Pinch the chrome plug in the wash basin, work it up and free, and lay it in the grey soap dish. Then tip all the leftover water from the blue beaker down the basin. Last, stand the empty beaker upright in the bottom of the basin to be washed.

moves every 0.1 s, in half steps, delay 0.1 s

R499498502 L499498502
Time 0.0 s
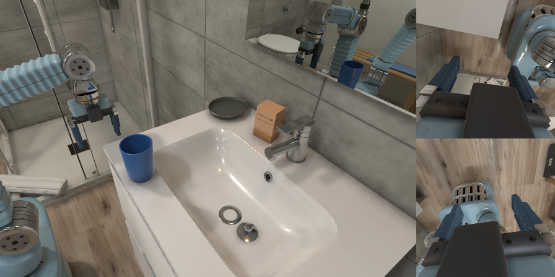C539 R329629230500600500417500444094e274598282 L422630401500600500417500444094e355595364

R497492501 L499492502
R497478501e500482500 L497478501e500482500
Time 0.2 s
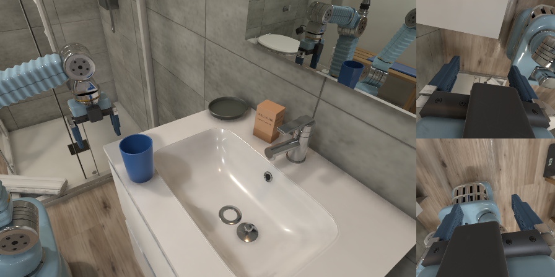C539 R329629230500600500417500444094e274598282 L422630401500600500417500444094e356595364

R497460501e500464500 L497460501e498464499
R500446500e502452501 L497448501e500452500
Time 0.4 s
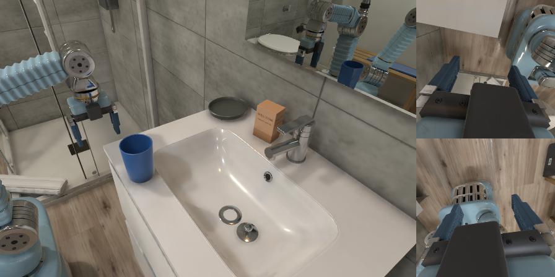C539 R329626230500600500417500444094e275595282 L422626401500600500417500444094e356592364

R500442500e504452500 L499442502e502452501
R499444502e503454499 L500444500e502452501
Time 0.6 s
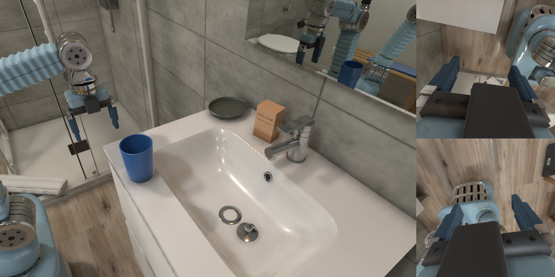C539 R329620230500600500417500444094e275590282 L422621401500600500417500444094e356587364

R497450501e500454500 L500450500e500454500
R497454501e497454501 L497454501e498454499
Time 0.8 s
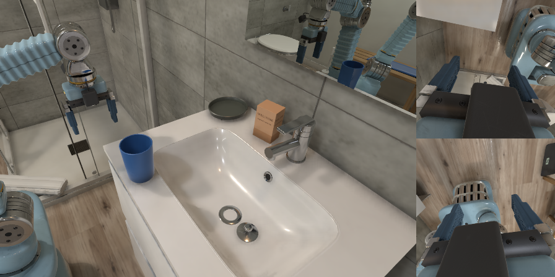C539 R329615230500600500417500444094e275586282 L422616401500600500417500444094e356583364

R499462502e495454502 L497462501e496454499
Re494468500 Le496470499
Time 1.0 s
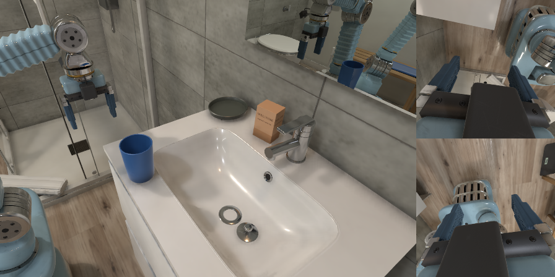C539 R329611230500600500417500444094e275581282 L422612401500600500417500444094e356578364

hold
hold
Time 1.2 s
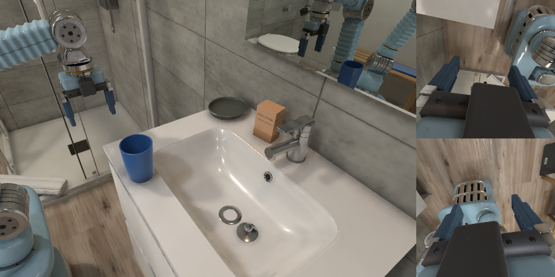C539 R329611230500600500417500444094e274579282 L422611401500600500417500444094e355576364

hold
hold
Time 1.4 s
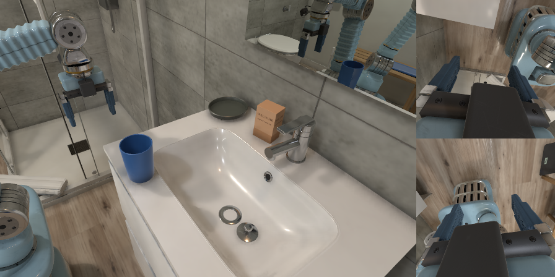C539 R329611230500600500417500444094e274580282 L422611401500600500417500444094e355576364

hold
L518494498493488497486
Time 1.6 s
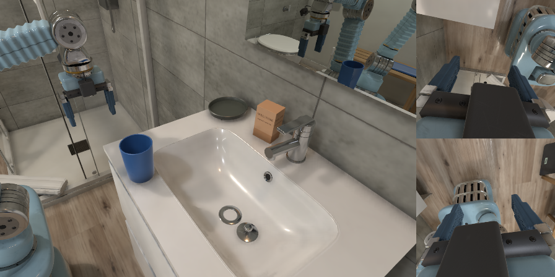C539 R329611230500600500417500444094e274580282 L422611401500600500417500444094e355576364

L543490493481474495472
L581486484465454491500
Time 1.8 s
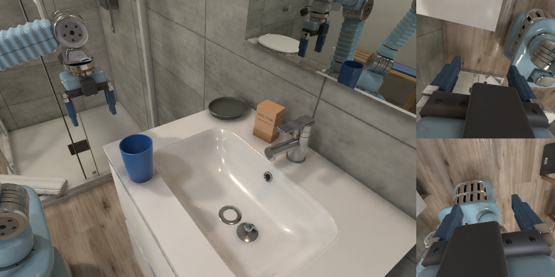C539 R329611230500600500417500444094e274580282 L426610400502600495422498438076e359576366

L612482476453438489477
L632478473444426485500
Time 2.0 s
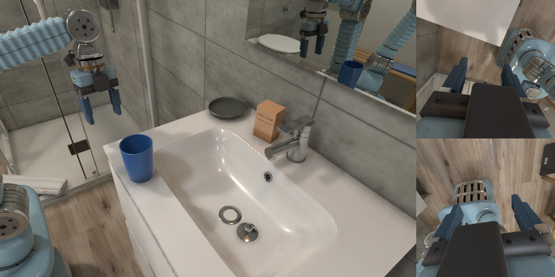C539 R329611230500600500417500444094e274580282 L436609398508598481436490424053e367577370

L643474473440420484489
L647472472438416483500
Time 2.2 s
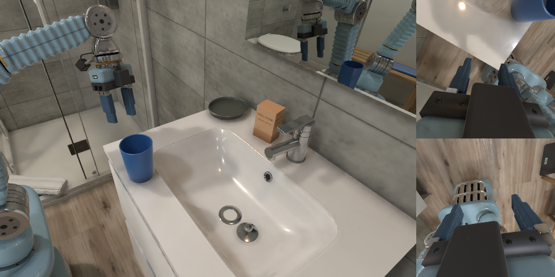C539 R329611230500600500417500444094e274580282 L450607395520592466457477413041e375578374

L647474474439416486500
L633484469439416496500
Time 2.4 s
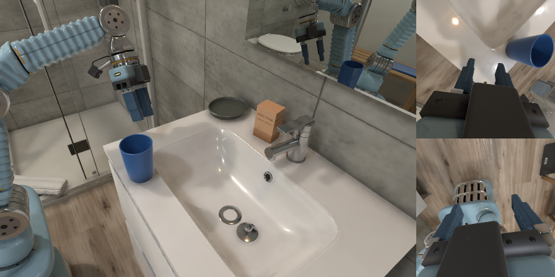C539 R329611230500600500417500444094e274580282 L465605392535583456481460410042e381580377

L619500464440420512500
L596520455441426531500
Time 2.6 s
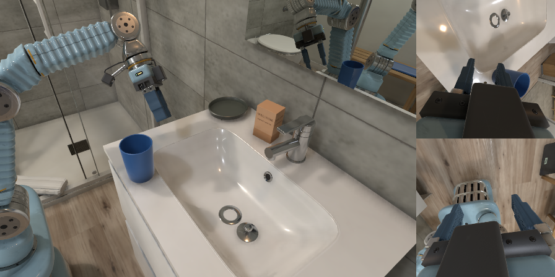C539 R329611230500600500417500444094e274580282 L477605389545574451506442418042e384581378

L580536447441430548500
L569546441440434557500
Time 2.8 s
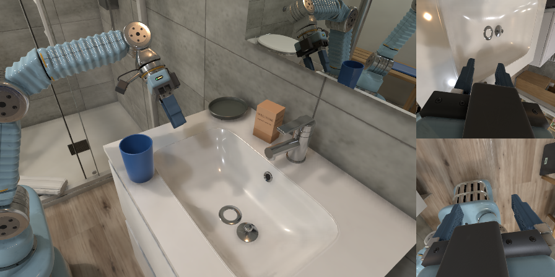C539 R329611230500600500417500444094e274580282 L485608384546571447534431436042e389582380

L566550437439434560500
L566550437439434560500
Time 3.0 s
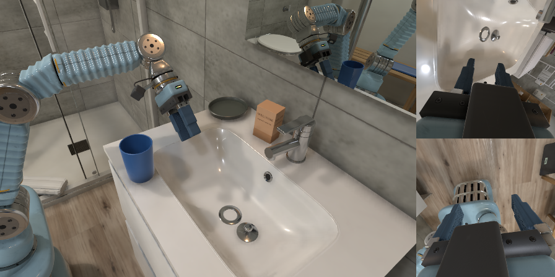C539 R329611230500600500417500444094e274580282 L492614378544569442560430461042e394585382

L566548437441436561500
L566548439441436561500
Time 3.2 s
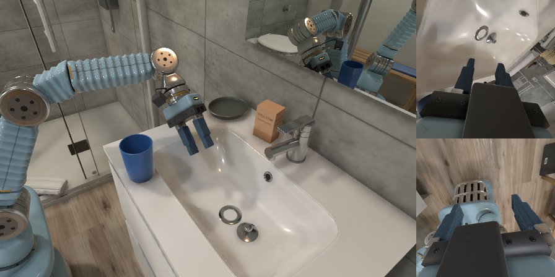C539 R329611230500600500417500444094e274580282 L499619372543566438579440490042e399587383

L566548439441438561500
L563546440442438557500
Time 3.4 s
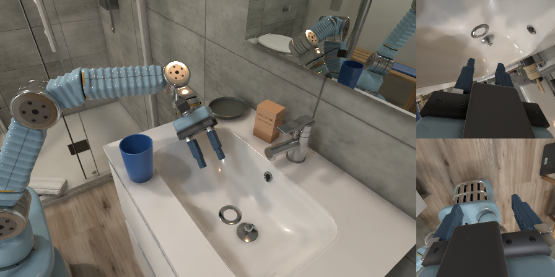C539 R329611230500600500417500444094e274580282 L506624366543562434589459519042e404590384

L561542446445442554500e538526508
L546530457458454542500
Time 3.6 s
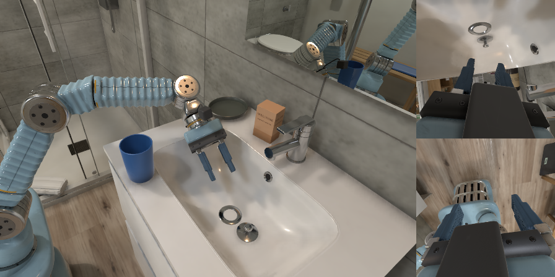C539 R329611230500600500417500444094e274580282 L512629360545558431589482543042e408593384

L531520473472470528500
L515508484484484513500
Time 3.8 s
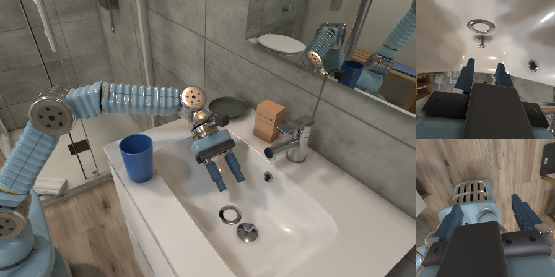C539 R329611230500600500417500444094e274580282 L516631358546555431584497554042e410594384

L504502495
hold
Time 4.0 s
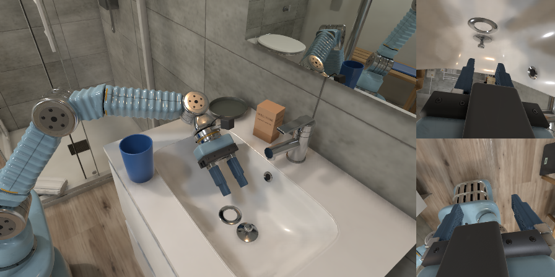C539 R329611230500600500417500444094e274580282 L517632357547554430583500556042e410595384

hold
hold
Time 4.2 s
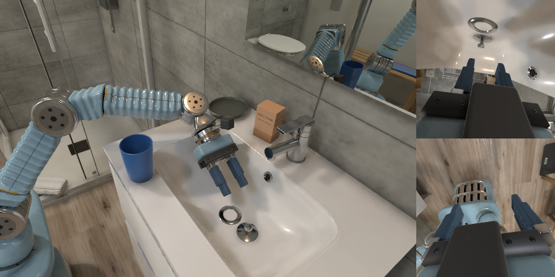C539 R329611230500600500417500444094e274580282 L517632357547554430583500556042e410595384

hold
L496492500
L496490500
hold
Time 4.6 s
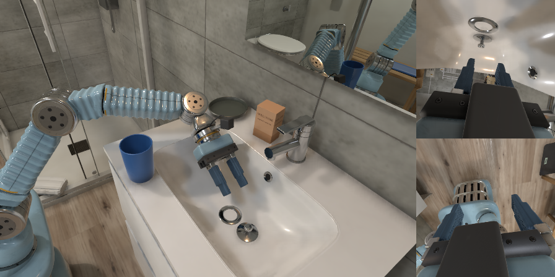C539 R329611230500600500417500444094e274580282 L516631357547554430583500556042e410594384

hold
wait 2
Le499504508
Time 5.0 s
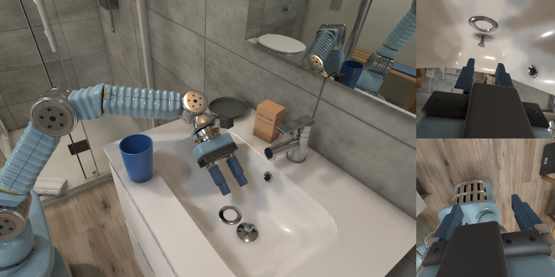C539 R329611230500600500417500444094e274580282 L516631357547554430583500556042e410594384

Le498504516
Le499506521
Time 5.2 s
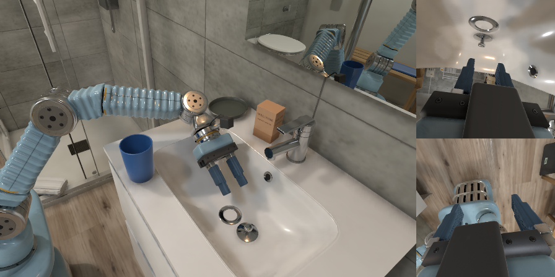C539 R329611230500600500417500444094e274580282 L516631357547554430583500556042e410595386

Le499506521
Le499508521
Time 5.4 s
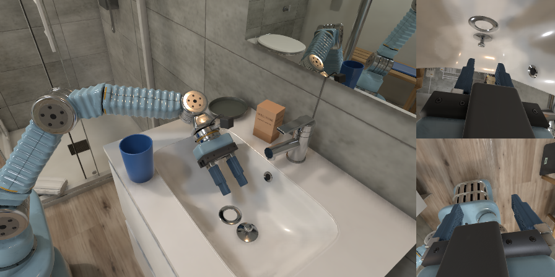C539 R329611230500600500417500444094e274580282 L516631357547554430583500556042e409595388

L497496501e498508523
Le499508525
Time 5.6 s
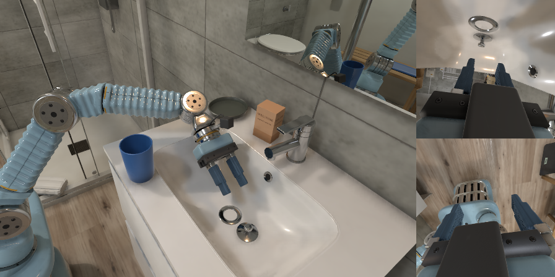C539 R329611230500600500417500444094e274580282 L516631357547554430583500556042e409596390

Le499510525
Le499512525
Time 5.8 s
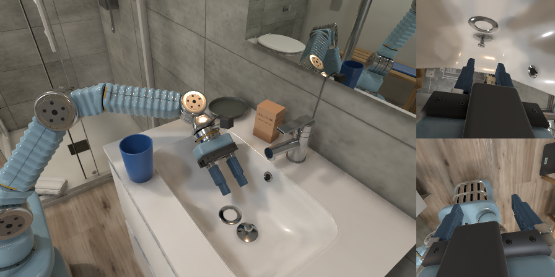C539 R329611230500600500417500444094e274580282 L516631357547554430583500556042e409597392

hold
hold
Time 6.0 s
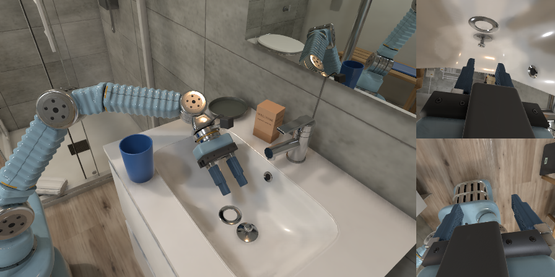C539 R329611230500600500417500444094e274580282 L516631357547554430583500556042e409598394

hold
hold
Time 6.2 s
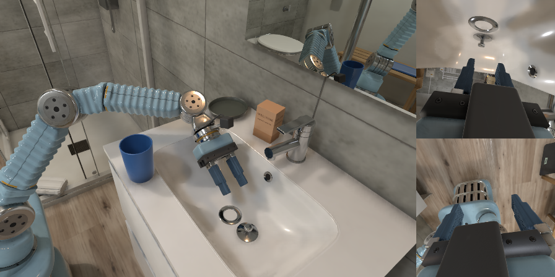C539 R329611230500600500417500444094e274580282 L516631357547554430583500556042e409598394

L505504487
L511512472
L520526452
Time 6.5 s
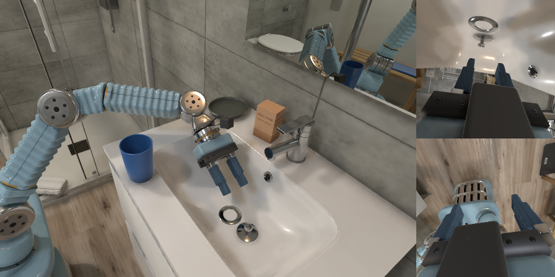C539 R329611230500600500417500444094e274580282 L517632355547554430583500556042e410599394

L526532442e530522499
L528536438e536526496
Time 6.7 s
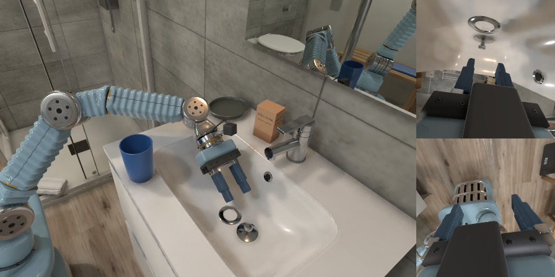C539 R329611230500600500417500444094e274580282 L520635350547554430583500556042e413601394

L525534445e533524493
L517530460e526520493
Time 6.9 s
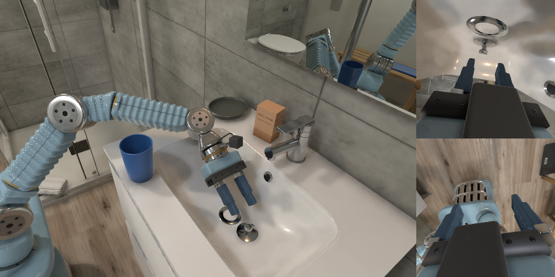C539 R329611230500600500417500444094e274580282 L523639344547554430583500556042e416603393

L512526473e519518496
L508522486e513514499
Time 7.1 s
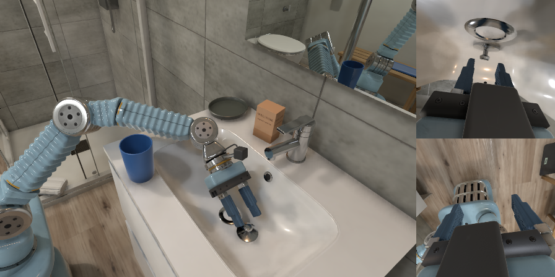C539 R329611230500600500417500444094e274580282 L524643340547554430583500556042e418605393

L505514491e509510499
L501506496e506504500
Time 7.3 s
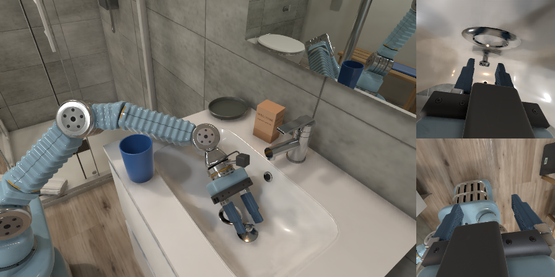C539 R329611230500600500417500444094e274580282 L525645339547554430583500556042e419606393

Le502502501
hold
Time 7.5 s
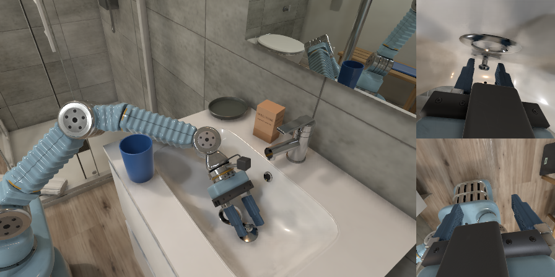C539 R329611230500600500417500444094e274580282 L526646339547554430583500556042e419606393

hold
hold
L498494499500500500460
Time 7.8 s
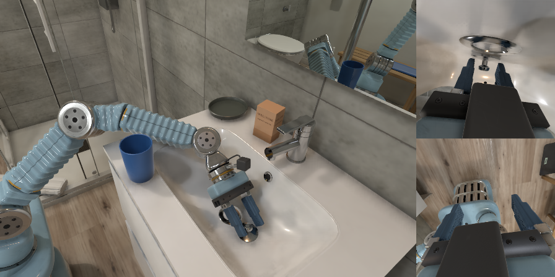C539 R329611230500600500417500444094e274580282 L526646339547554430583500556042e419606393

L498494499500500500460
L497496501500500500460
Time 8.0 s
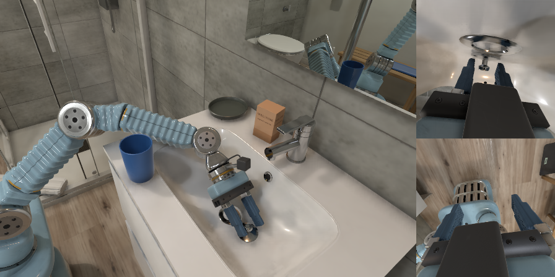C539 R329611230500600500417500444094e274580282 L526646338547554430583500556026e419606393

L497496501
hold
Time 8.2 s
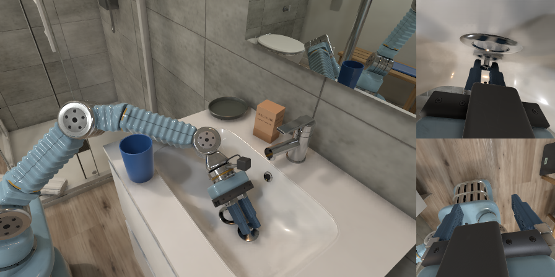C539 R329611230500600500417500444094e274580282 L526646338547554430583500556018e419606393

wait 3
L497490501
L497482503
L497468507500498500500
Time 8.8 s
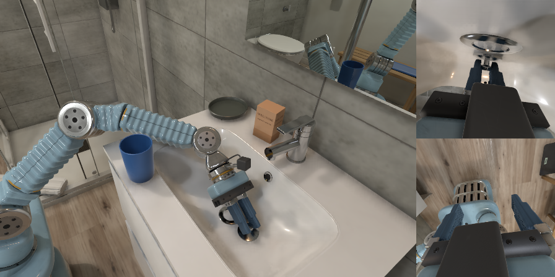C539 R329611230500600500417500444094e274580282 L526645339547554430583500556018e419606392

L496456518500494500500
L493444542499486502500
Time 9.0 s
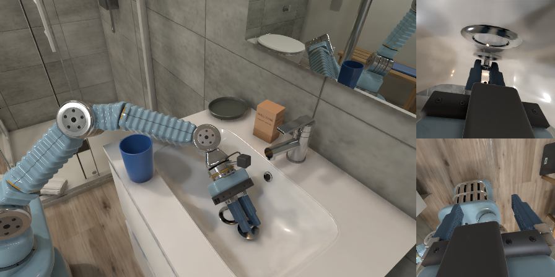C539 R329611230500600500417500444094e274580282 L526642340548554431582500557018e418604392

L490436567501478503500
L487432591501472503500
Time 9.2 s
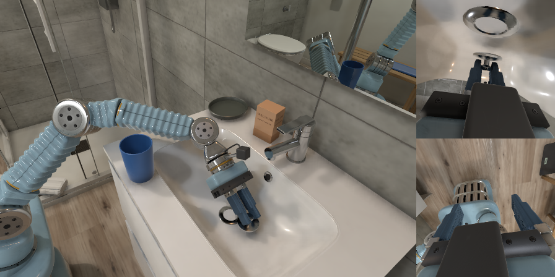C539 R329611230500600500417500444094e274580282 L525637344551555434579501561018e414601391

L486428606501468503500
L485428612501466503500
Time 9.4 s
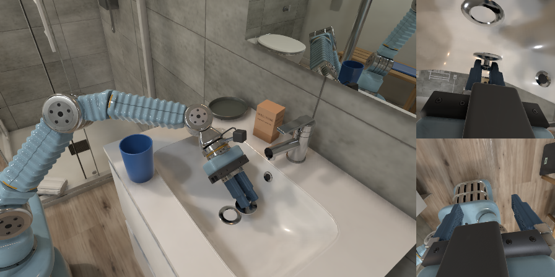C539 R329611230500600500417500444094e274580282 L524630354557556439572501569018e409596391

L485426614501466503500
L483428613500466504500
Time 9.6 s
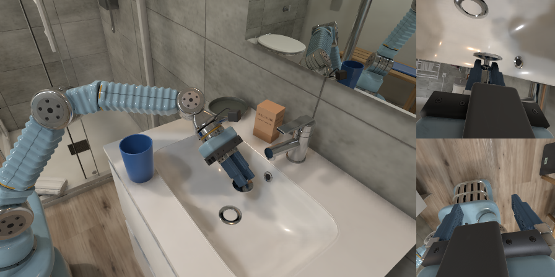C539 R329611230500600500417500444094e274580282 L523624365563556446564502577018e405593389

L482428615500464504500
L484432616501464503500
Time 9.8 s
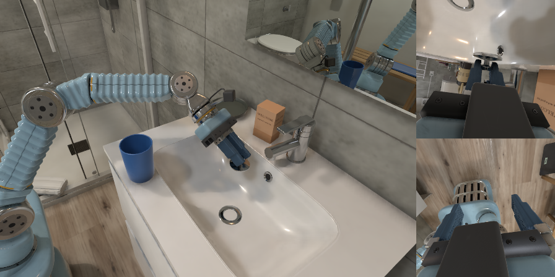C539 R329611230500600500417500444094e274580282 L521617376568557454554503584018e402591388

L486440617502464501500
L493456621500462500500
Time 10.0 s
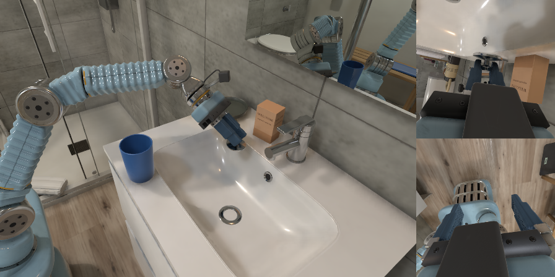C539 R329611230500600500417500444094e274580282 L520610388573558463544503590018e401590388

L498472625501460498500
L502488631501458496500
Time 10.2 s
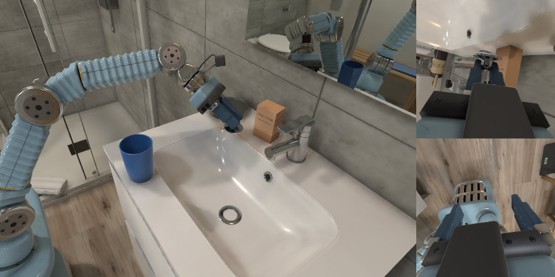C539 R329611230500600500417500444094e274580282 L519607400577558473532503595018e401591389

L504498632502458494500e502510524
L505504628502460494500
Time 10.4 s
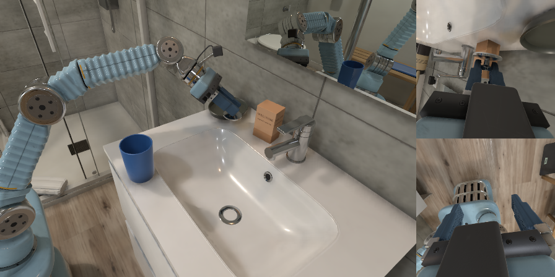C539 R329611230500600500417500444094e274580282 L519606413580557484518502598018e401592391

L505508617504462495500
L502520586504472495500
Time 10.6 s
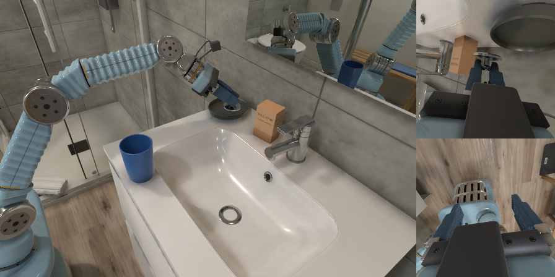C539 R329611230500600500417500444094e274580282 L520607425583556495505501600018e402593394

L500526556501480496500
L498528529501490498500
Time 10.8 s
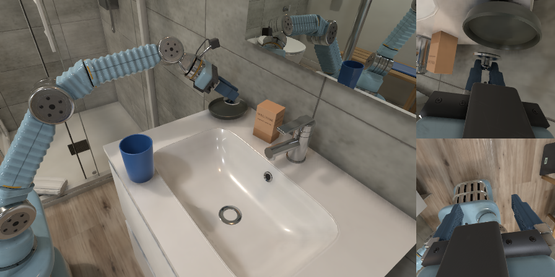C539 R329611230500600500417500444094e274580282 L520610433583555504496500600018e402594395

L499520508
L497510501
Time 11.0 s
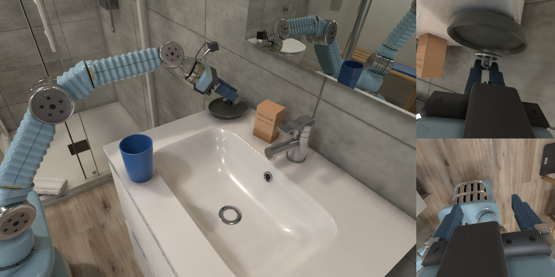C539 R329611230500600500417500444094e274580282 L520612435584555506493500600018e402593395

hold
hold
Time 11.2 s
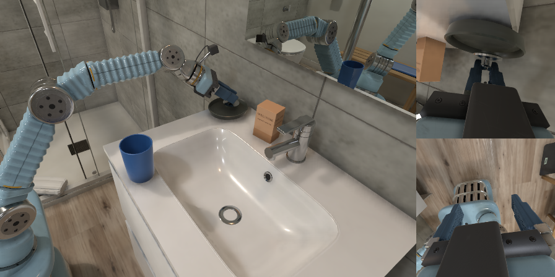C539 R329611230500600500417500444094e274580282 L520614435584555506493500600018e402593395

hold
L496498499
L495502496
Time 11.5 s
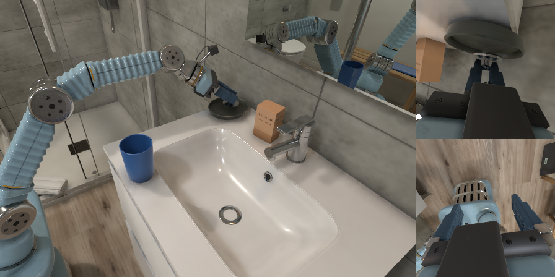C539 R329611230500600500417500444094e274580282 L520614435583555506493500600018e402593395

L491504495
L492504493
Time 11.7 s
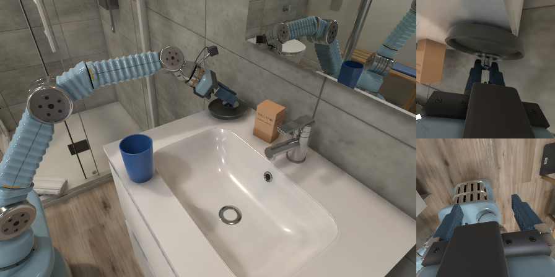C539 R329611230500600500417500444094e274580282 L520615435584555506493500600018e401593394

L492504493
L493506495
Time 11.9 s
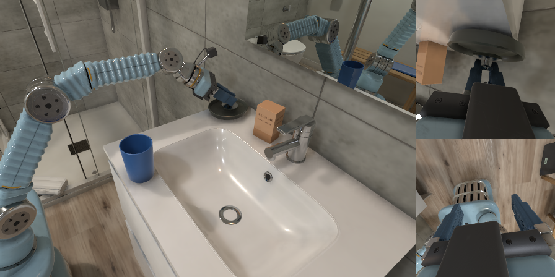C539 R329611230500600500417500444094e274580282 L519615434584555506493500600018e400592393

L494506498
L496506499
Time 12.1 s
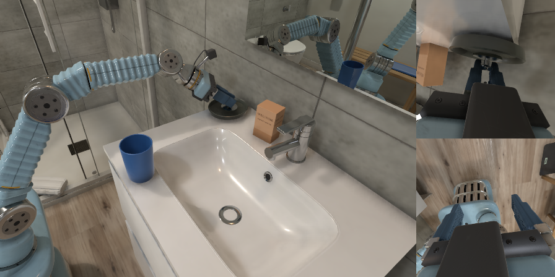C539 R329611230500600500417500444094e274580282 L519616434584555506493500600018e400591393

L498506499
L497506501
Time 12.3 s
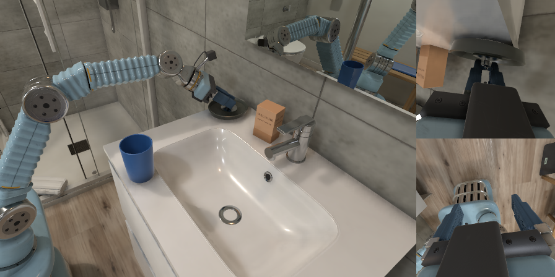C539 R329611230500600500417500444094e274580282 L519618434583555506493500600018e400591393

L497506501
L497508501
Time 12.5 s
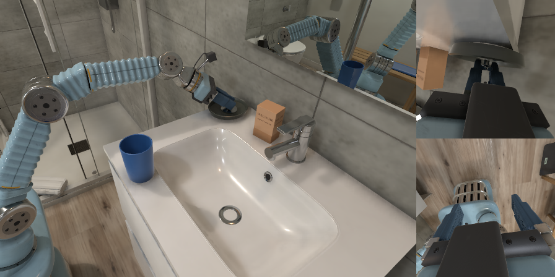C539 R329611230500600500417500444094e274580282 L519618434584554506493500600018e400591393

L497510501
L497496501
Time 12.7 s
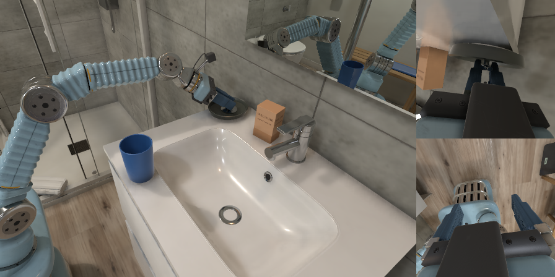C539 R329611230500600500417500444094e274580282 L519618434584554506493500600018e400591393

hold
hold
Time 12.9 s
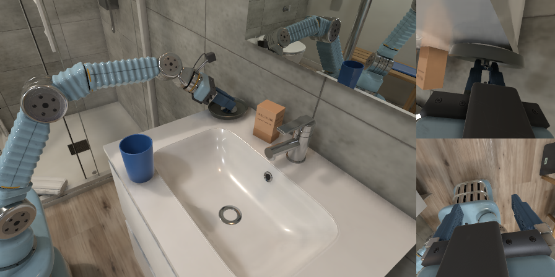C539 R329611230500600500417500444094e274580282 L519618434584555506493500600018e400591393

hold
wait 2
L498496499500500500524
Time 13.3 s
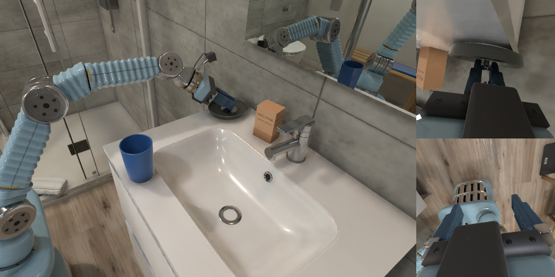C539 R329611230500600500417500444094e274580282 L519618434584555506493500600018e400591393

hold
hold
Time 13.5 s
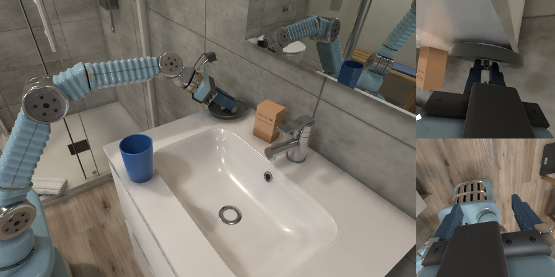C539 R329611230500600500417500444094e274580282 L519618434584555506493500600034e400591393

L496496500
L496490500
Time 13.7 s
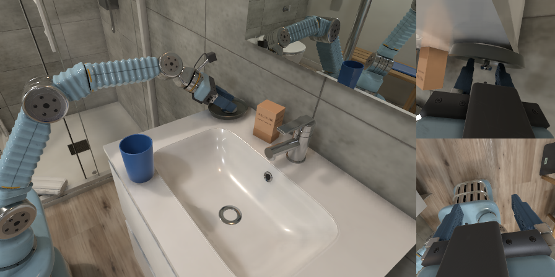C539 R329611230500600500417500444094e274580282 L519618434584555506493500600042e400591393

L494480500
L489464496504504500507
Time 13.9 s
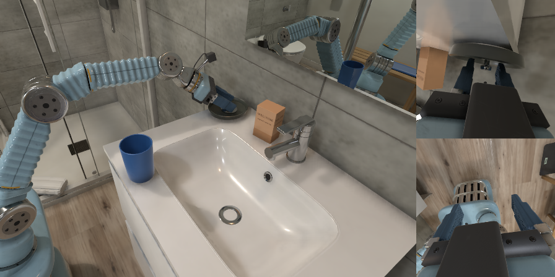C539 R329611230500600500417500444094e274580282 L519618434584555506493500600042e400591392

L481450488513510499500
L472444477530524499509
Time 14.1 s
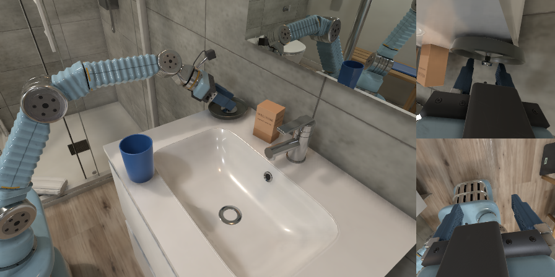C539 R329611230500600500417500444094e274580282 L518614433584554506495498600049e399590391

L465446461550540498500
L462450447565552497509
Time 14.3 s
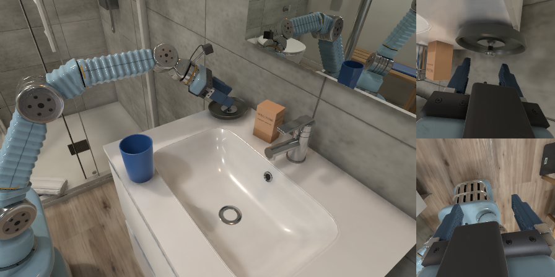C539 R329611230500600500417500444094e274580282 L515609430584554504504486599059e396588388

L458454437577562495500
L456458434581566494509
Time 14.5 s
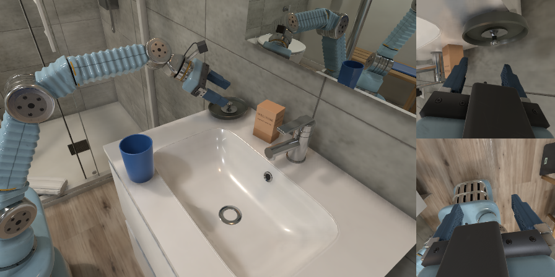C539 R329611230500600500417500444094e274580282 L512604425586552501521463591068e393585382

L454460434583568495500e464478459
L455460434582566497509
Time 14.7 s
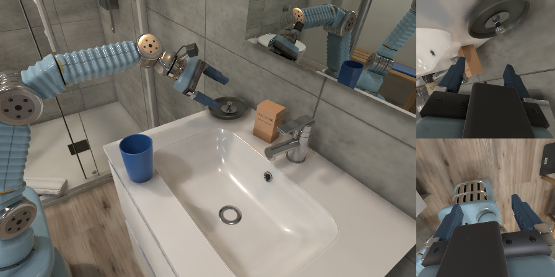C539 R329611230500600500417500444094e274580282 L507601418586551496539439569077e389582377

L454460434582568497500
L454462436582566497508
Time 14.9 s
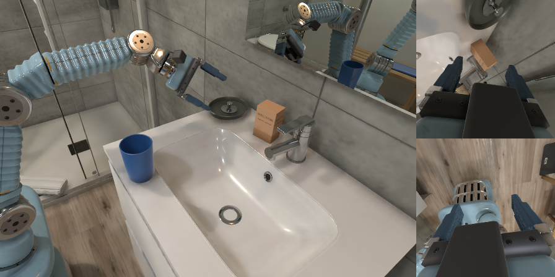C539 R329611230500600500417500444094e274580282 L503597411585551492550423540086e386580374

L452462435585568496500
L448466433583566495500
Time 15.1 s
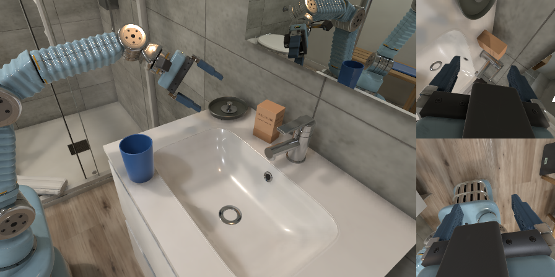C539 R329611230500600500417500444094e274580282 L499593405583554487554416504094e382579371

L439474430581566496500
L426484425579564495500
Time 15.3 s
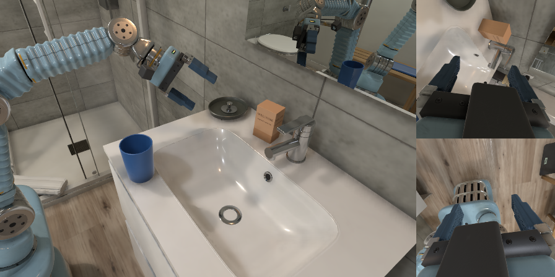C539 R329611230500600500417500444094e274580282 L494591398581556485550419468094e378578368

L409496419579562494500e420488440
L398506414577560493500e403494434
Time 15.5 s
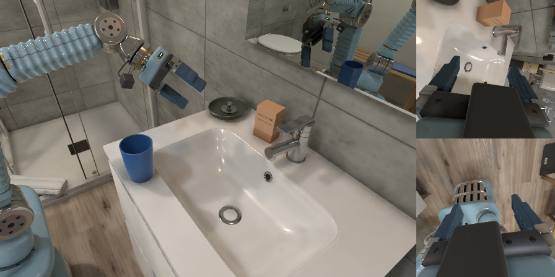C539 R329611230500600500417500444094e274580282 L486590390579559483538431438094e370577362

L391512410576560492500e391500437
L391512414573558493500e388508451
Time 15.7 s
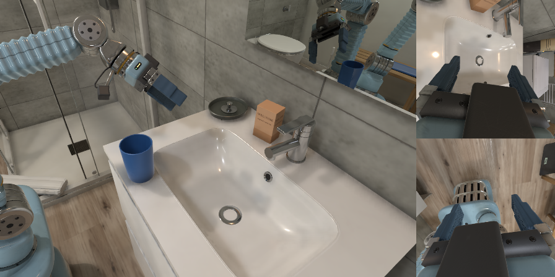C539 R329611230500600500417500444094e274580282 L476591381577561483521450416094e359577356

L394512417571556493500e390516458
L411512430560546495500
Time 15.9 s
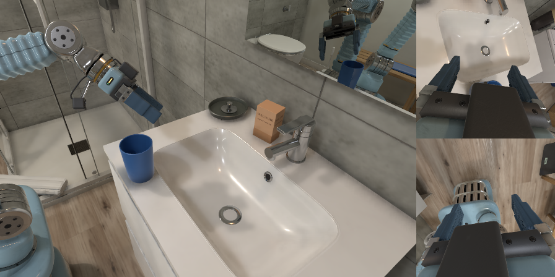C539 R329611230500600500417500444094e274580282 L466592373576563484503473404094e348578351

L434510447544534497500
L460504470528520500500
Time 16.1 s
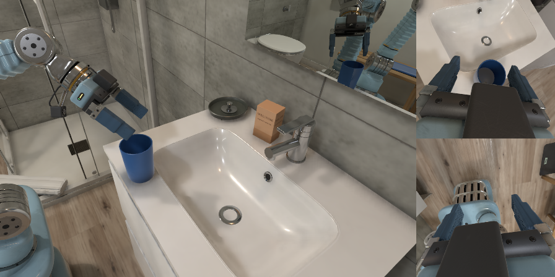C539 R329611230500600500417500444094e274580282 L457593366575564485488492401094e340580349

L482500487513510500500
hold
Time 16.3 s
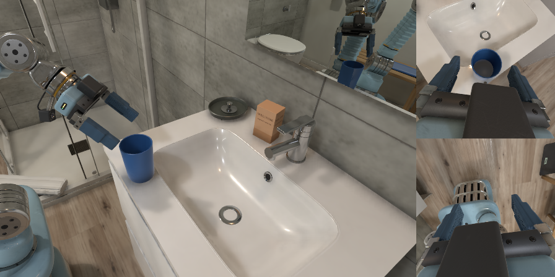C539 R329611230500600500417500444094e274580282 L454594363575565487482500402094e338581349

hold
hold
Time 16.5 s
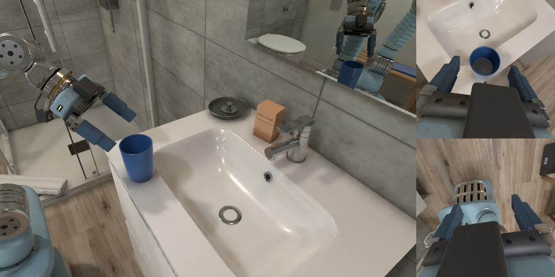C539 R329611230500600500417500444094e274580282 L454594363574565486481501402094e338581349

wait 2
L499500502
L501500503
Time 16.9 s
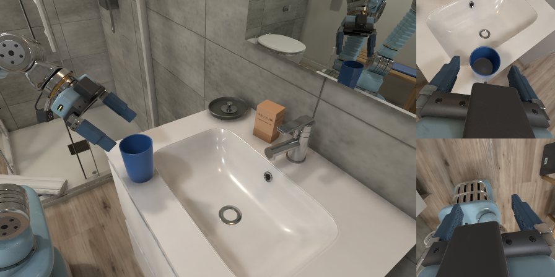C539 R329611230500600500417500444094e274580282 L454594363574566486481500402094e338581349

hold
hold
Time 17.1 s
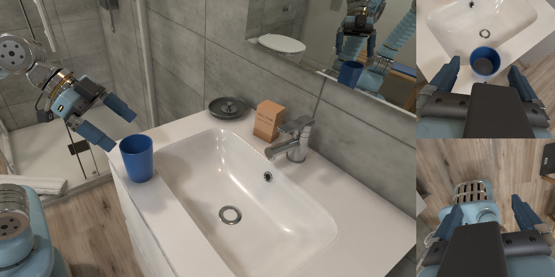C539 R329611230500600500417500444094e274580282 L454594363574566486481500402094e338581349

hold
L502510501
L506526500
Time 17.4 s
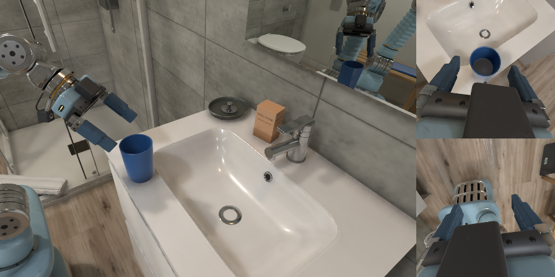C539 R329611230500600500417500444094e274580282 L454594363574566486481500402094e338581349

L513546499
L519558496
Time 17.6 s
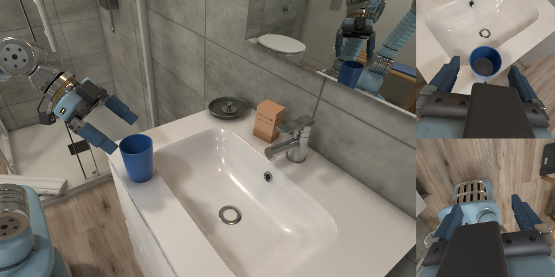C539 R329611230500600500417500444094e274580282 L455598363574566486481500402094e338581350

L519562494e504498500
L517560496e506498500
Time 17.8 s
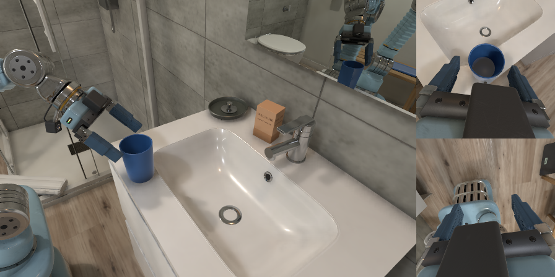C539 R329611230500600500417500444094e274580282 L457604363574566486481500402094e338580350

L515550499e507498503
L513538499
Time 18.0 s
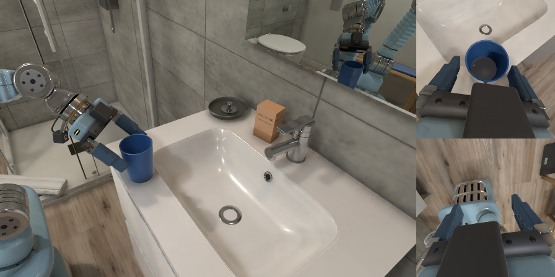C539 R329611230500600500417500444094e274580282 L459611362574566486481500402094e339580350

L509526499
L504518500
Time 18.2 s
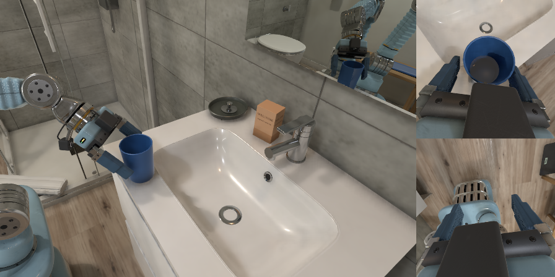C539 R329611230500600500417500444094e274580282 L461614362574566486481500402094e340580351

L502508501
hold
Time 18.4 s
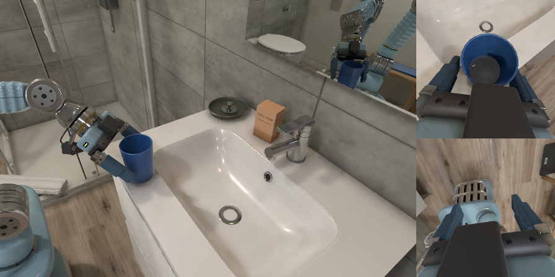C539 R329611230500600500417500444094e274580282 L461616362574566486481500402094e340580351

hold
hold
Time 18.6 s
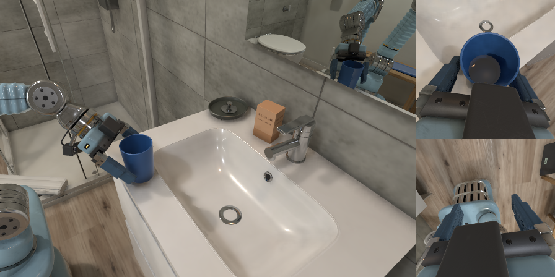C539 R329611230500600500417500444094e274580282 L461616362574566486481500402094e340580351

L499498502500500500460
L499498502500500500460
L499498502500500500460
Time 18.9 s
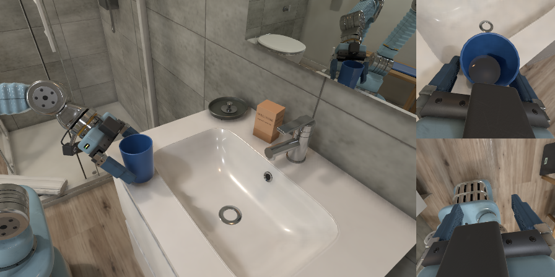C539 R329611230500600500417500444094e274580282 L461616362574566486481500402085e340580351

L499498502500500500460
L499498502500500500490
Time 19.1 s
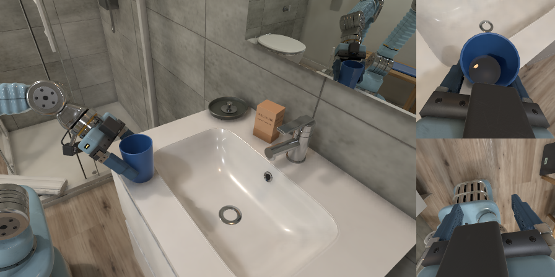C539 R329611230500600500417500444094e274580282 L461616362574566486481500402069e340580351

L499498502500500500490
L497498501500500500490
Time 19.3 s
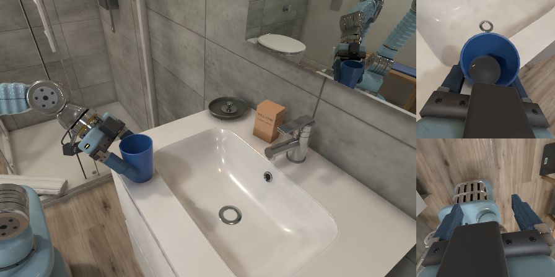C539 R329611230500600500417500444094e274580282 L461616362574566486481500402068e340580351

hold
hold
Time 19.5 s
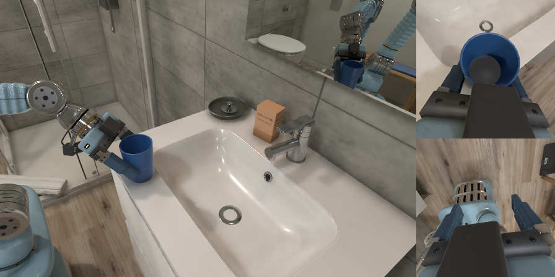C539 R329611230500600500417500444094e274580282 L461616362574566486481501402068e340580351

hold
hold
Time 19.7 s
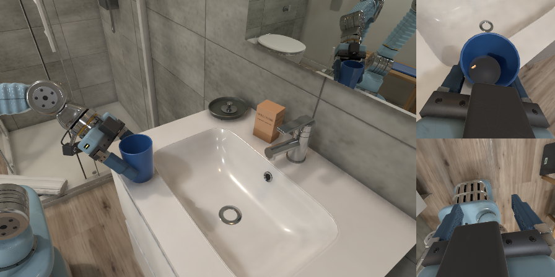C539 R329611230500600500417500444094e274580282 L461616362574566486481501402068e340580351

hold
L499490502
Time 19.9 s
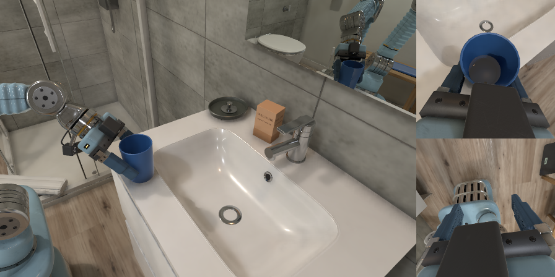C539 R329611230500600500417500444094e274580282 L461616362574566486481501402068e340580351

L502480501
L507466498
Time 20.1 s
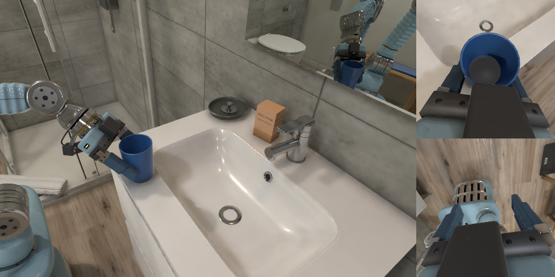C539 R329611230500600500417500444094e274580282 L461616362574566486481501402068e340580351

L516460497
L537462493
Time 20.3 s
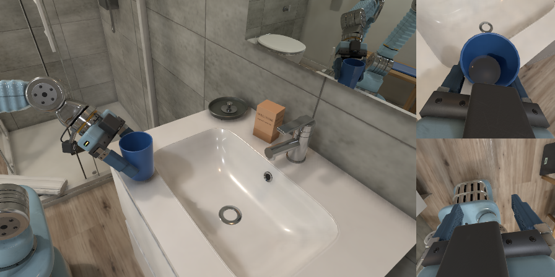C539 R329611230500600500417500444094e274580282 L462612362574566486481501402068e342579351

L561470487498500499500
L582486482496500500500e578486508
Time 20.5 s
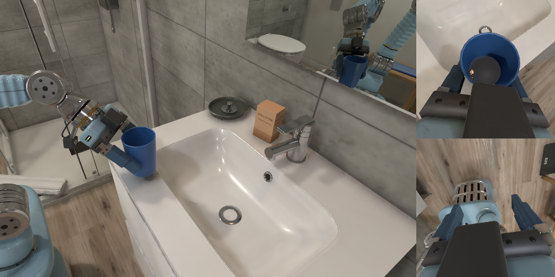C539 R329611230500600500417500444094e274580282 L466609361574566486481501402068e348578352

L589496478491500501500
L595508476483498506500
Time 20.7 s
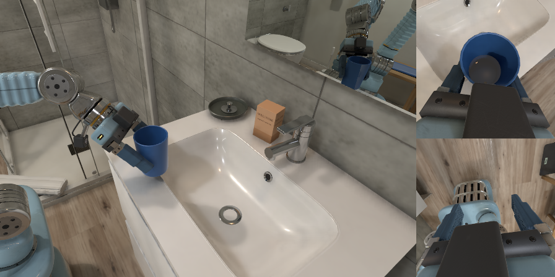C539 R329611230500600500417500444094e274580282 L475608359573567485481499402068e356577353

L595516474473496509500
L585518474463494512500
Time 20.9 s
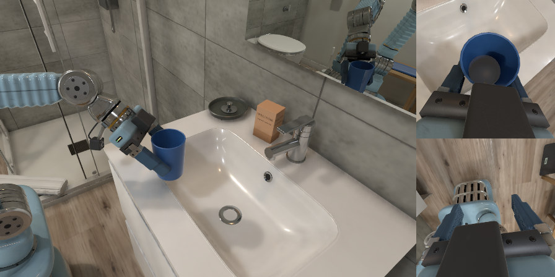C539 R329611230500600500417500444094e274580282 L484610356571568482482492402068e366577357

L567514474458494514500
L540504474452494518500
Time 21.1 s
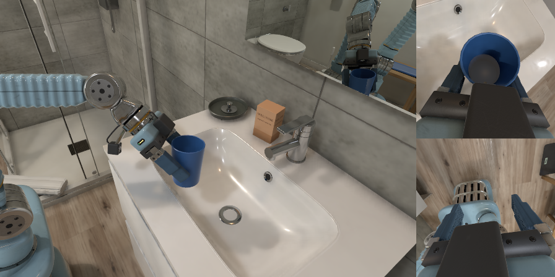C539 R329611230500600500417500444094e274580282 L493612353569568474485479403068e375577362

L519496477448494519500
L503490480444494519500
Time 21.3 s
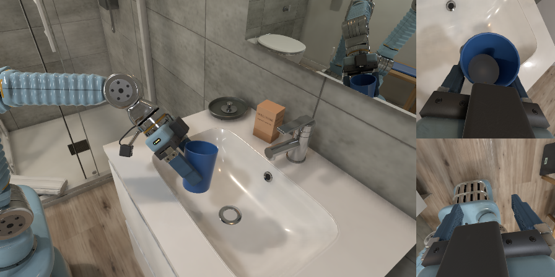C539 R329611230500600500417500444094e274580282 L496613351564568465489462408068e380578366

L497490484445492520500
L497490486445492520500
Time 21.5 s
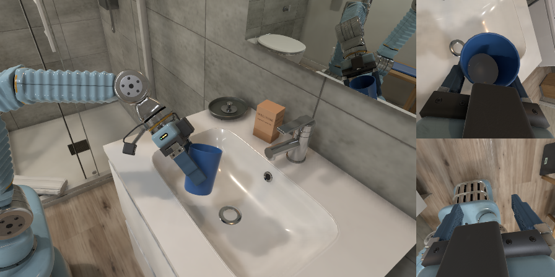C539 R329611230500600500417500444094e274580282 L497612349561564453494445417068e382579369

L498492489446494518500
L498494493449494517500
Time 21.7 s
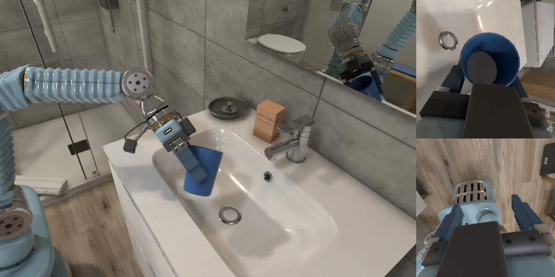C539 R329611230500600500417500444094e274580282 L497612348558559444501430428068e384580371

L499494497453496517500
L498494499460496515500
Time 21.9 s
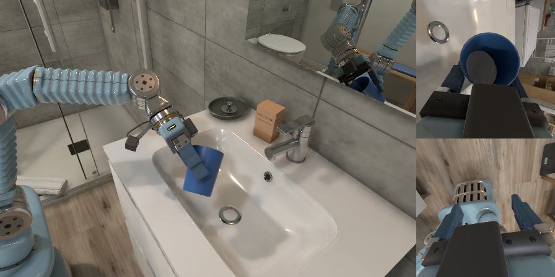C539 R329611230500600500417500444094e274580282 L497612347556552435507419442068e385580373

L497498501462498516500
L497500501466500517500
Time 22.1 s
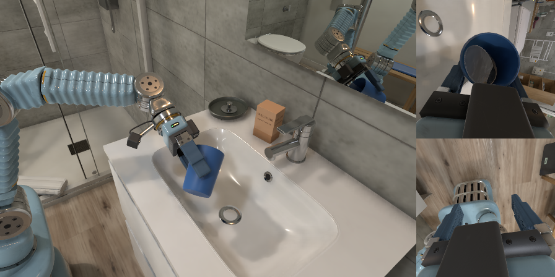C539 R329611230500600500417500444094e274580282 L497612347554545429512413453068e387581375

L496500505468500516500
L496498505472502517500
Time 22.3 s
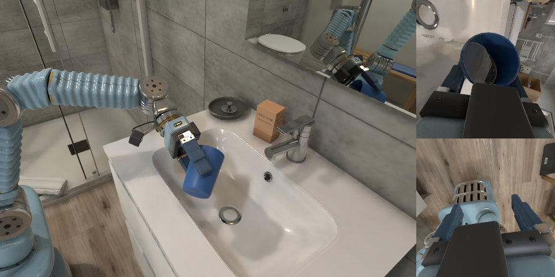C539 R329611230500600500417500444094e274580282 L497612347552540424518409464068e389582376

L495498507472502517500
L497498507472504517500
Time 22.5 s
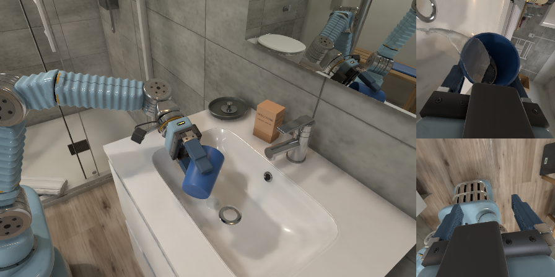C539 R329611230500600500417500444094e274580282 L497612348549536420523407472068e391583378

L497494507471504519500
L498490510471506521500
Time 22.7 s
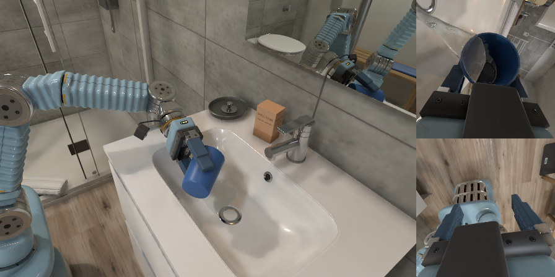C539 R329611230500600500417500444094e274580282 L497613348546530417528406481068e393584380

L498488512468506522500
L499484515465508525500
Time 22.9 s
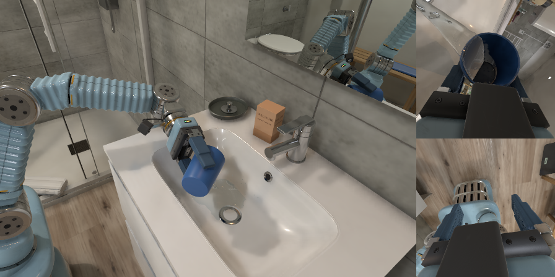C539 R329611230500600500417500444094e274580282 L497612349542525413536407490068e396586382

L501482515465508525500
L503480516467510526500
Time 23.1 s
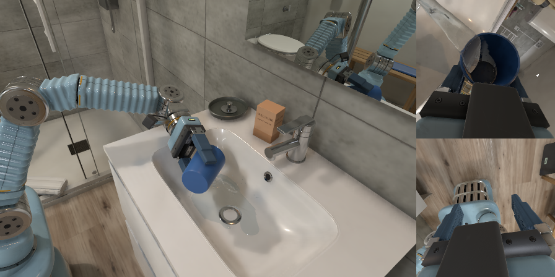C539 R329611230500600500417500444094e274580282 L497611351538518409544410500068e399588384

L501480515467510524500e527526530
L500484513473508520500
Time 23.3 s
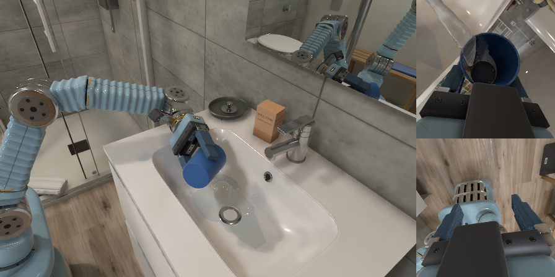C539 R329611230500600500417500444094e274580282 L497609352533511406552415508068e402590387

L498488510482504513500
L499490504492502505500
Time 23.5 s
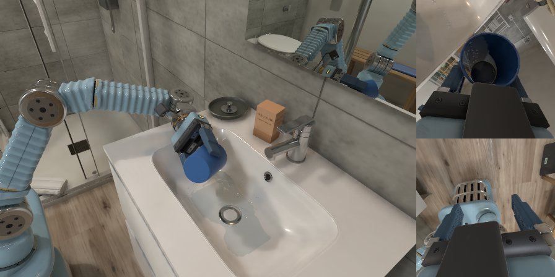C539 R329611230500600500417500444094e274580282 L497608354531505405557419514068e403592389

hold
hold
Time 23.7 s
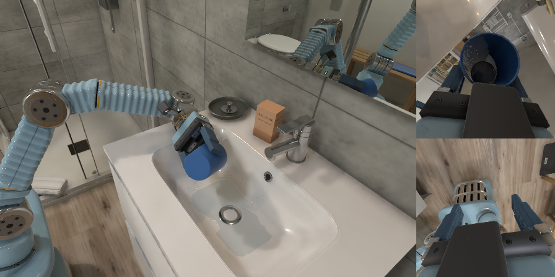C539 R329611230500600500417500444094e274580282 L498608354530503405559421516068e404592389

L497496501500500500500
hold
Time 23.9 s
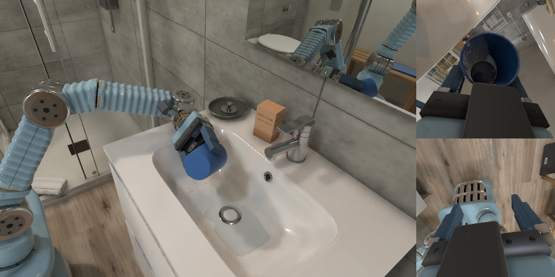C539 R329611230500600500417500444094e274580282 L498608354530503405559421516068e404592389

hold
hold
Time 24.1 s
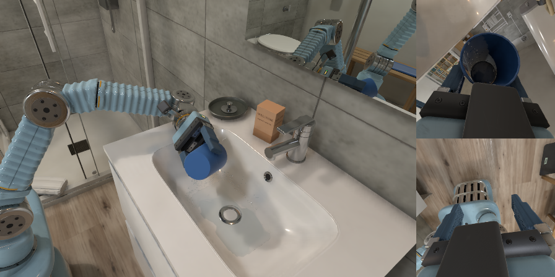C539 R329611230500600500417500444094e274580282 L498608354530503405559421516068e404592389

hold
hold
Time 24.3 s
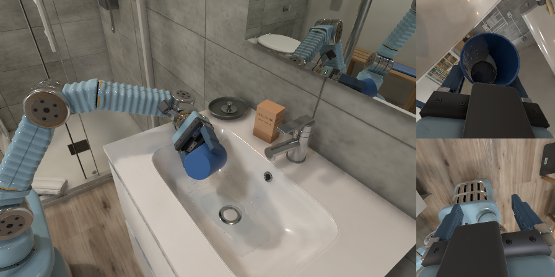C539 R329611230500600500417500444094e274580282 L498608354530503405559421516068e404592389

L496494499
hold
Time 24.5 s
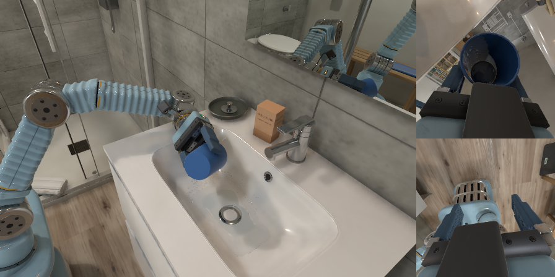C539 R329611230500600500417500444094e274580282 L498608354530503405559421516068e404592389

hold
L496496499
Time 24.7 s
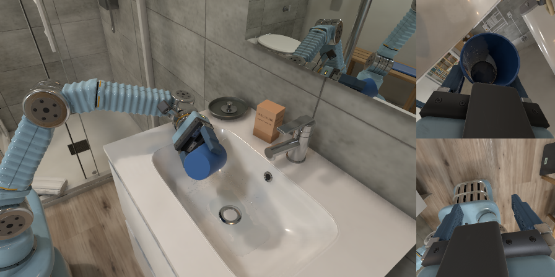C539 R329611230500600500417500444094e274580282 L497607354530503405559421516068e404592389

hold
hold
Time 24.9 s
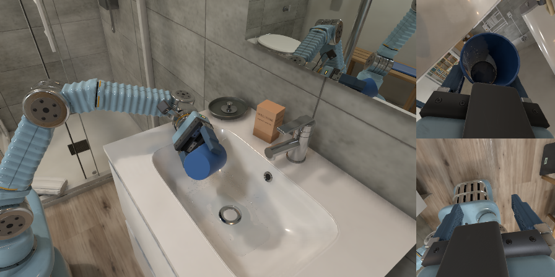C539 R329611230500600500417500444094e274580282 L497608353530503405559421516068e403592389

L497496501507502492500
L500498500516502485500
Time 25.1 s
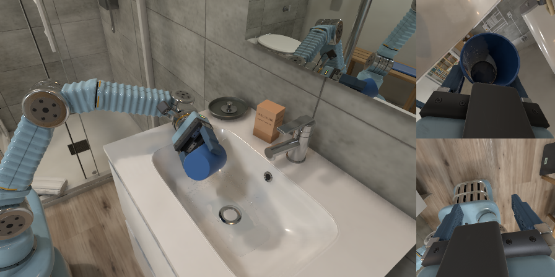C539 R329611230500600500417500444094e274580282 L497608353530504405558420516068e404592389

L501502498532504472500
L503504497543506461500
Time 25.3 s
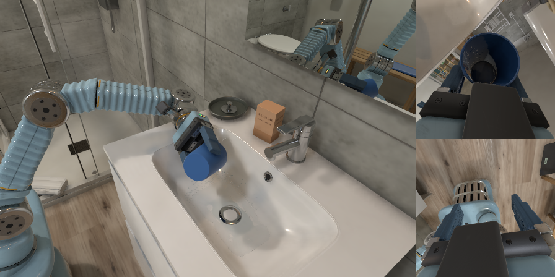C539 R329611230500600500417500444094e274580282 L498608353529508405553416509068e404592388

L506504496550508453500
L511506493552510447500
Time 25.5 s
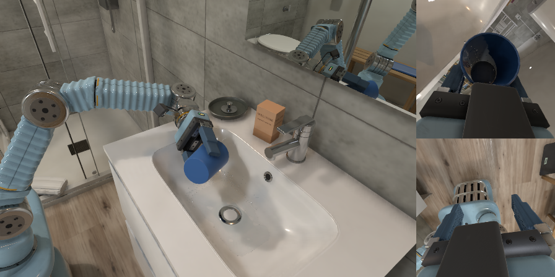C539 R329611230500600500417500444094e274580282 L498609353529519406540409494068e404592388

L514506490555514446500
L520506486554518448500
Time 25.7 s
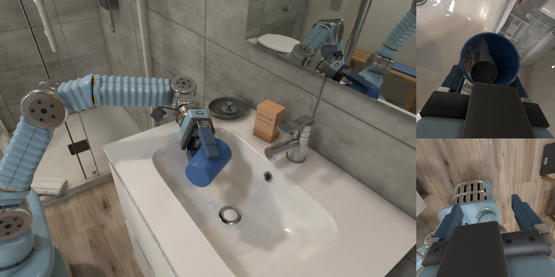C539 R329611230500600500417500444094e274580282 L500610352530531410522406475068e404592387

L525510484551520449500
L529514479551524449500
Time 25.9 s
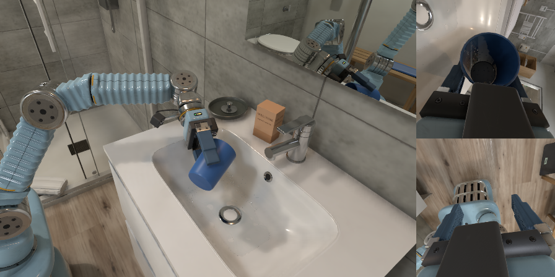C539 R329611230500600500417500444094e274580282 L502611351531542415503410456068e406593386

L533518476553528451500
L538520474552530453500
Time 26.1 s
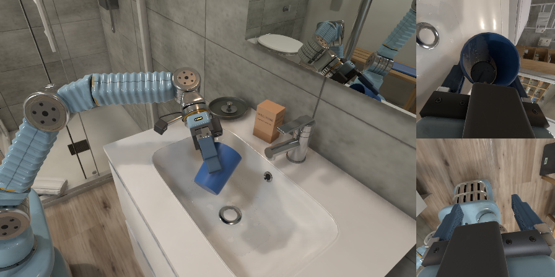C539 R329611230500600500417500444094e274580282 L505613348532552420484420442068e409594385

L543526471551530451500
L546530468548530447500
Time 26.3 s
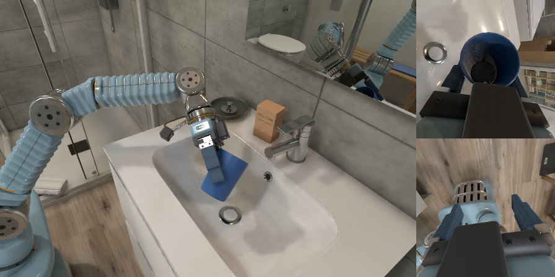C539 R329611230500600500417500444094e274580282 L509616346532560427466436431068e413597383

L544532469546530447500
L538534472541528449500
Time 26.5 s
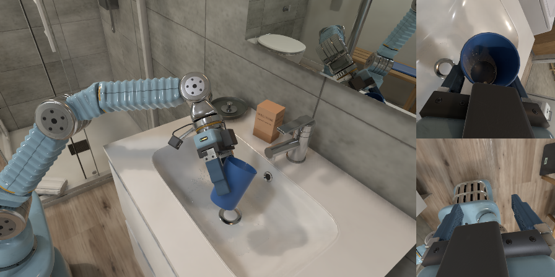C539 R329611230500600500417500444094e274580282 L514619343536566434448456427068e415598381

L532534478534524451500
L523534483527522457500
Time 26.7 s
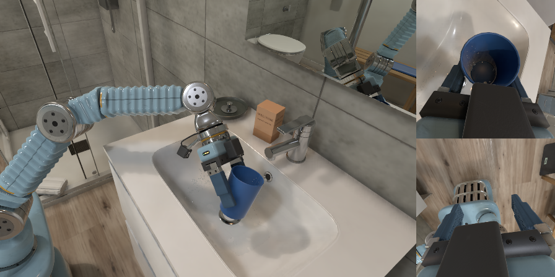C539 R329611230500600500417500444094e274580282 L518623340542568439435476428068e415597380

L515538489518516468500
L510544491512510479500
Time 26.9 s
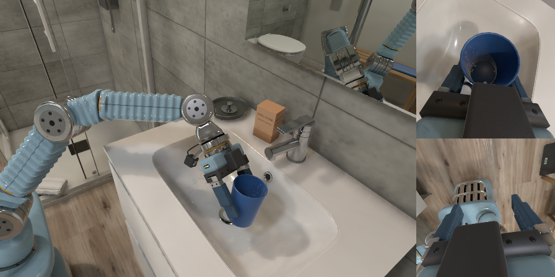C539 R329611230500600500417500444094e274580282 L521627338547567442427492432068e414596380

L507548494506504489500e500504511
L504548495
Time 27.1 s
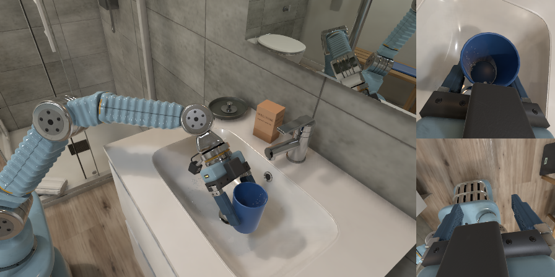C539 R329611230500600500417500444094e274580282 L522632337549566443425499434068e414597381

L501538496501500498500
L500524496
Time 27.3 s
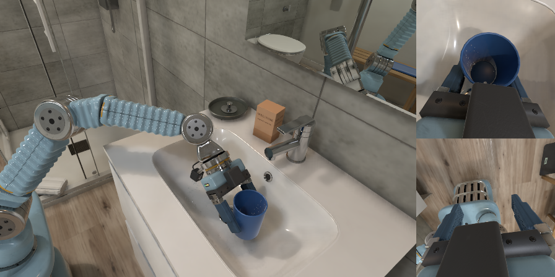C539 R329611230500600500417500444094e274580282 L523637337550566443425500434068e414597382

L498508499
L497500501
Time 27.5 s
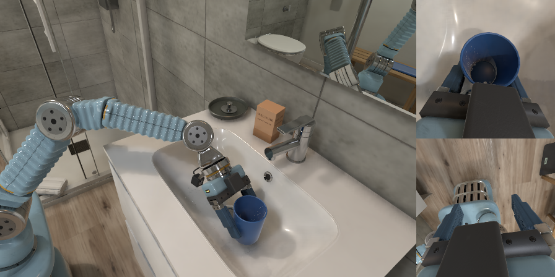C539 R329611230500600500417500444094e274580282 L523640336550566444425501434068e415597382

hold
hold
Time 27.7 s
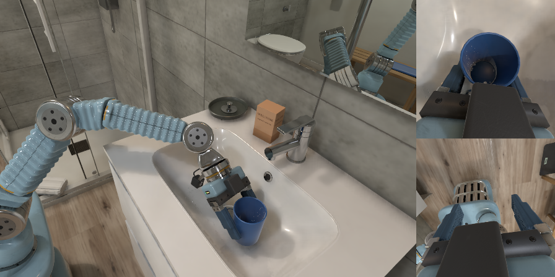C539 R329611230500600500417500444094e274580282 L523640336550566444425501434068e415598382

hold
L498498499
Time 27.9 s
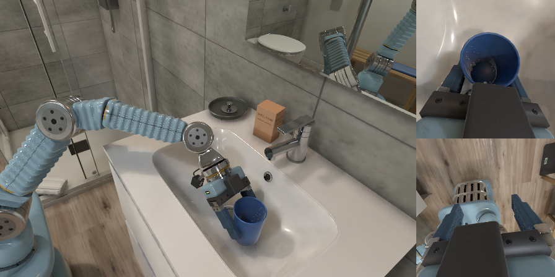C539 R329611230500600500417500444094e274580282 L523640336550566444425501434068e415598382

L498504499
L498506499
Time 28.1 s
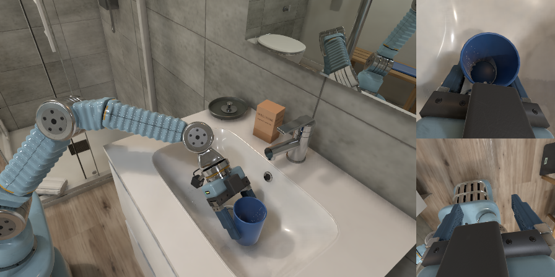C539 R329611230500600500417500444094e274580282 L523640336550566444425501434068e415598382

L497506501
L497506501
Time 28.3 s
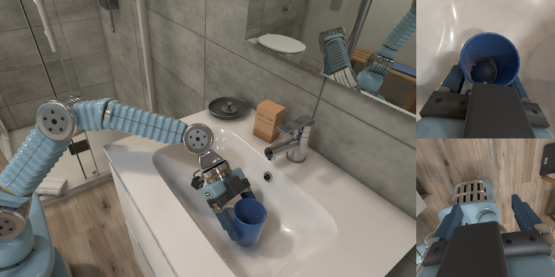C539 R329611230500600500417500444094e274580282 L523642336550566444425501434068e415598382

L497508501
L497506501
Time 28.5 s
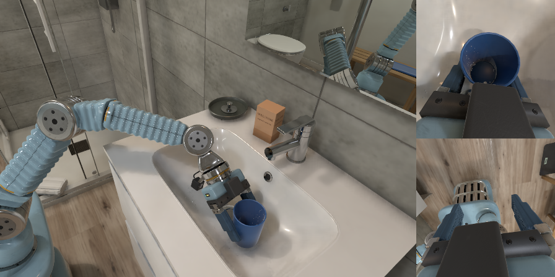C539 R329611230500600500417500444094e274580282 L523642336550565443425501434068e415598383

L497496501
hold
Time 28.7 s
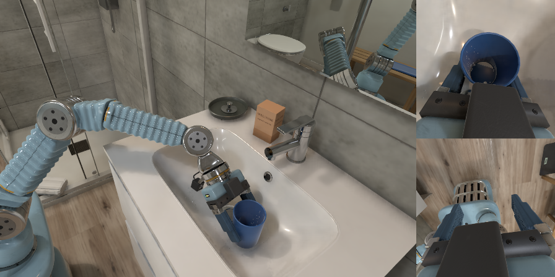C539 R329611230500600500417500444094e274580282 L523642336550565443425501434068e415598383

hold
hold
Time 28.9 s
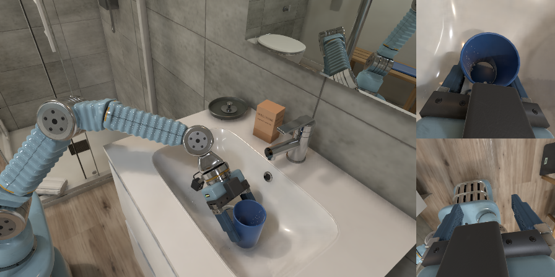C539 R329611230500600500417500444094e274580282 L523642336550565443425500434068e415598382

hold
hold
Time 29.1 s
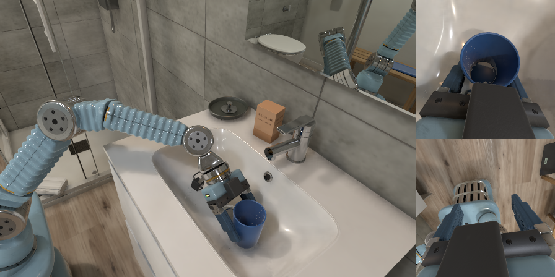C539 R329611230500600500417500444094e274580282 L523642336550565443425500434068e415598383

L497496501500500500526
hold
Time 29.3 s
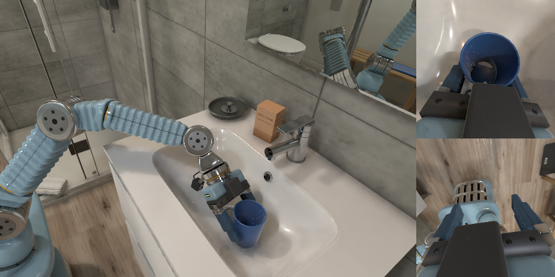C539 R329611230500600500417500444094e274580282 L523642336550565443425500434068e415598383

hold
hold
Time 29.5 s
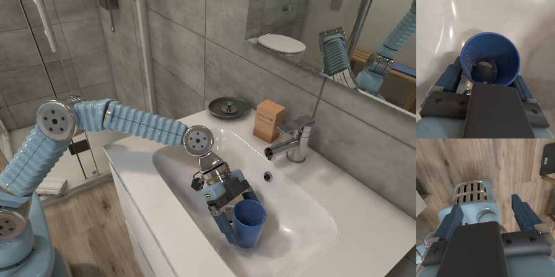C539 R329611230500600500417500444094e274580282 L523643336550565443425500434094e415598383

L497492501
L497484501
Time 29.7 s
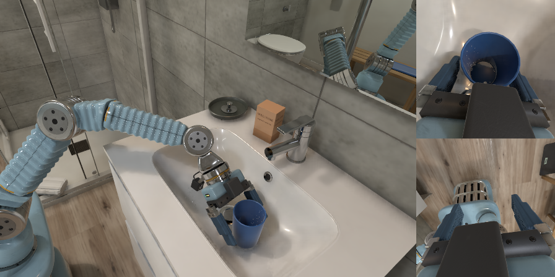C539 R329611230500600500417500444094e274580282 L523642336550566443425500434094e415598383

L495470502
L494454504
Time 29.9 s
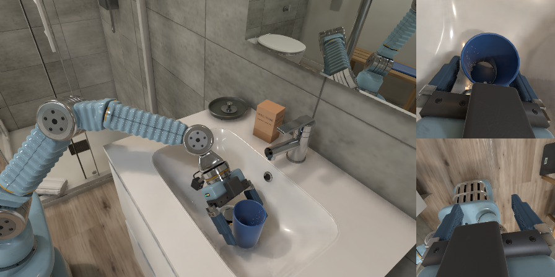C539 R329611230500600500417500444094e274580282 L523641336550566443425500434094e414597382

L491438507
L487424512
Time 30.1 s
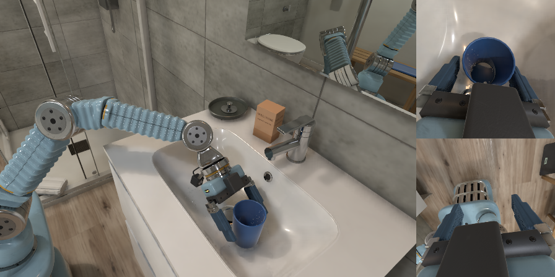C539 R329611230500600500417500444094e274580282 L522636337550566443425500434094e414597382

L482414519
L475410527
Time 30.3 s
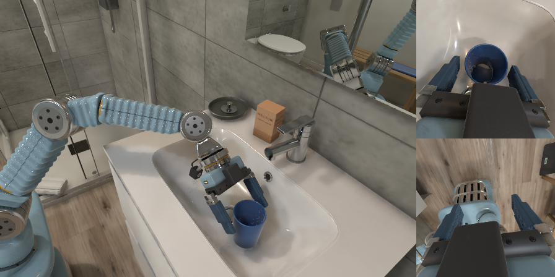C539 R329611230500600500417500444094e274580282 L521629338550565443425500434094e412595381

L471408532
L467412537
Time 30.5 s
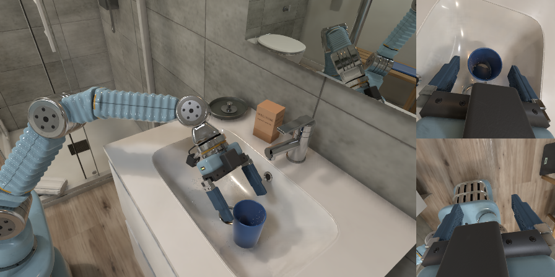C539 R329611230500600500417500444094e274580282 L519620341550565443425500434094e410594381

L468422535
L475442527
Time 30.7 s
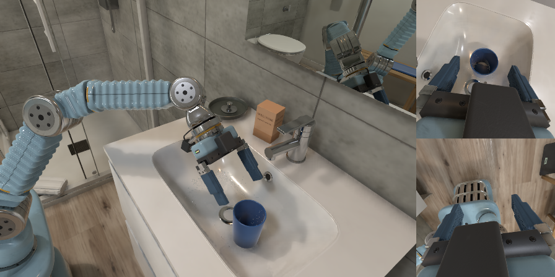C539 R329611230500600500417500444094e274580282 L516612345550566444425501434094e408592381

L483464517
L491482507
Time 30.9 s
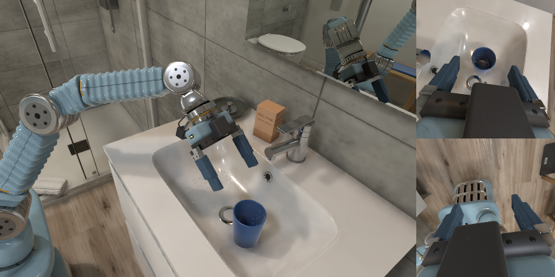C539 R329611230500600500417500444094e274580282 L514607347550565443425500434094e408592381

hold
hold
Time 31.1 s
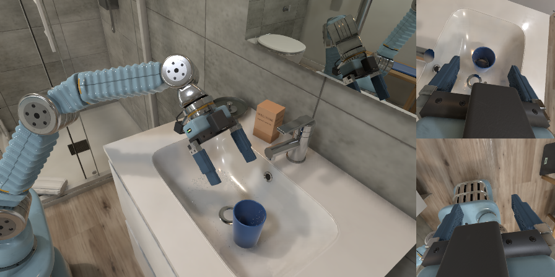C539 R329611230500600500417500444094e274580282 L513606347550565443425500434094e407592381

hold
hold
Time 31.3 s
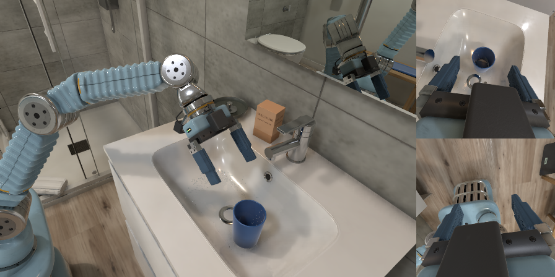C539 R329611230500600500417500444094e274580282 L513606347550565443425500434094e407592381

hold
L497496501
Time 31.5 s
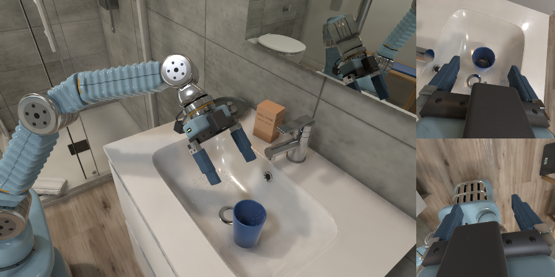C539 R329611230500600500417500444094e274580282 L513606347550565443425500434094e407592381

hold
hold
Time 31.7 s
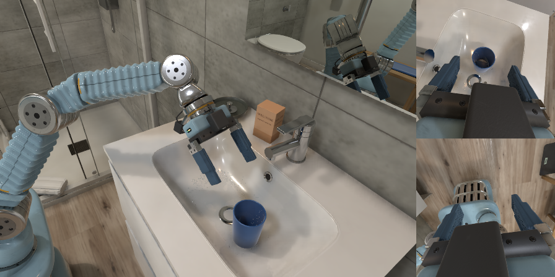C539 R329611230500600500417500444094e274580282 L513606347550565443425500434094e408592381

hold
hold
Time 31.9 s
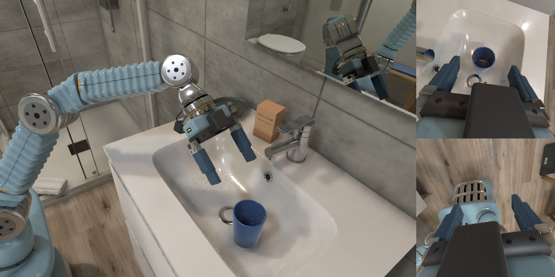C539 R329611230500600500417500444094e274580282 L513606347550565443425500434094e408592381

hold
hold
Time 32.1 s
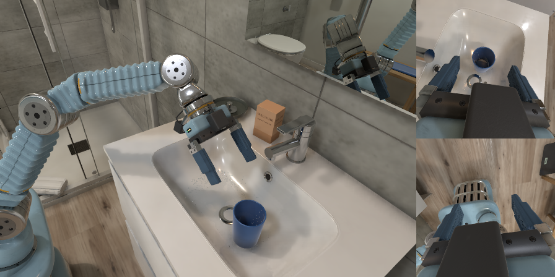C539 R329611230500600500417500444094e274580282 L513606347550565443425500434094e408592381

hold
hold
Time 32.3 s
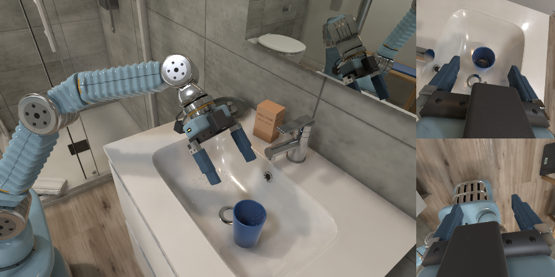C539 R329611230500600500417500444094e274580282 L513606347550566443425500434094e408592381

hold
hold
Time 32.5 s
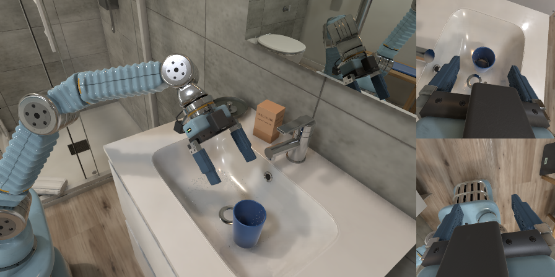C539 R329611230500600500417500444094e274580282 L513606347550565443425500434094e408592381

done
